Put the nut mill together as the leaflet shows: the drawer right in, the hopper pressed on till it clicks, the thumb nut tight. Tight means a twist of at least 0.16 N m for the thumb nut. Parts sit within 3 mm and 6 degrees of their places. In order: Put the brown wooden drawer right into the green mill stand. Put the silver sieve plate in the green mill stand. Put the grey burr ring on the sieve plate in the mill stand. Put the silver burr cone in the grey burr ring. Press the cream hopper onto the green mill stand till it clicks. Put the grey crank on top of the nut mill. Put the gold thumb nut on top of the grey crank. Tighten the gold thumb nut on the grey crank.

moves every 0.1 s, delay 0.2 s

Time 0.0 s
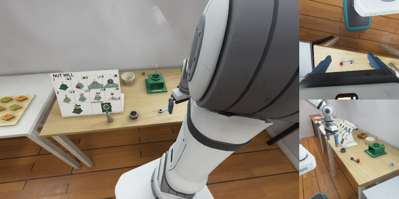C548 R540627350500600500407500463110e522514276

hold
B500500503
B500500509
B500500520
B500500533
R499500500 B500500546
B500500559
B500500570
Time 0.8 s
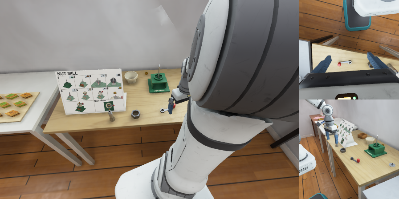C548 R539627350500600500407500463110e522514276

B501500580
B501500590
R499500500 B501500599
B501500608
R499500500500499500500 B501500615
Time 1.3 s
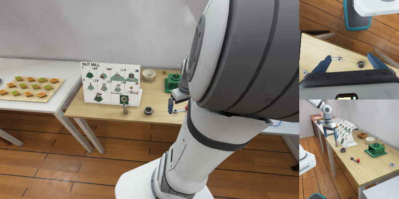C548 R539627350500600500407500463110e522514276

B500499618
B499499621
B500502620
B501502617
B499499614
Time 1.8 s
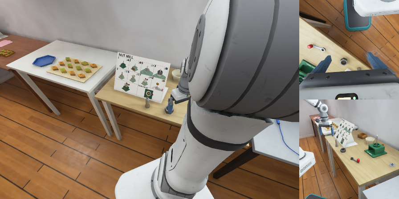C547 R539627350500600500407500462110e523514276

B497499609
B501505596
B501503588
B500499578
B502502571
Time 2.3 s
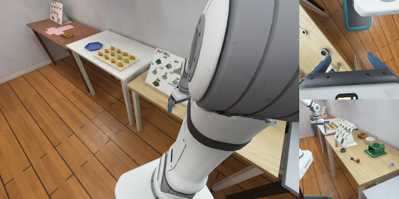C548 R540627350501600500407501463110e525514275

R496500501 B501502562
B498499550
B499500541
R501500500500501500500 B500502529
hold
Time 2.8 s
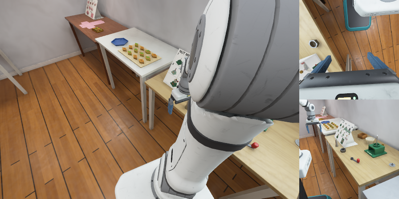C547 R539627350500600500407500463110e522514276

R503500500 B501500506
B504501495
B507501484
B511501470
B514500456
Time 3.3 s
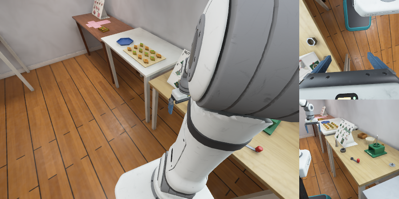C547 R540627350500600500407500463110e523514276

B516500443
R500500500 B519499433
B522499422
R501501501 B524499411
B526498403
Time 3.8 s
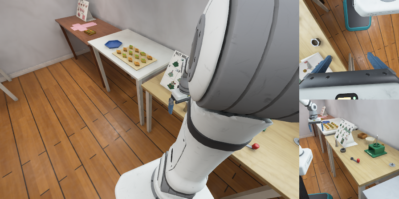C548 R540627350500600500407500463110e522514276

B529497395
R501500500 B531496388
B531496385
R500499499500501500500 B532495377
B536491377
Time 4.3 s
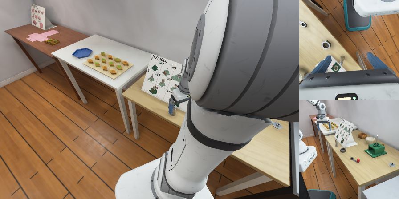C548 R540627350500600500407500463110e522514275

B537491381
B531497389
B534492393
B538486410
R504505511 B534494424
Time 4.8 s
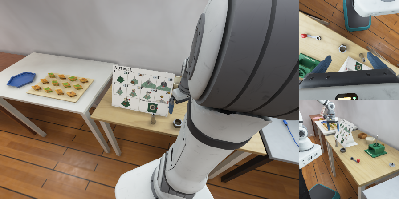C547 R541625351501600501407501464110e524514280

B532495419
B533489428
B529491432
B523495438
B523491445
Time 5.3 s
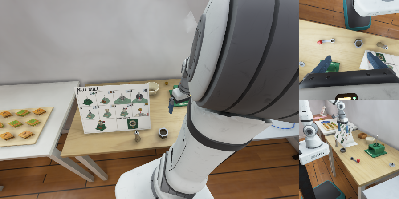C548 R540628349500600499407499464110e522514274

B521488452
B517491455
B515491456
R498498495501499500500 B514488465
B511488471
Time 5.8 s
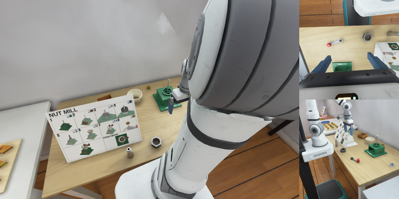C547 R540626350500600500407500464110e524514278

B507489475
R498498496 B505488481
B503487487
R500501502
hold
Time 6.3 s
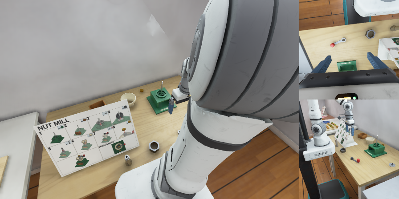C548 R540627350500600500407500463110e522514275

hold
hold
hold
hold
hold
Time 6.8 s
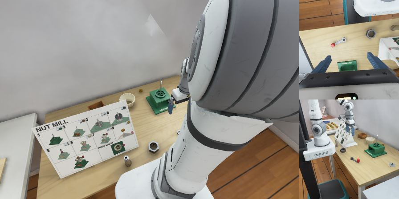C548 R540627350500600500407500463110e522514276

hold
hold
R498500501500501500460 B500500500
R489501505500503501460
R476503510500506501460
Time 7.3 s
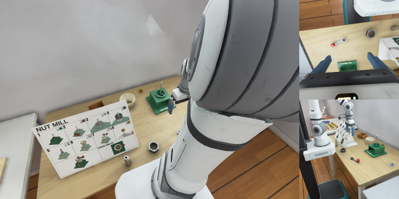C548 R539627350500600500407500464110e522514276

R461505516500510502460
R450506520501514503460
R445507522501515504460
R443508522501515504460
R442508522502515504500
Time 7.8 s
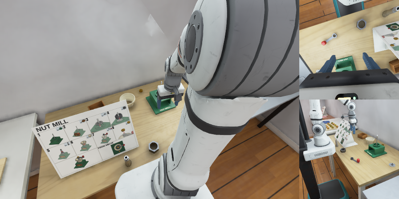C548 R518630359496600501402496483073e522515284

R442508522502515504500
R442509521502515504500
R442509521502514504500
R441509521502514504500
R441510520502514503500
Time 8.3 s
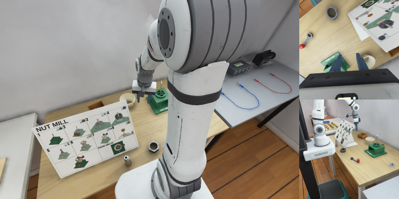C548 R487635370492600506401491510042e515517299

R442512519502514503500
R442514518503514503500
R442516515503515503500
R442519512503515503500
R443522510503515503500
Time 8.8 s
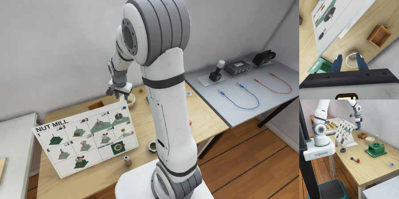C548 R452643381490599513409486539042e499524313

R444524507504516503500
R445526504504516503500
R446528501503516503500
R448531499503516502500
R449533498504516502500
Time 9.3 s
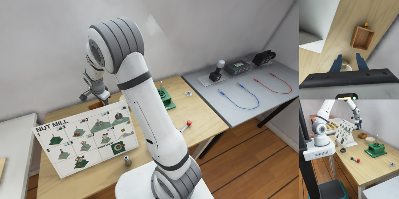C548 R425655383491598520423481560042e479536321

R451532497504515502500
R454530496504514502500
R464524497503511501500
R476516498502508501500
R488507499
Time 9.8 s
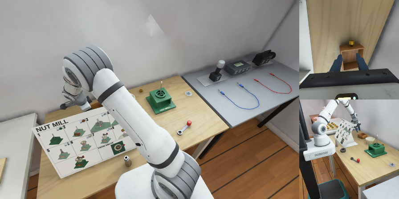C548 R401671382496596528441475577042e459553323

R496502500
hold
hold
R499511503
R497523506
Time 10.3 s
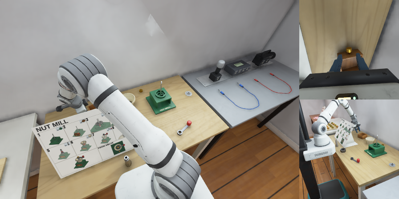C548 R398673382496596529444474579042e456556324

R497531508
R499529509
R501522508
R502514506
R502507503
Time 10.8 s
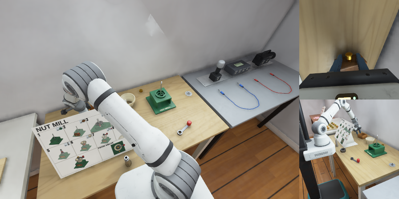C548 R397687386496596529444474579042e452566329

hold
hold
R500500500501500500467
hold
hold
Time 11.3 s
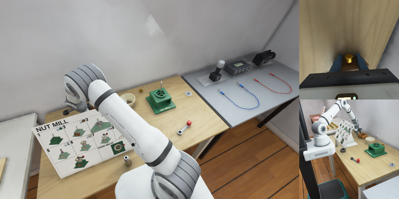C548 R397689387496596529444474579042e452567329

hold
R500500500
R501500500
R501498500
R500490500
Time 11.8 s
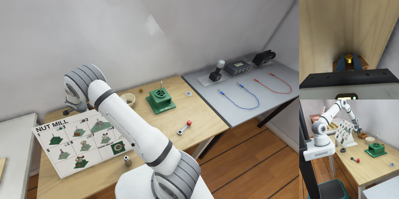C548 R397689387496596529444474579021e452567329

R500480500
R500475500
R501478500500500499500
R500487500
R500495500
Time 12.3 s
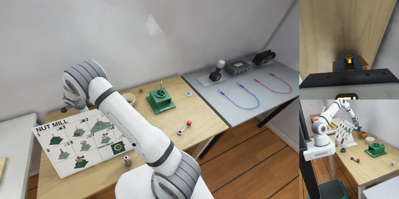C548 R397679387496596529444474579021e454561327

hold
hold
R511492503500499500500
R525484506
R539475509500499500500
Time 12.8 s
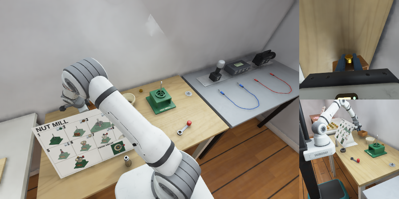C548 R401677388496596529443474578021e456559327

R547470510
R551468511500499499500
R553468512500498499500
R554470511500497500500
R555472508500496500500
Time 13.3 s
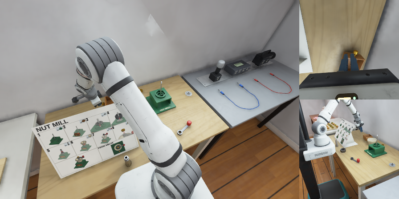C548 R427661393495596529441474576007e474542326

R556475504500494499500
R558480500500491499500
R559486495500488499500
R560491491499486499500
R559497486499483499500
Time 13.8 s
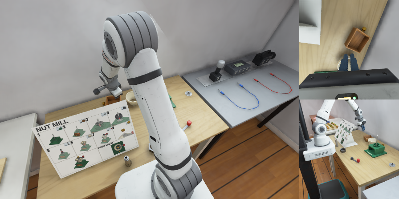C548 R455650394491595528431473567007e495529320

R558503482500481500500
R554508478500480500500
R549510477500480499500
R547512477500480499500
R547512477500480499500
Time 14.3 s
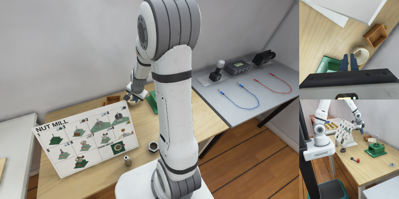C548 R487653382481596523411474537007e511522315

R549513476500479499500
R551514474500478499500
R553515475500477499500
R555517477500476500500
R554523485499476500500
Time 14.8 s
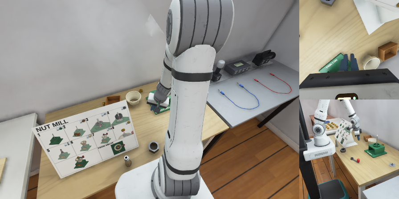C548 R512659370475595516404474504007e524522315

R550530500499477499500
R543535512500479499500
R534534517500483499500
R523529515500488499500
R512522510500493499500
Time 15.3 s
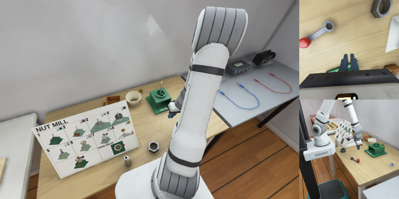C548 R537674370470595505410473467007e541533332

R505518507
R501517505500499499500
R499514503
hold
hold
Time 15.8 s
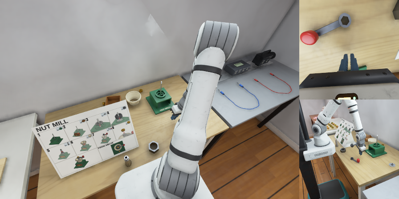C548 R540685374471596502412474461007e545541341

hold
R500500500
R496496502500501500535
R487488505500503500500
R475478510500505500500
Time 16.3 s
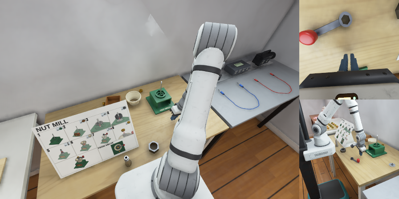C548 R539684374471596502411474462008e545541341

R465469514500508500500
R459463517500510500500
R455461517500511500500
R453463518500512500500
R452466519500514501500
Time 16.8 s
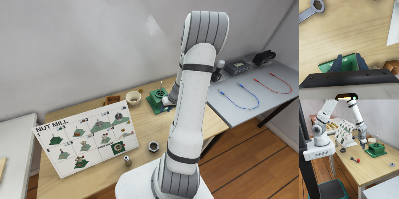C548 R520668382472596507406475476042e530531332

R450470519500517501500
R447475518500520501500
R444480518501523501500
R443485517500525500500
R444490516500527501500
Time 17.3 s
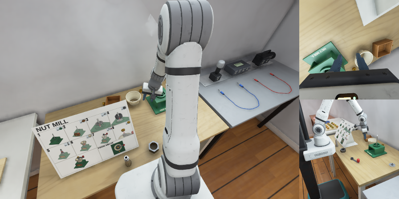C548 R492653392476596516404475508042e515526323

R448497514500527501500
R451501512500526501500
R451505511501527501500
R449508510501528501500
R448513510500529501500
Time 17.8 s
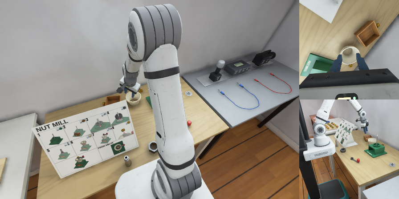C548 R464651400487596526419475553042e499529324

R447519509500530501500
R446525507500530500500
R447528506500529500500
R451530505501527501500
R456530503501525501500
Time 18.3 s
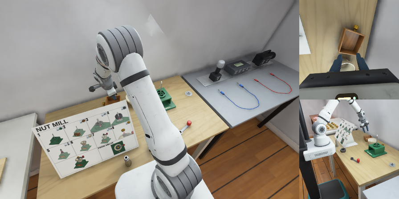C548 R432664405504596529462475589042e477545333

R465525502500520501500
R475518501500514501500
R487510500501508500500
R495503500501503500500
hold
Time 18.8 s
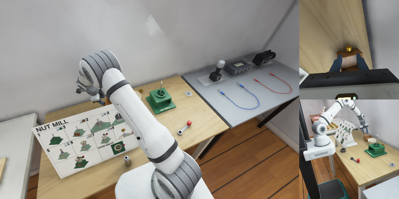C548 R418674406511596527488474596042e463561337

hold
hold
hold
R500511503
R500523506499499500500
R501529508
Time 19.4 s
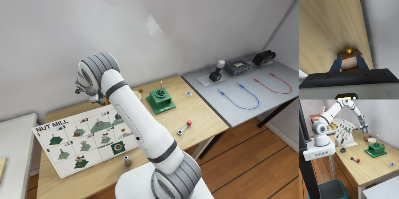C548 R418674406511595528489474596042e462562337

R503527508
R505521506
R505514504
R503506502
hold
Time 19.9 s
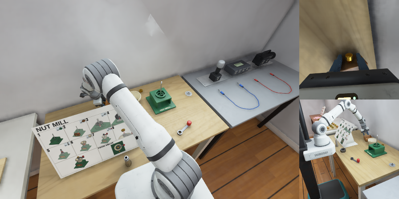C548 R419688410511596527488475596042e461571342

hold
R500501500501500500466
hold
hold
hold
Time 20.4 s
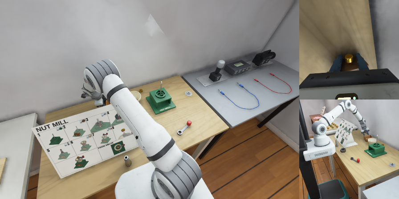C548 R420689410511596527488474596032e460571342

R500499500
hold
R500497500
R500489500
R501480500
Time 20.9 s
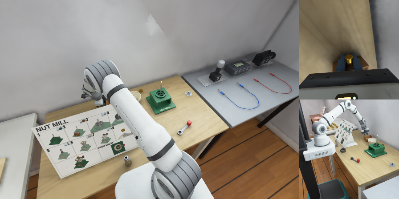C548 R420688410511596527488474596021e461571342

R501476500
R500478500
R500487499
R500495499
hold
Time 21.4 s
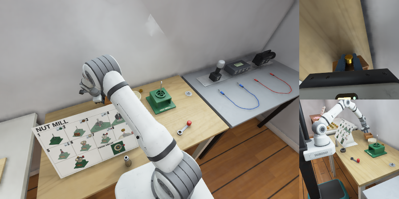C548 R420679410510596527488474596021e463565340

hold
R505488498500495500500
R511476496500489500500
R518461493500483500500
R524454490499478499500
R532452486499474499500
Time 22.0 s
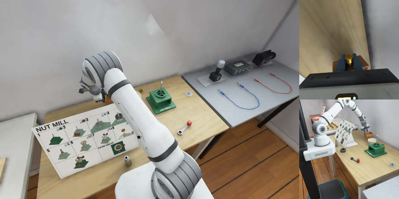C548 R423672409507596529477474594021e468555336

R539455483500472500500
R545464480500471500500
R550475477500470499500
R553487475500472499500
R555496474499474499500
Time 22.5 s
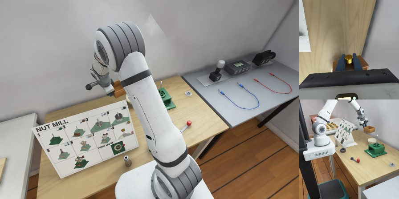C548 R446649398490595528430473566021e490532323

R555504474499475499500
R554510474500477499500
R553512474500478499500
R553511474500478499500
R554512474500478499500
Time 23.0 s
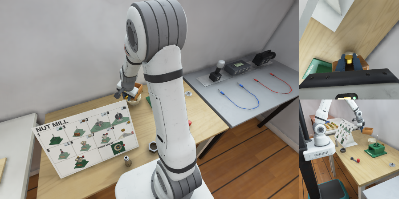C548 R475651384479596521408474529021e508523316

R555513474500477499500
R556512473500477499500
R556513473500477499500
R557517479500478499500
R557522488500480499500
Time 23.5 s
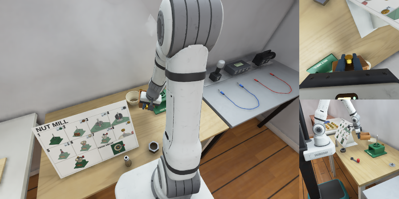C548 R502657371473596512404474494021e521522315

R555527500500484499500
R552532510500488499500
R545532515500492499500
R538530516500494499500
R525525512500496499500
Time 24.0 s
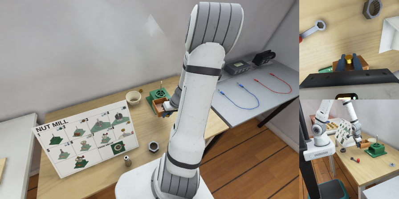C548 R531671368471596504410473466021e539532331

R512521508
R504518506501499499500
R500516505501499500500
R499510503
hold
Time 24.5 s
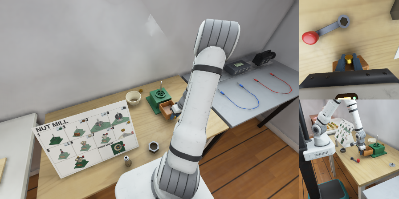C548 R540683373471596502411474461021e545541341

hold
R498499502
R496499505
R496499506
R497500506
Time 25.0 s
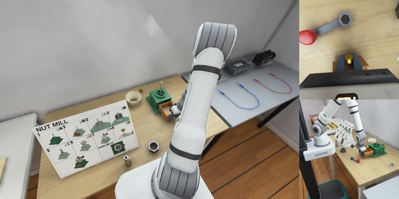C548 R539685375471596502412474461021e544542342

R497500506
R497500506
hold
hold
hold
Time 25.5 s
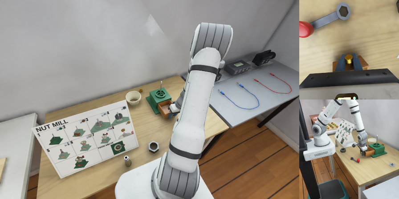C548 R537685378471596502412474461021e543542343

R496499511
R490499522
R487500529
R486500531
R486500531
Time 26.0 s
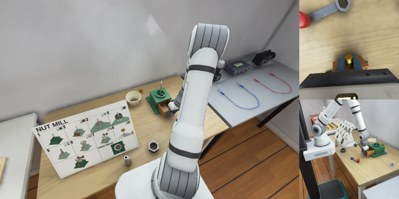C548 R535685384471596502412474461021e540544346

R486500529
R489500524
R493500517
R495499512
R496499509
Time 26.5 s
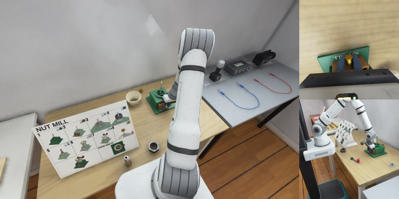C548 R528685400471596502412474461021e536549351

R498500506
hold
R499499503
hold
hold
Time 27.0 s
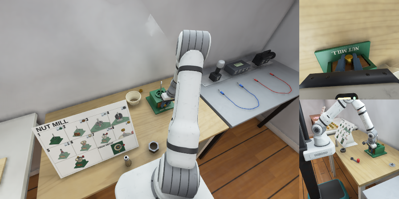C547 R527685402471596502412474461021e535550353

R500499502
R500499501501501500515
hold
R500499500
hold
hold
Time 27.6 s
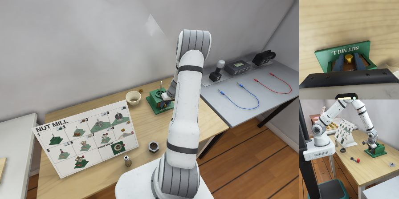C548 R527685402471596503411474461036e535550352

hold
R505488498
R510477496
R518474495498498499500
R526478498496496497504
R540489505492492492500
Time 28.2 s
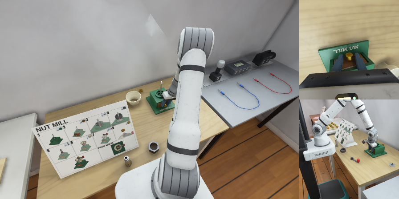C547 R531677400472596502412475461036e537545348

R552500513489487487500
R556506527487482483500
R553507539486479479500
R550507545487479478500
R548508547490480478500
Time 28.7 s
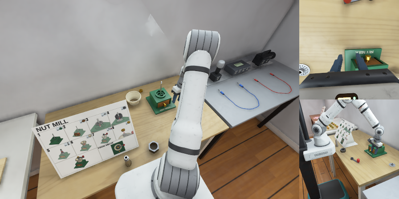C548 R557676410499598478420486442040e541556356

R546509548492481481500
R540509547494484484500
R531508539497488488500
R521506528498492492500
R510503514
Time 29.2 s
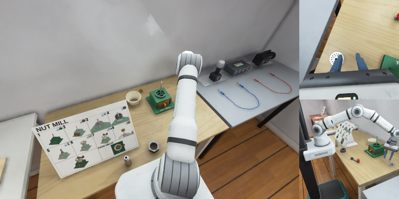C548 R580680434536588470438498421040e541586370

R502502505
R500500501501499499500
hold
hold
R500510499
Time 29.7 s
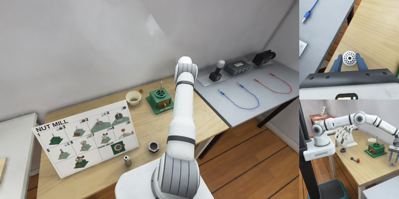C548 R583681438540587471441500419040e541591372

R500518499
R501519499
R501513500
R500507499
hold
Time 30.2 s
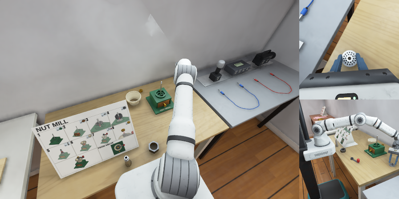C548 R583687438541587471441500419040e542596373

hold
R500499500500500500468
hold
R500500500
hold
hold
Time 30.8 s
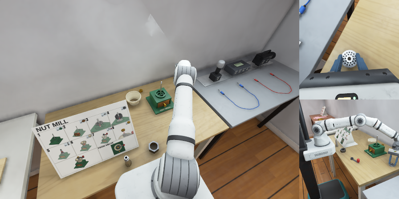C548 R583688438541587471441500419026e542596373

hold
R500498500
R500489500
R500480500
R500476500
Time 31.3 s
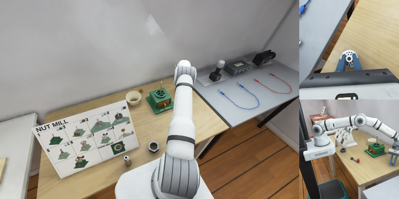C548 R583688437540587471441500419019e542595373

R500479500
R500487500
hold
hold
hold
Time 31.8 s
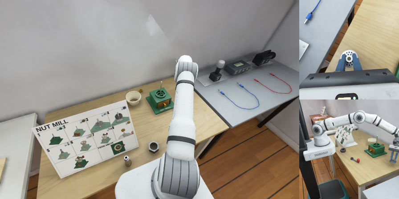C548 R583678438540587471441500419019e541589372

R491490497500505500500
R481480493500510500500
R469469490500514500500
R460462487499518500500
R456457485499521500500
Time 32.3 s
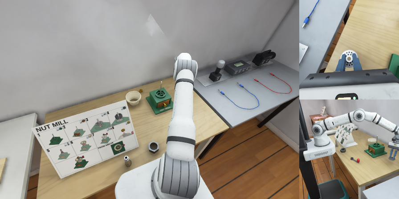C548 R573669435535587465429501430019e538584371

R454456484500522501500
R454455485500523501500
R453455485499523500500
R455457486499522500500
R458460487500520501500
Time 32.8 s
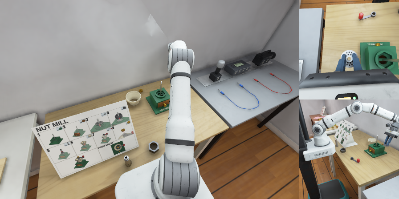C548 R551647428520587454408501460019e530569366

R467468490500516501500
R477478493499511500500
R489489497499506500500
hold
hold
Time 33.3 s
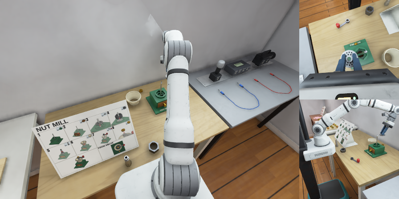C548 R535633423508586450401500485019e526561362

hold
R493501496
R487503492
R484503491
R483503491
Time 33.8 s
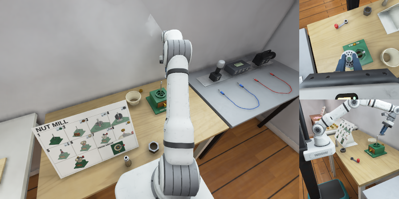C548 R532634421508586450401500485019e525560361

R484503491
R484503491
R485503491
R487503492
R492507495
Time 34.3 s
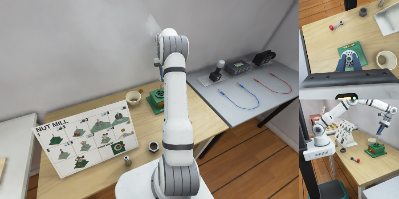C548 R524636417508586450401500485019e520555358

R497512498
R500514500
R500512500
R500507500
hold
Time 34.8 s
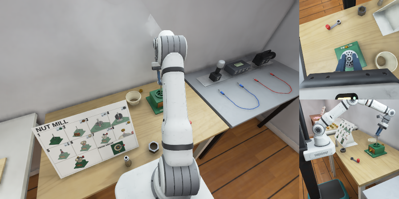C548 R522642416508586450401500485019e519556358

R500500500
hold
R500502499
R500514500
R500528500
R500539500
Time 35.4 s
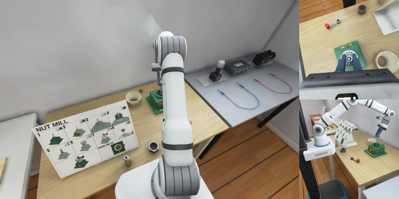C547 R522645416508587451401500485019e519558359

R500542500
R500537500
R500530500
R500522499
R500514499
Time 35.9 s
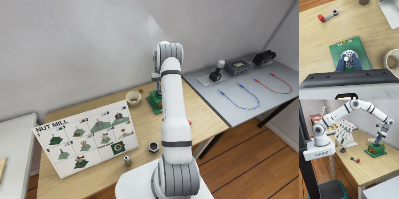C548 R522665416508586450401500485019e519567365

R500507500
hold
hold
R500501500
R500500500500500500514
R500500500500500500508
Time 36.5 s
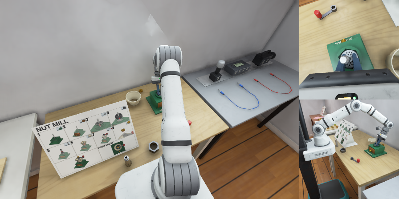C547 R522668416508586450401500485019e519569366

hold
hold
hold
hold
R500490501
R500480504
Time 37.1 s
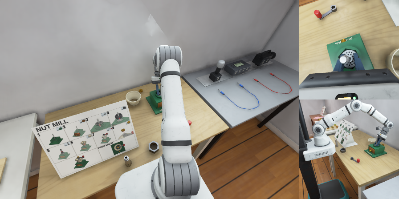C548 R522668416508586450401500485027e519569366

R499472510
R498468513500500500540
R498467500500500500540
R499470481500500500540
R499480460500501500540
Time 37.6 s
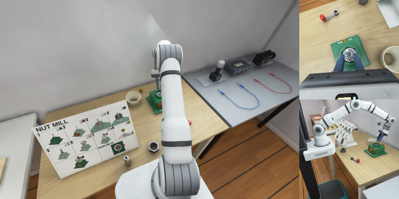C548 R521654418508586450401500485029e519564363

R499491446500501500538
R496499441500502500500
R493502440500503500500
R491505440499503500500
R491507440499502500500
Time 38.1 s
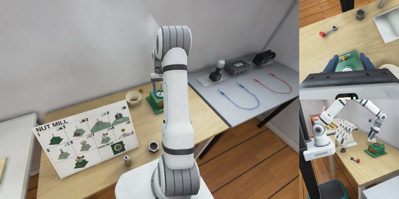C548 R518650388506587451401500488077e518542346

R490511441500502500500
R490515442500502501500
R491519444
R491523446500501500500
R490527448
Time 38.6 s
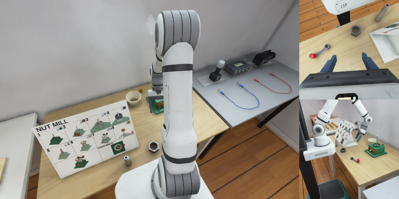C548 R513658357504587451400500491076e516532333

R491530449499501500500
R491531451
R492529454
R494522463
R496515474
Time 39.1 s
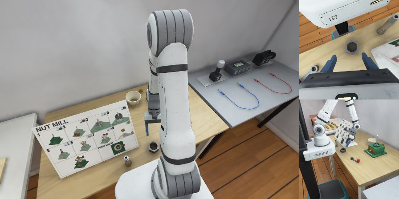C548 R508673333504586450400500492076e511533334

R498508487
R499502496
hold
hold
R499512500
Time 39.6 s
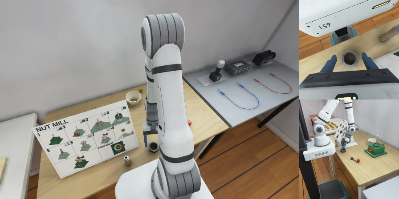C548 R507677326504586450400500492076e509535336

R499523500500501500500
R499524501
R500517500
R500509499
R500503500501500500500
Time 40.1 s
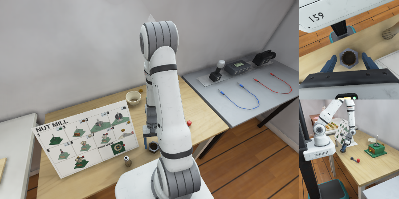C548 R507686326503586450400500493076e507543345

hold
R500499499500500500466
hold
R500500500
hold
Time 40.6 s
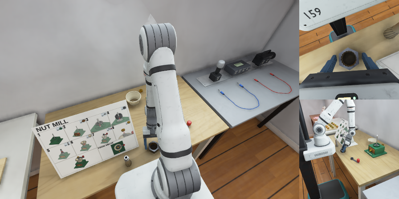C548 R507687326503587450400500493074e506543345

hold
hold
R500498500
R500489500
R501480500
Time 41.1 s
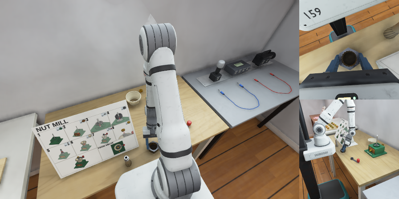C548 R507686325503587450400500493056e506543345

R501477499
R500478500
R500486501
R500495500
hold
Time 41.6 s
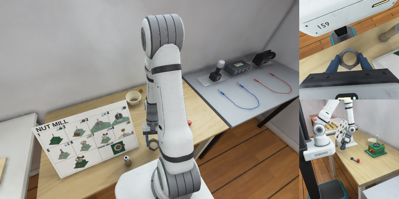C547 R507676326503587450400500493056e509535336

hold
R501493511500499500500
R503485524500498500500
R505478537500497500500
R506474546500497500500
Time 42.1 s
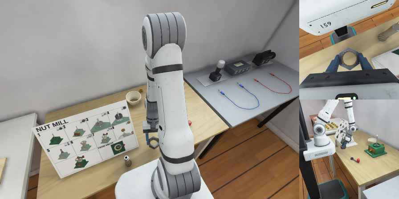C548 R507674331504587450400500492056e510533334

R506471551500496500500
R506470552500495500500
R507469551500495500500
R508470551500495500500
R508470551500494500500
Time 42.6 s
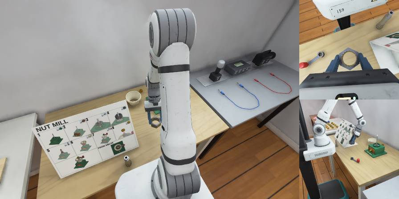C548 R512656360508587451401500483056e514532332

R507470551500494499500
R507470551500494499500
R508470551500493500500
R508470551500493500500
R508471552501493500500
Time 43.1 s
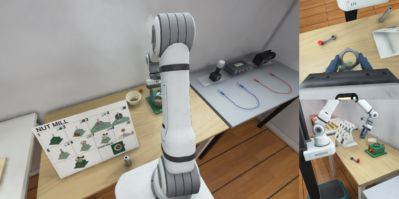C548 R516641385514586452404500473056e515536339

R510476553501493500500
R512484553500493500500
R510503543500494500500
R507521529500496500500
R504534513
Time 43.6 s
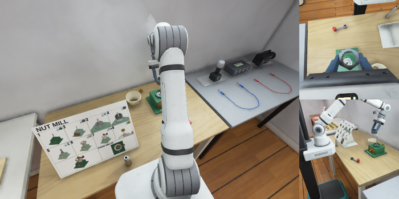C548 R521632412519587454408500461056e516549352

R502540503
R500543499
R500541499
R500536500
R500527500
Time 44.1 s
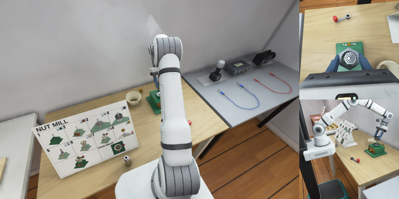C548 R522653416520586454409500460056e516560360

R500514499
hold
hold
hold
R500499500
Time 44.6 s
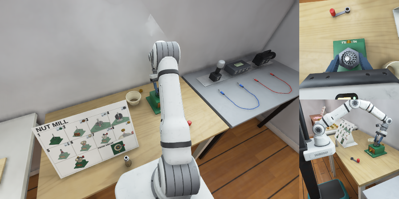C548 R522661416520587454408500460056e516563362

hold
R500500500
R500501500
R500504500
R500507499
R500509499
R500509500
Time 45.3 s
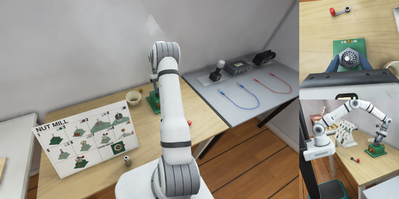C548 R522664416520587454408500460056e516564363

R500507500
hold
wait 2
R500500500500500500514
R500500500500500500510
hold
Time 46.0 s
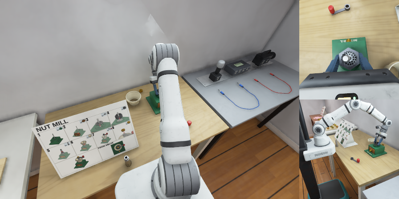C548 R522666416520586454408500460056e515566364

hold
hold
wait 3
R500491501
R499481503
R496472509
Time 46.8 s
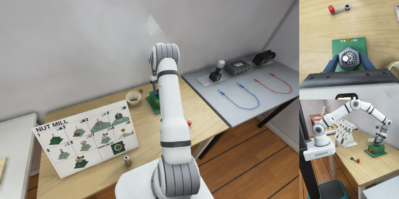C548 R522664416520586454408500460066e515565364

R491467514500499500500
R483466515500498500500
R475469509499496500480
R469476491499492499500
R468483471499489499500
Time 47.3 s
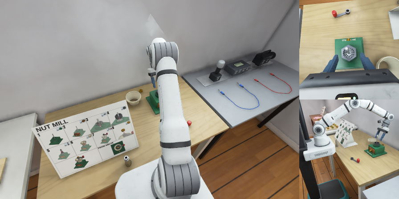C548 R517649422521587455409500458066e512564362

R478488454499488499500
R489492445498489499500
R495494441498490499500
R495494440498490499500
R494494440499490499500
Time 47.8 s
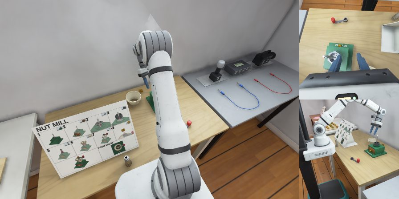C548 R505642402532585458420500441046e504544345

R494495440499490499500
R495495440498490499500
R494495441498490499500
R492497441499490499500
R489501441499491499500
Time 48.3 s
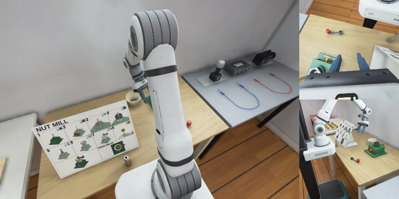C548 R502639369541583463433501426046e503528323

R486505443498492499500
R483509445498492500500
R480513446499492500500
R478517447499493499500
R475522450499494499500
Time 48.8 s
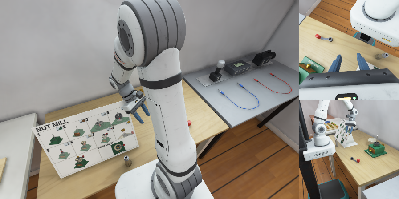C548 R494642338548582470447500415046e499522306

R472525454499495500500
R471527457499496500500
R472528461499496500500
R476524469499497500500
R482517479
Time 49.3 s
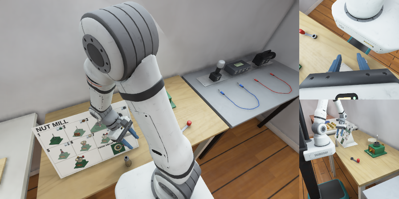C548 R478656311554581476458501409046e483526302

R491509489
R497503497
hold
hold
R499511500500499500500
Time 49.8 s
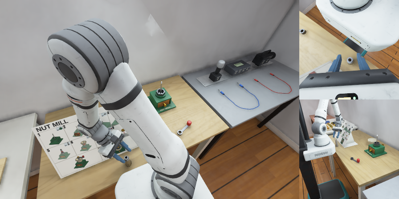C548 R474660306554581476458500409046e477529301

R499523500
R499531500
R500532500
R500526500
R499517500
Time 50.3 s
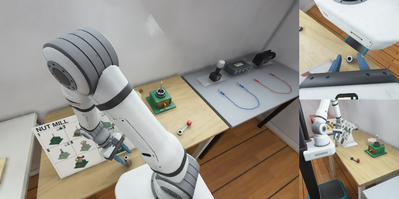C548 R474671306554581476459500409046e467536306

R500508500
hold
R500500500
R500500500500500500465
hold
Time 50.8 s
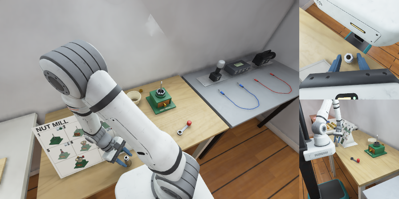C548 R473677306554581476459500409046e463540308

R500500500
hold
hold
hold
R500498500
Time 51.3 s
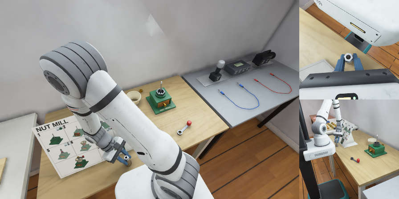C548 R473677306554581476459500409024e463540308

R500489500
R500480500
R500476500
R500478500
R500486500
hold
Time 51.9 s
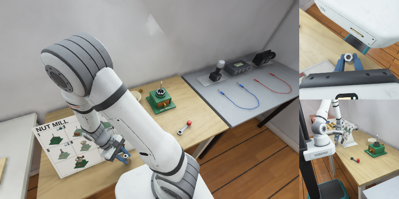C548 R473669306554581476459500409024e470533304

hold
hold
R507492510
R514483522
R522475534
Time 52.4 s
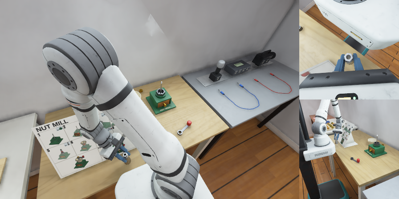C548 R474667306554581476459500409024e473532304

R526471542500499500500
R527469546
R528468548
R527469550
R526471551
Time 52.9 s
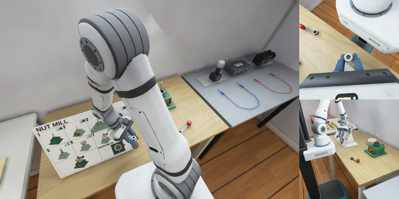C548 R488651329553581476459499409024e491525308

R524473553
R523475554
R523477556
R522478557
R520479558
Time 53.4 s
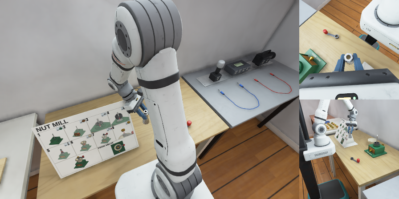C548 R500638355553581476460499409024e502524314

R519480558
R518481559
R517482560501498499500
R515483559500497500500
R514484557500497500500
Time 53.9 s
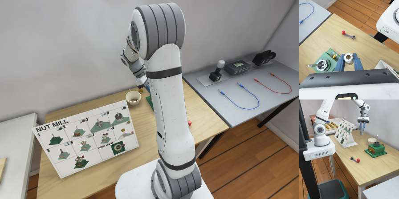C548 R512627389554581477460500408024e505530328

R511488546501497500500
R507492533501497499500
R502495517
R500498506
hold
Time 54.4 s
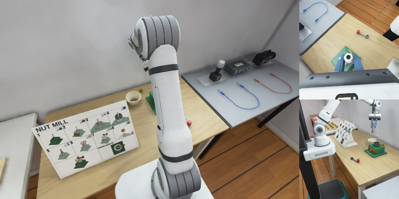C548 R517622410555581479464500407024e506538339

hold
R505502506
R511505513
R514507516
R513507515
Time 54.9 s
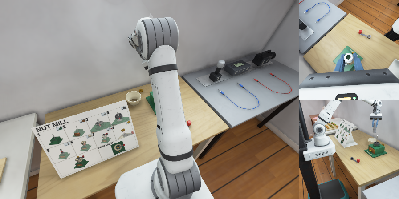C548 R520623413555581479464500407024e507540341

R507509508
R502512502
R500513499
R500512500
R500507500
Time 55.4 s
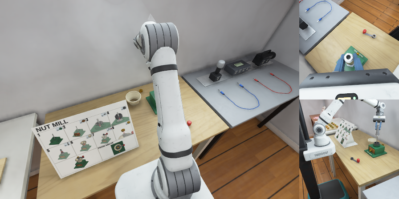C548 R523628417555581479464500407024e508543346

hold
hold
hold
hold
R500511500
R500525500
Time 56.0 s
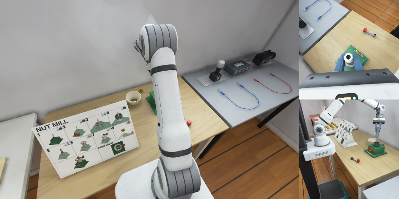C548 R523631417555581479464500407024e507544346

R501535500
R501537501
R501531501
R501524501
R501517501
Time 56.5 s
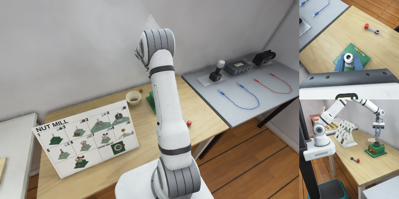C548 R523648417555581479464500407024e506551352

R501512501
R501506500
hold
hold
R501500501
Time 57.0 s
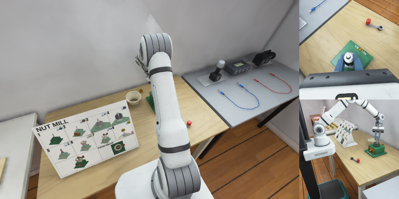C547 R523653417555581479464500407024e506553354

R501500501500500500515
R501500501500500500514
hold
hold
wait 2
R500499499
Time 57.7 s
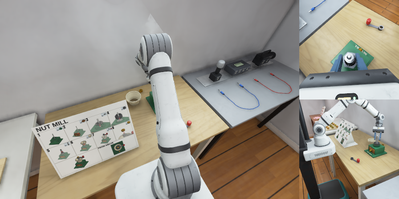C548 R524654417555581479464500407038e506553354

hold
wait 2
R500485500
R500470500
R499461500501500501500
R495461500501503503482
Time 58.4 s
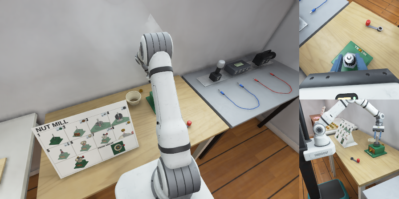C548 R523645417555581479465500407038e506550352

R481476501503512508500
R465496503506520513500
R454518505509524515500
R451533505511526516500
R454543505513526515500
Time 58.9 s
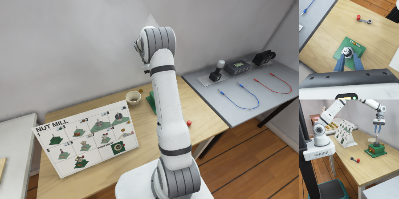C548 R510640418535591476442501418020e506548350

R459546506514526514500
R464547506515525512500
R469544506515523510500
R477534504512518507500
R484524503509513505500
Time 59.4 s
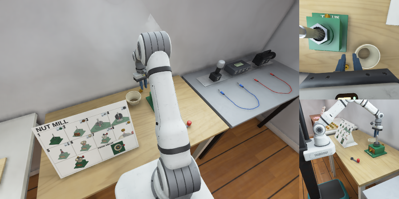C548 R489663422505600492412500453020e504551352

R492513501505507503500
R497504500
hold
hold
R500511500
R500521499
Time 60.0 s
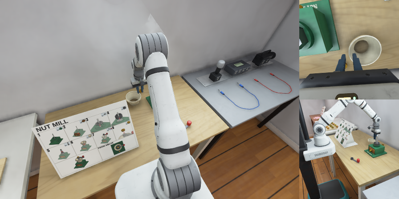C548 R485670423500600500406500465020e502552353

R500521499
R499515500
R500508500
hold
hold
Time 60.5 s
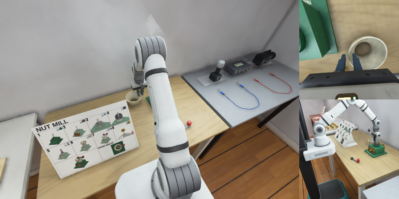C548 R484678423500600500407500465020e501557356

R500499499500500500480
hold
hold
R500500500
hold
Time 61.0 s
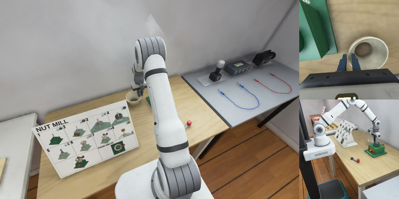C548 R484678423500600500407500464005e501557356

hold
R500498500
R500490500
R500480500
R500476500
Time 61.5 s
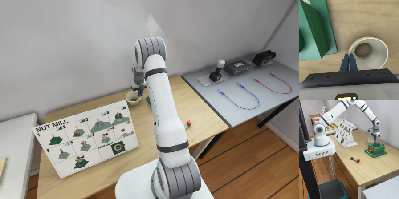C548 R485677422500600500407500464003e501556355

R500478500
R500487500500500500500
hold
R500499499
hold
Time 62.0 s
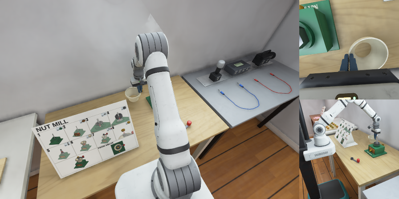C548 R484668423500600500407500464003e502552352

hold
hold
R506490497500505500500
R513479494500512500500
R521466490500519501500
R527457486500524500500
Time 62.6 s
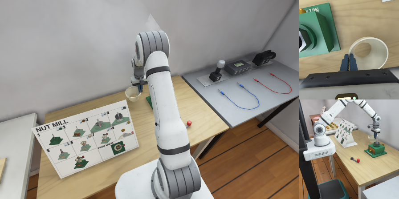C548 R487664421500600500404500473003e504548349

R532451484500528500500
R533449484499530500500
R536449486499531500500
R538451488499531500500
R541454491500531500500
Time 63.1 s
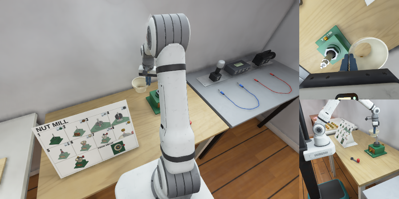C548 R506636413500600500405500530003e514533334

R543459493500531500500
R543474492500531500500
R541493489499528500500
R528517491499518500500
R513535496500508499500
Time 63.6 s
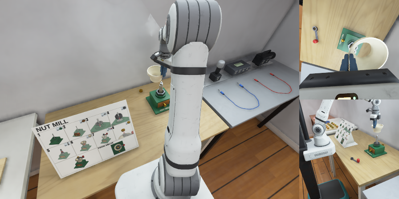C548 R526622408499600500432500573003e524526323

R503544500
R500543500
R500537499
R500529500
R500516500
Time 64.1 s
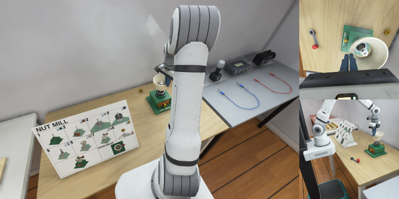C548 R530643407500600500437501578003e525531331

hold
hold
hold
R500501500
R499504500500501501500
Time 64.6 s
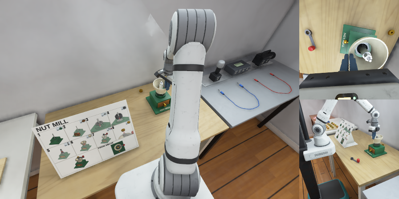C548 R530647407500600500437500578003e525532333

R499508499
R500512500
R500513500
R500513500
R500511500
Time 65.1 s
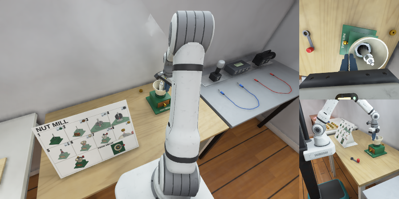C548 R530653407500600500438500578003e525534336

R500509500
R500506500
hold
hold
R500502500
R500499500
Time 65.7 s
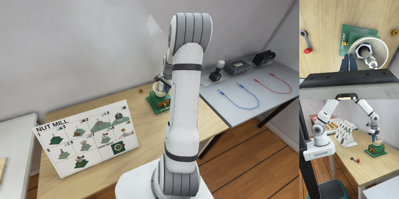C547 R530655407499600500438500578003e526535338

R500498500
hold
hold
R500499500
R500500500500500500515
R500500500500500500512
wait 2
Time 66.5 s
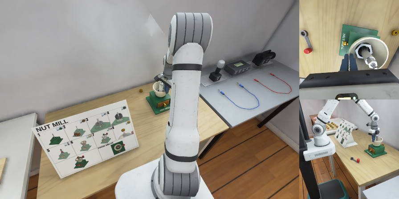C548 R530655407500600500438500578009e525535337

hold
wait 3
R500487499
R501476495500500500537
R505481478499499502500
R509496461496499504500
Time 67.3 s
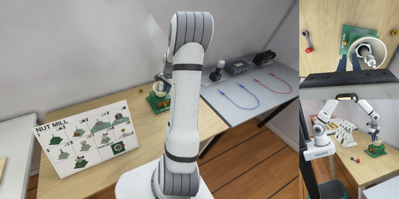C548 R530649405499600500437500578016e526532334

R512514453496499504500
R513527452497499503500
R514533452498499503500
R516533453497499503500
R518532453497499503500
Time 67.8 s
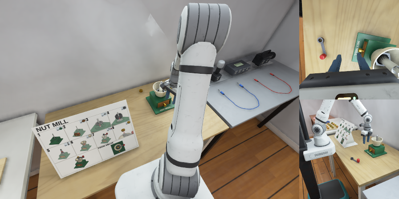C548 R537660380492600494436499577052e530528327

R519531453497499503500
R520529453496499504500
R519527456496499504500
R515521465497500503500
R510514476497500502500
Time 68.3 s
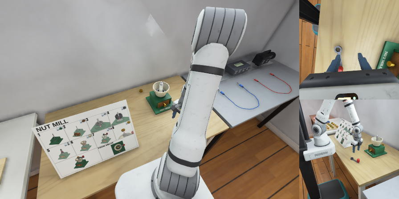C548 R546675357486598489435499576052e541531329

R505507488
R502503496
hold
hold
R500507500
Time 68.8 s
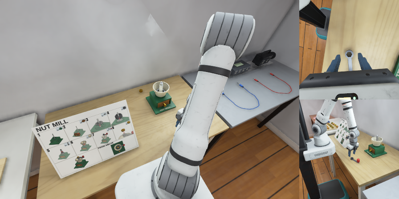C548 R549679350484598486435500576052e546533331

R500515499500501500500
R500520500
R500520500
R500517500
R500512500
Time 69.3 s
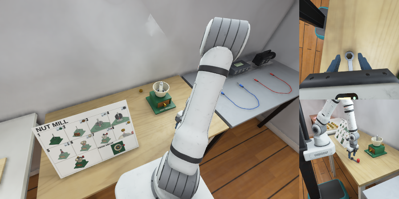C548 R549686350484598486435500576052e548539337

hold
R500501499
hold
R500500500500500500465
hold
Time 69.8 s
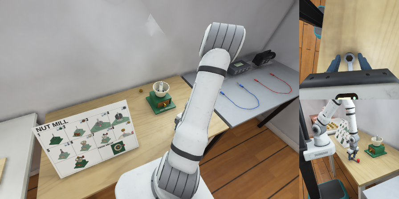C548 R549690350484598486435500576052e549541340

hold
hold
hold
hold
R500494500
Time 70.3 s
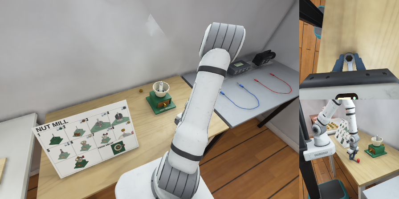C548 R549690350484598486435500576031e549541340

R500484500
R500478500
R500477500
R500483500
R500492500
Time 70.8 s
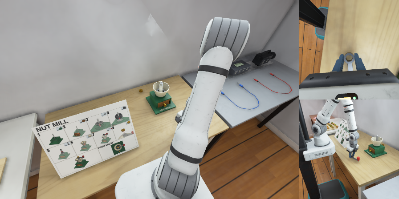C548 R549681350484598487435500576031e547535333

hold
hold
R496492511500502500500
R492483523500503499500
R487474535500504499500
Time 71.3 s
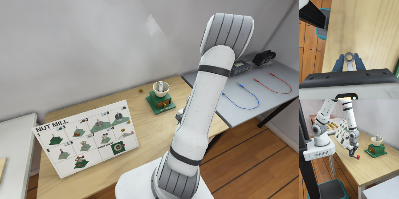C548 R548679352484598486436500577031e545533331

R484468544501506500500
R483465549501506501500
R482465549500506501500
R482465549500507500500
R482464549501507500500
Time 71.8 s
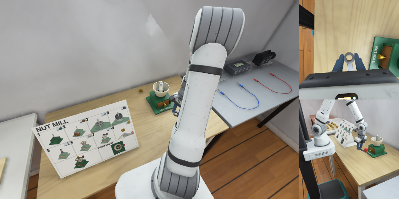C548 R539660378483598488445501584031e535530328

R482464549501506501500
R483465549500506501500
R483466549500506500500
R484468546501506500500
R487474536501505500500
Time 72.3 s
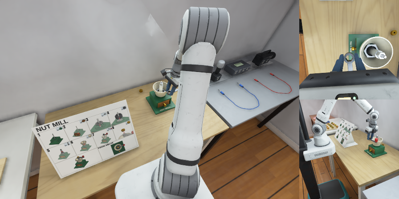C548 R530642402482598490455501589031e530531332

R491482525500503500500
R495491513
hold
R500499500
hold
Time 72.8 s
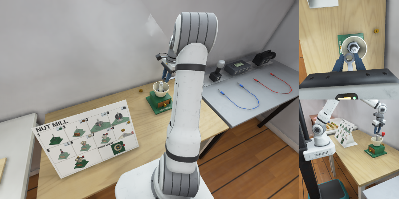C548 R526634414481598491459500591031e528534336

R500500501
R495503503
R490506506
R487508507
R489508507
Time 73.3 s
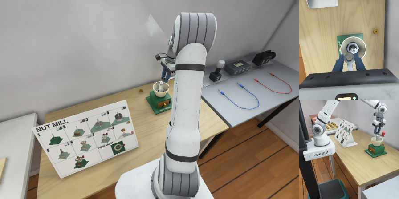C548 R524635415481598491459500591031e527535338

R494511504
R498514501
R500513500
R500510499
R500505499
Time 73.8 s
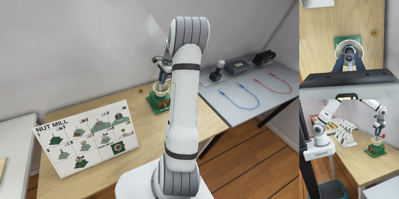C548 R521642417481598491459500591031e526538342

hold
hold
hold
R501506500
R501511500
R500509500
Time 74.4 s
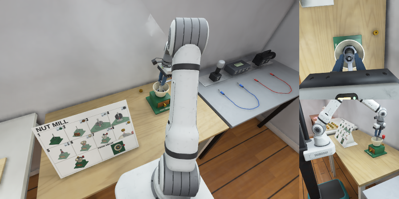C548 R521644417481598491459500591031e526539343

hold
hold
R500500500
R500500500500500500515
R500500499500500500512
hold
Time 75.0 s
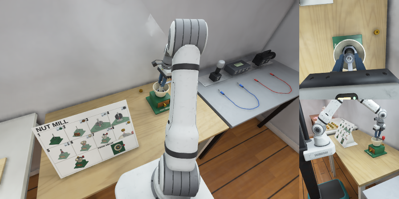C548 R521646417481598491459500591031e526540343

hold
hold
hold
R500485500
R498472500500499500506
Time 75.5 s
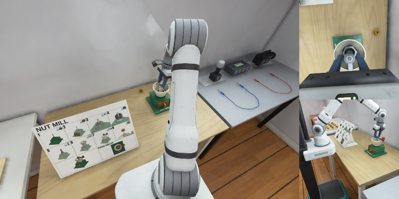C548 R521646417481598491459500591043e526540343

R485473500501491499500
R470484501501482498500
R458497503501475498500
R454508504502470498500
R459516507502468498500
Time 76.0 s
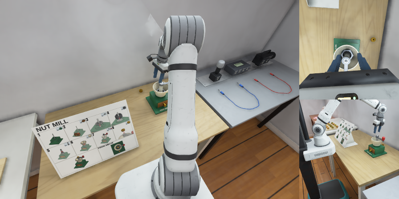C548 R507637418487598488434500575049e520537341

R467520511503468498500
R478524514503468499500
R485527516503468499500
R489530518504468499500
R490531520504468500500
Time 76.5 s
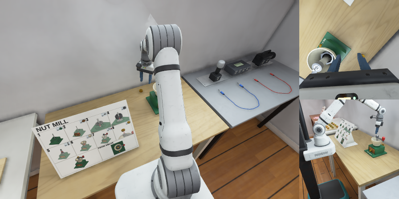C548 R494648424496599488404500529049e509547350

R491531520504468500500
R491532521504468500500
R491532522504468501500
R490533522503468502500
R490534523503468502500
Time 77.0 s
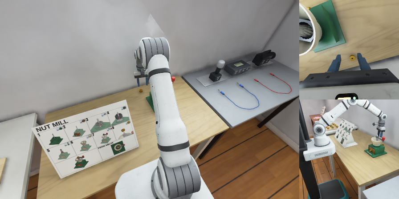C548 R488667437502600495407500464049e504561359

R491533522504469502500
R493527518503476501500
R495518513502483501500
R498509507501491501500
hold
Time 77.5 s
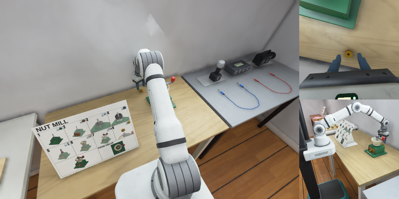C548 R484681446500600499431500428049e501577367

hold
hold
hold
hold
R499510500500499500500
R499519500500498500500
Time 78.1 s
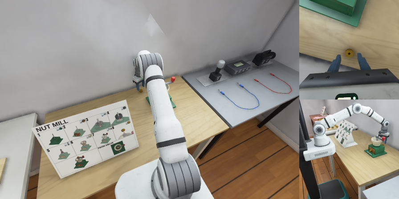C548 R484682446500600500433500426049e501577367

R500520500500498500500
R500514500
R500507499
hold
hold
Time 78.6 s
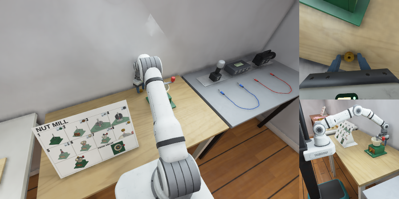C548 R484690447500600500434500425049e501582369

R500499500500500500465
hold
hold
hold
hold
hold
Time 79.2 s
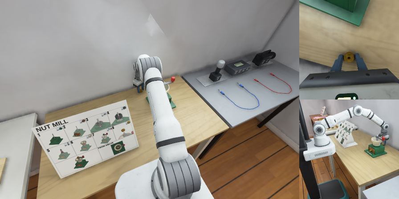C548 R484690447500600500434500425029e501582369

R500499500
R500490500
R500480500
R501475499
R501478500
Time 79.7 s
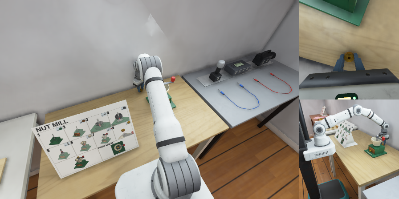C548 R484686446500600500434500425028e501580368

R500487500
hold
hold
hold
R504491495500494500500
R508481490500487500500
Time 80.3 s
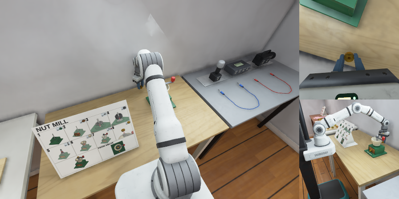C548 R484680446500600500434500425028e501576367

R512470483501480500500
R514463479500474500500
R516458476500470500500
R518457475499469500500
R520458475499469500500
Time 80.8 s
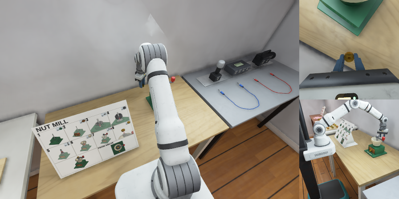C548 R489666439500600501464500407028e506558358

R523459475499469500500
R528461475500470499500
R533463475500470499500
R535469477500469500500
R533475481499469500500
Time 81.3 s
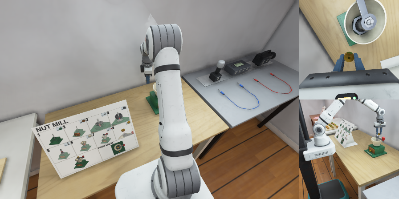C548 R502644425500600501521501402028e514539342

R526483486499469500500
R518489491500469499500
R511495495500469499500
R507498498500470500500
R504500499500474500500
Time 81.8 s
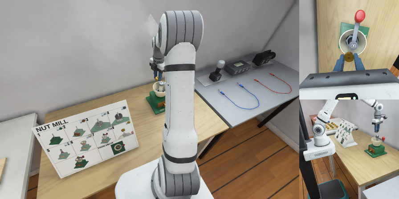C548 R516634417500600500572500430028e519532334

R503500499500480500500
R501500500500489500500
hold
R500500500
hold
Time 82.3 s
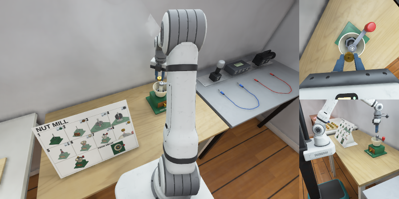C548 R518634417500600500592500460028e520532334

hold
hold
R504503501
R508507501
R509508501
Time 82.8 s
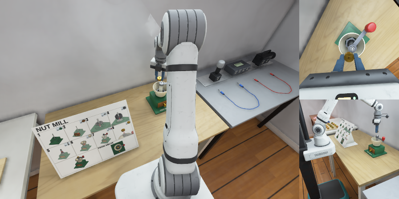C548 R519635417500600500592500460028e520532334

R508507501
R505507501
R502507501
R500507500
R500507499
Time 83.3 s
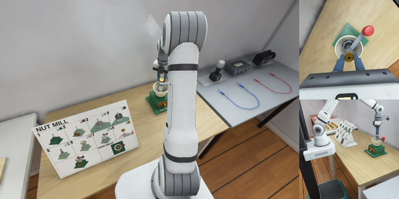C548 R522639417500600500592500460028e522534336

hold
hold
R500502500500523500500
R500502500500546500500
R501502499500555500500
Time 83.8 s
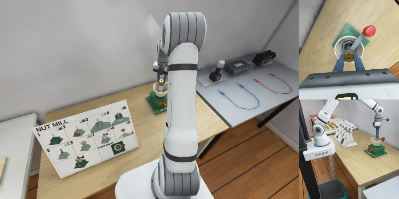C548 R521641417500600500585500448028e522534337

R501502499500556500500
R501502499500556500500
R501502499500557500500
R501502499500557500500
R501502499500556501500
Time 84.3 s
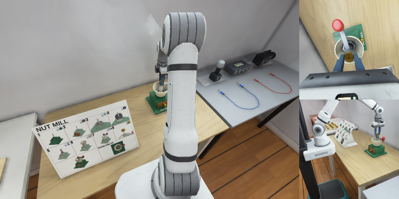C548 R521641417500600500499500400028e522534337

R501502498500556501500
R501501498499557500500
R501501498499557500500
R501501498499556500500
R501501498499556500500
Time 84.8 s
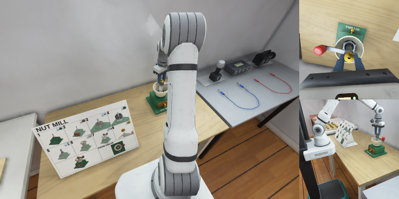C548 R522641417500600501413500451028e522534337

R500501498499556500500
R500501498500557501500
R500501498500557501500
R500501498499556501500
R499501498499556501500
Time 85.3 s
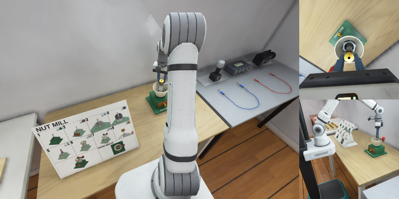C548 R522641418500600501420500560028e522534337

R499501498500556501500
R499501498500556500500
R499501498500557501500
R499501498500557501500
R499501499500556500500
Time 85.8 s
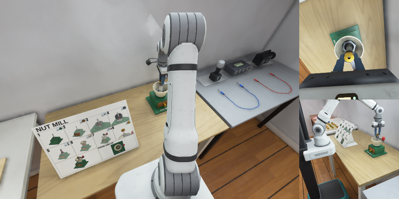C548 R522641417500600500501500600028e522534337

R499501499500556500500
R499501499500557501500
R499501499500553501500
R499501499500533500500
hold
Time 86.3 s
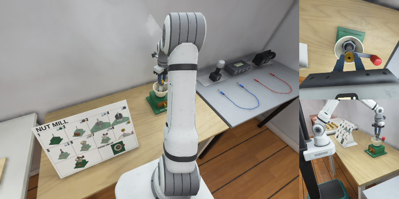C548 R522641417500600500586500550028e522534337

hold
hold
R500501499500500500514
R500501499500500500509
hold
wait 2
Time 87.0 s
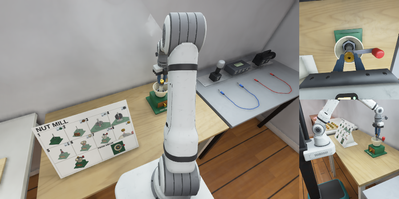C548 R522641417500600500591500541033e522534337

hold
R500499500500487500500
R500499500500464500500
R500500500500448500500
R500500500500443500500
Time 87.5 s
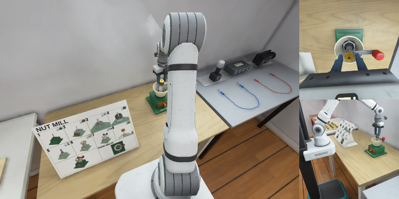C548 R522641417500600500578500563037e522534337

R500500500499442500500
R500500500500442500500
R500500500500442500500
R500499500500442500500
R500500500500442500500
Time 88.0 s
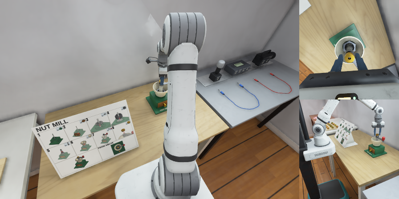C548 R522641417500600500471500596037e522534337

R500500500500442500500
R500500500500442500500
R500500500500442500500
R500500500500442500500
R500499500500442500500
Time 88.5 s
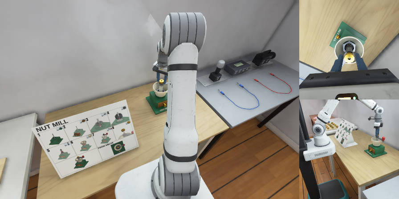C548 R522641417500600500402500518037e522535337

R500499500500442500500
R500500500500442499500
R500500499500442499500
R500500499500442500500
R501500500500442500500
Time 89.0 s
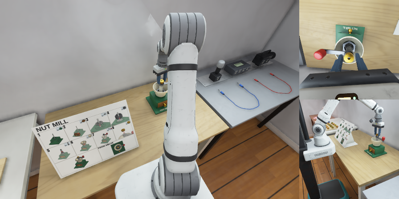C548 R521641417500600500439500421037e522535337

R501500500500443500500
R500500500500443500500
R500499500500442500500
R500499500500442500500
R500500500500442500500
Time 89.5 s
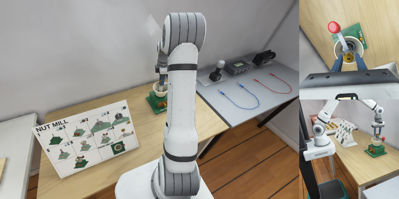C548 R522641417500600500531500405037e522535337

R500500500500455500480
R500500500500478500500
hold
hold
hold
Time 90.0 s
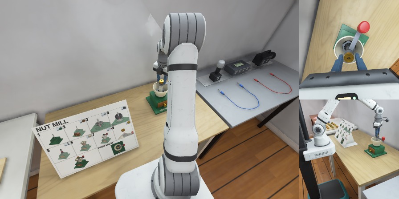C548 R522641417500600500581500442029e522535337

hold
R500500499500513500500
R500500499500536500500
R500500499500552500500
R500500499500558500500
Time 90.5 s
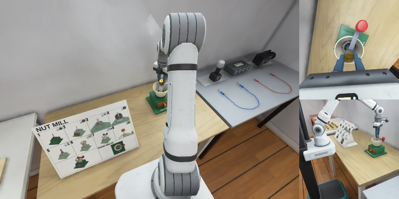C548 R521641417500600500556500417028e522535337

R501500499500558500500
R501500499500558500500
R501500499500558500500
R501499499500559500500
R501499498500559500500
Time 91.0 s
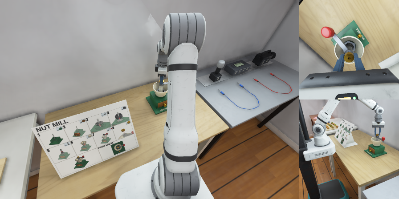C548 R522641417500600500463500407028e522535337

R501499498500558500500
R500499498500558500500
R500499498500558500500
R500499498500558500500
R500499498500558500500
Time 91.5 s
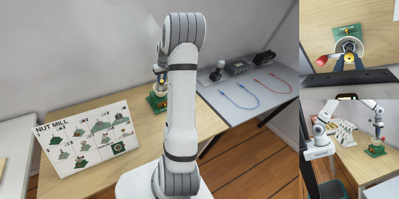C548 R522641417500600500400500501028e522535337

R500499498500558500500
R500499498500559500500
R500499498500559500500
R500499498500558500500
R499499498500558500500
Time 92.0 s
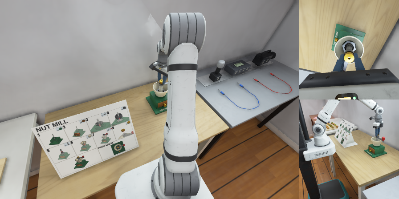C548 R522641417500600500455500589028e522535337

R499499498500558500500
R499499499500558501500
R499499499500558501500
R499499499500558500500
R499499499500558500500
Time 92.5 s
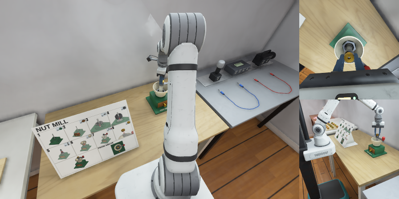C548 R522641417500600500558500581028e522535337

R500499499500546500500
R500499499500522500500
R500499499500506500500
hold
hold
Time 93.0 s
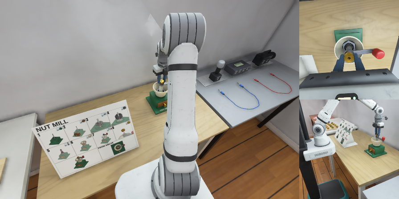C548 R522641417500600500591500541028e522535337

R500499499500500500515
R500499499500500500509
hold
hold
R500500500500486500500
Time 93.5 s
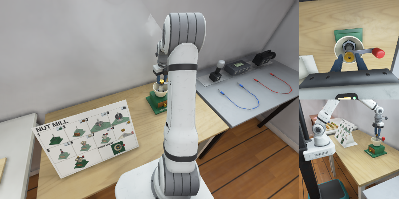C548 R522641417500600500591500541040e522535337

R500500500500463500500
R500499500500448500500
R500499500500443500500
R500500500500442500500
R500500500500442500500
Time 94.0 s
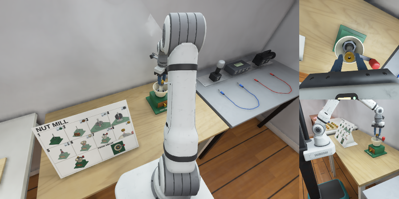C548 R522641417500600500535500594037e522534337

R500500500500442500500
R500500500500442500500
R500500500500442500500
R500500500500442500500
R500500500500442500500
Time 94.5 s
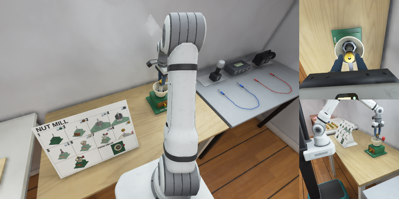C548 R522641417500600500441500581037e522534337

R500499499500442500500
R500500500500442500500
R500500500500442500500
R500501500500442499500
R500500500500442499500
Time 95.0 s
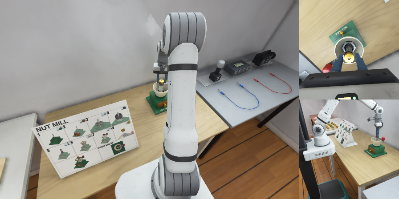C548 R521641417499600500401499485037e522535337

R500500500500442500500
R500500500500442500500
R501500500500442500500
R500499499500442500500
R500499500500443500500
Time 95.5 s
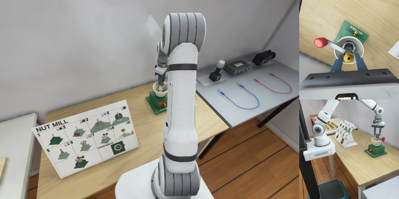C548 R522641417500600500468500405037e522535337

R500500500500442500500
R500500500500442500500
R500500500500442500500
R500499500500455500480
R500500499500478500500
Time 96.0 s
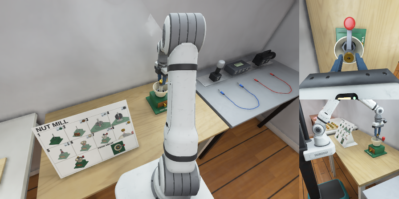C548 R522641417500600500569500427037e522535337

hold
hold
hold
hold
R501499500500514500500
R501499500500537500500
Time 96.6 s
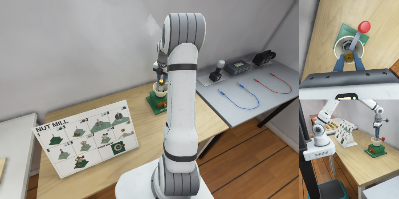C548 R521641417500600500582500442028e522535337

R501499500500552500500
R501499499500557500500
R501499499500559500500
R501499499500559500500
R501499499500559500500
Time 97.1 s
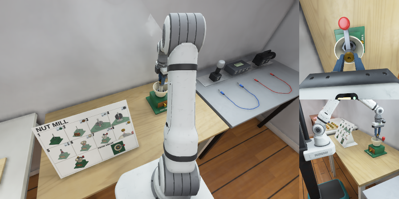C548 R521641417500600500517500401028e522535337

R501499498500559500500
R501499498500559500500
R501499498500558500500
R501499498500558500500
R501499498499559500500
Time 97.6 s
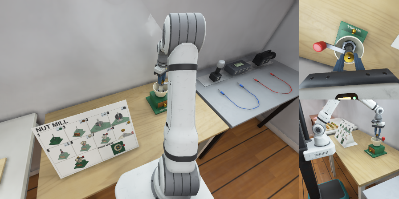C548 R521642417500600500420500440028e522535337

R500499497499559500500
R500499497500559500500
R500499497500559500500
R500499497499558500500
R499499497499558501500
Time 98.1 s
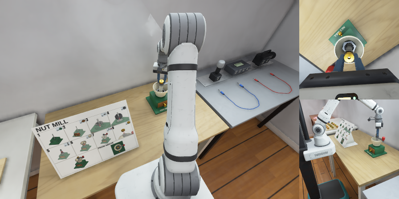C548 R522642417500600501410500543028e522535337

R499499498500559501500
R499499498500559500500
R499499498500559501500
R499499498500558501500
R499499499500558500500
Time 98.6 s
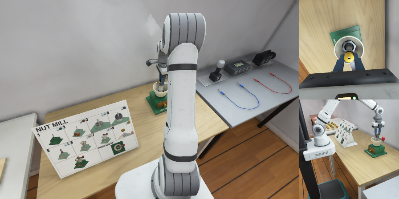C548 R522642417500600500497500600028e522535337

R499499499500559500500
R499499499500559500500
R499498499500545500500
R499498500500522500500
hold
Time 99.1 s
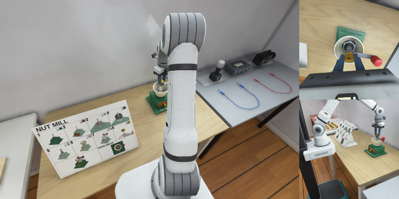C548 R522642417500600500589500546028e522535337

hold
R499498500500500500514
R499498500500500500509
hold
hold
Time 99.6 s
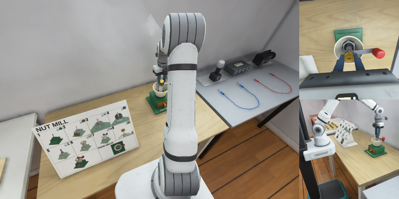C548 R521641417500600500591500541035e521535337

R501500500500495500500
R501501500500475500500
R500500499500454500500
R500500499500444500500
R500500500500442500500
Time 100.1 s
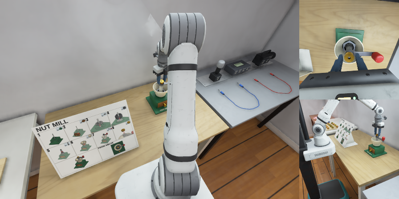C548 R521641417500600500563500578037e522535337

R500500500500442500500
R500500500500442500500
R500499500500442500500
R500500500499442500500
R500500500499442500500
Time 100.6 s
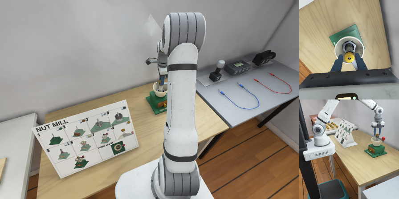C548 R521641417500600500460500592037e522534337

R500500500500442500500
R501499500500443500500
R501499499500443500500
R500500500500442500500
R500501500500442500500
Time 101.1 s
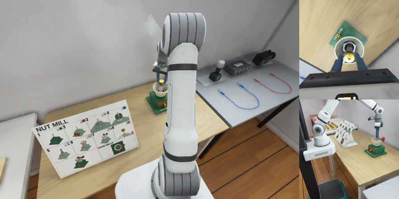C548 R522641417500600500402500518037e522535337

R500501500500442500500
R500500500500442500500
R500500500500442500500
R500500500500442500500
R500500500500442500500
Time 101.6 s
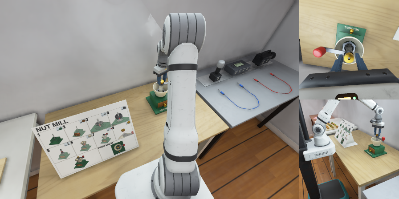C548 R522642417500600500447500415037e522535337

R500499499500442500500
R500499499500442500500
R500500500500442500500
R500500500501442500500
R500500500501446500480
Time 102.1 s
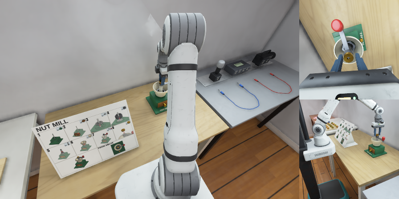C548 R522642417500600500551500414037e522535338

R500499500500466500500
hold
hold
hold
R501500499500500500500
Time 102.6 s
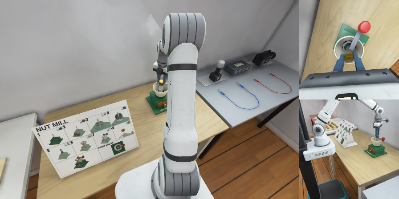C548 R521642417500600500581500442029e522535337

R501500499500504500500
R501500499500524500500
R501500499500546500500
R501500499500557500500
R501500499500559500500
R501500499500559500500
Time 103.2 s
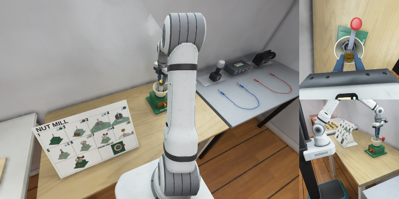C548 R521642417500600500548500412028e522535337

R501500499500559500500
R501500499500559500500
R501500498500559500500
R501500498500559500500
R501500498500559500500
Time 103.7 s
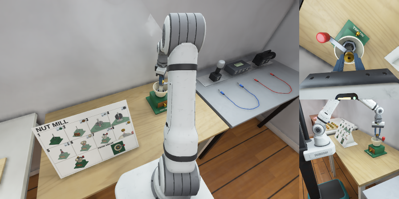C548 R521642417500600500435500424028e522535337

R501500498500559500500
R500500498499559500500
R500500498499559500500
R500500498500559500500
R500500498500558501500
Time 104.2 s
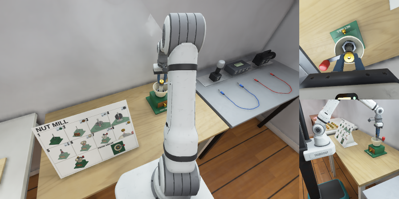C548 R522642418500600500401500512028e522535337

R500500498500558501500
R499499498500559500500
R499499498500559501500
R499499498500559501500
R499499498500559500500
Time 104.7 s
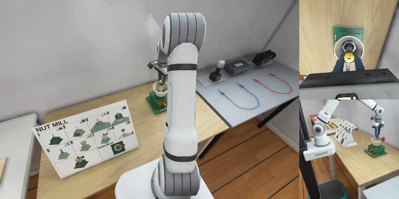C548 R522642417500600500464500593028e521535337

R499499499500559500500
R499499499500559501500
R499499499500559500500
R499499499500555500500
R499499499500534500500
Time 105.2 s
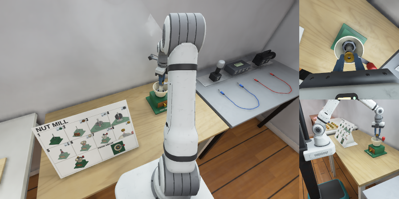C548 R522642417500600500567500574028e522535337

R499499499500512500500
hold
hold
R500499500500500500515
R500499500500500500509
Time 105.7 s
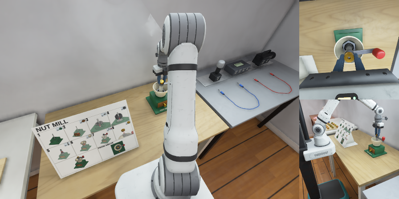C548 R522642417500600500591500541028e521535337

hold
hold
R500500499500495500500
R500500499500476500500
R500500500500456500500
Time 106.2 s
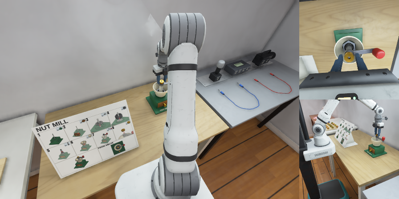C548 R522642417500600500588500547037e522535337

R500500500500447500500
R500500500500445500500
R500499500500444500500
R500499500500444500500
R500500500500444500500
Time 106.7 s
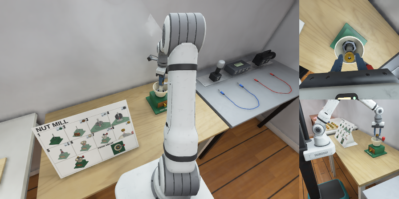C548 R522642417500600500518500598037e522535337

R500500500500444500500
R500500500499445500500
R500500500499445500500
R500501500500444500500
R500500499500444500500
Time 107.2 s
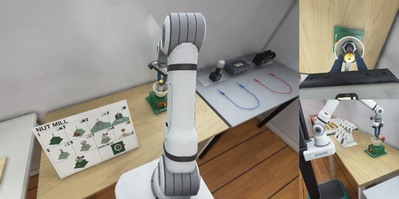C548 R521642417500600500417500556037e522535337

R500500499500445500500
R500500500500445500500
R500500500500444500500
R500500500500444500500
R500500500500444500500
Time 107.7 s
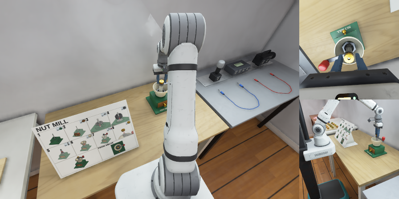C548 R521642417500600500410500456037e522535337

R500500500500444500500
R500499500500445500500
R500499500500449500480
R500500500500468500500
R501500500500488500500
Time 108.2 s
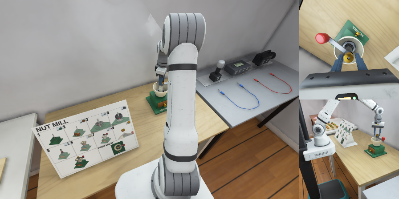C548 R521642417500600500486500401037e522535338

hold
hold
hold
R500499499500504500500
R500499499500524500500
R500499499500545500500
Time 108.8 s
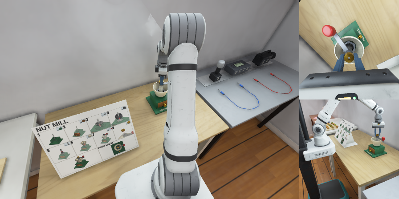C548 R522642417500600500490500400028e522535337

R500499499500554500500
R500499498500556500500
R500499498500556500500
R500499498500556500500
R500499498500556500500
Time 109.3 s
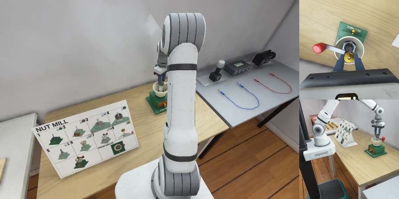C548 R521642417500600500418500442028e522535337

R500499498500556500500
R500499498500556500500
R500499498500556500500
R500499498500556500500
R500499498500556500500
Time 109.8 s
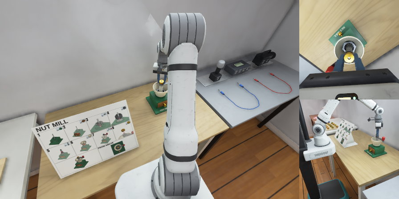C548 R522642417500600500414500551028e522535337

R500499498500556500500
R500499498500556500500
R500499498500556500500
R500499499500557500500
R500499499500557500500
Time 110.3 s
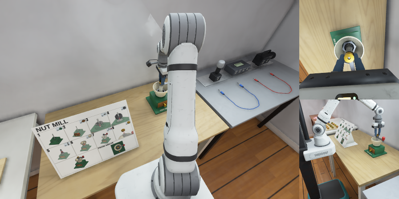C548 R522642417500600500490500600028e522535337

R500499499500556500500
R500499499500555500500
R500499499500552500500
R500499499500533500500
R500499499500513500500
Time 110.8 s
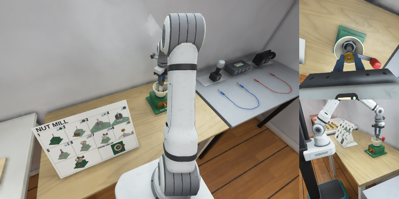C548 R522642417500600500586500551029e522535338

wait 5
R499498499
hold
hold
R499498499500501500515
R499498499500501500511
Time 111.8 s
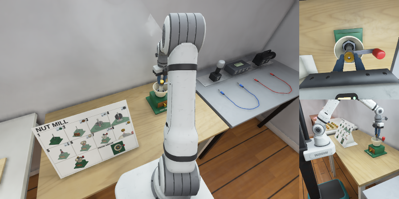C548 R522642417500600500591500542029e521535337

hold
hold
hold
hold
hold
R501487499
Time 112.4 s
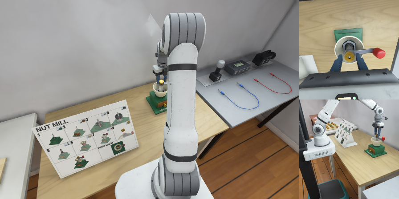C548 R521642417500600500591500541040e522535337

R501474497500500500530
R500466484
R500465470
R501465460
R501467457
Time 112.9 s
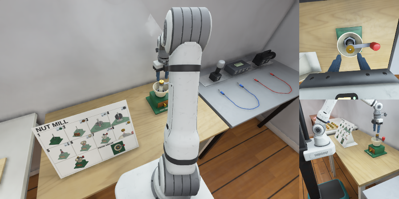C548 R522627408500600500591500541061e522528327

R501474465
R500482476
R500492488
R500498496
hold
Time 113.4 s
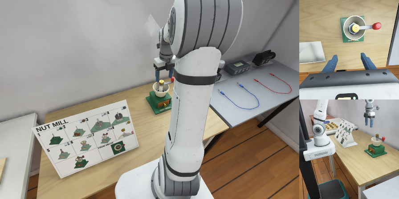C547 R522617395500600500591500541070e522520310

hold
hold
hold
hold
hold
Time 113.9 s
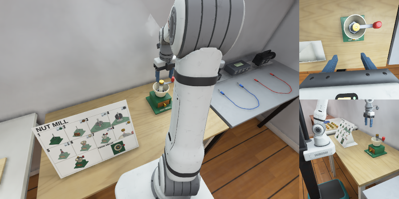C548 R522617394500600500591500541070e522520310

hold
hold
hold
hold
hold
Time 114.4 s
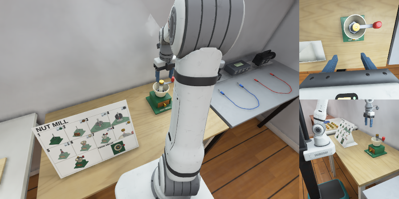C548 R522617394500600500591500541070e522520310

done
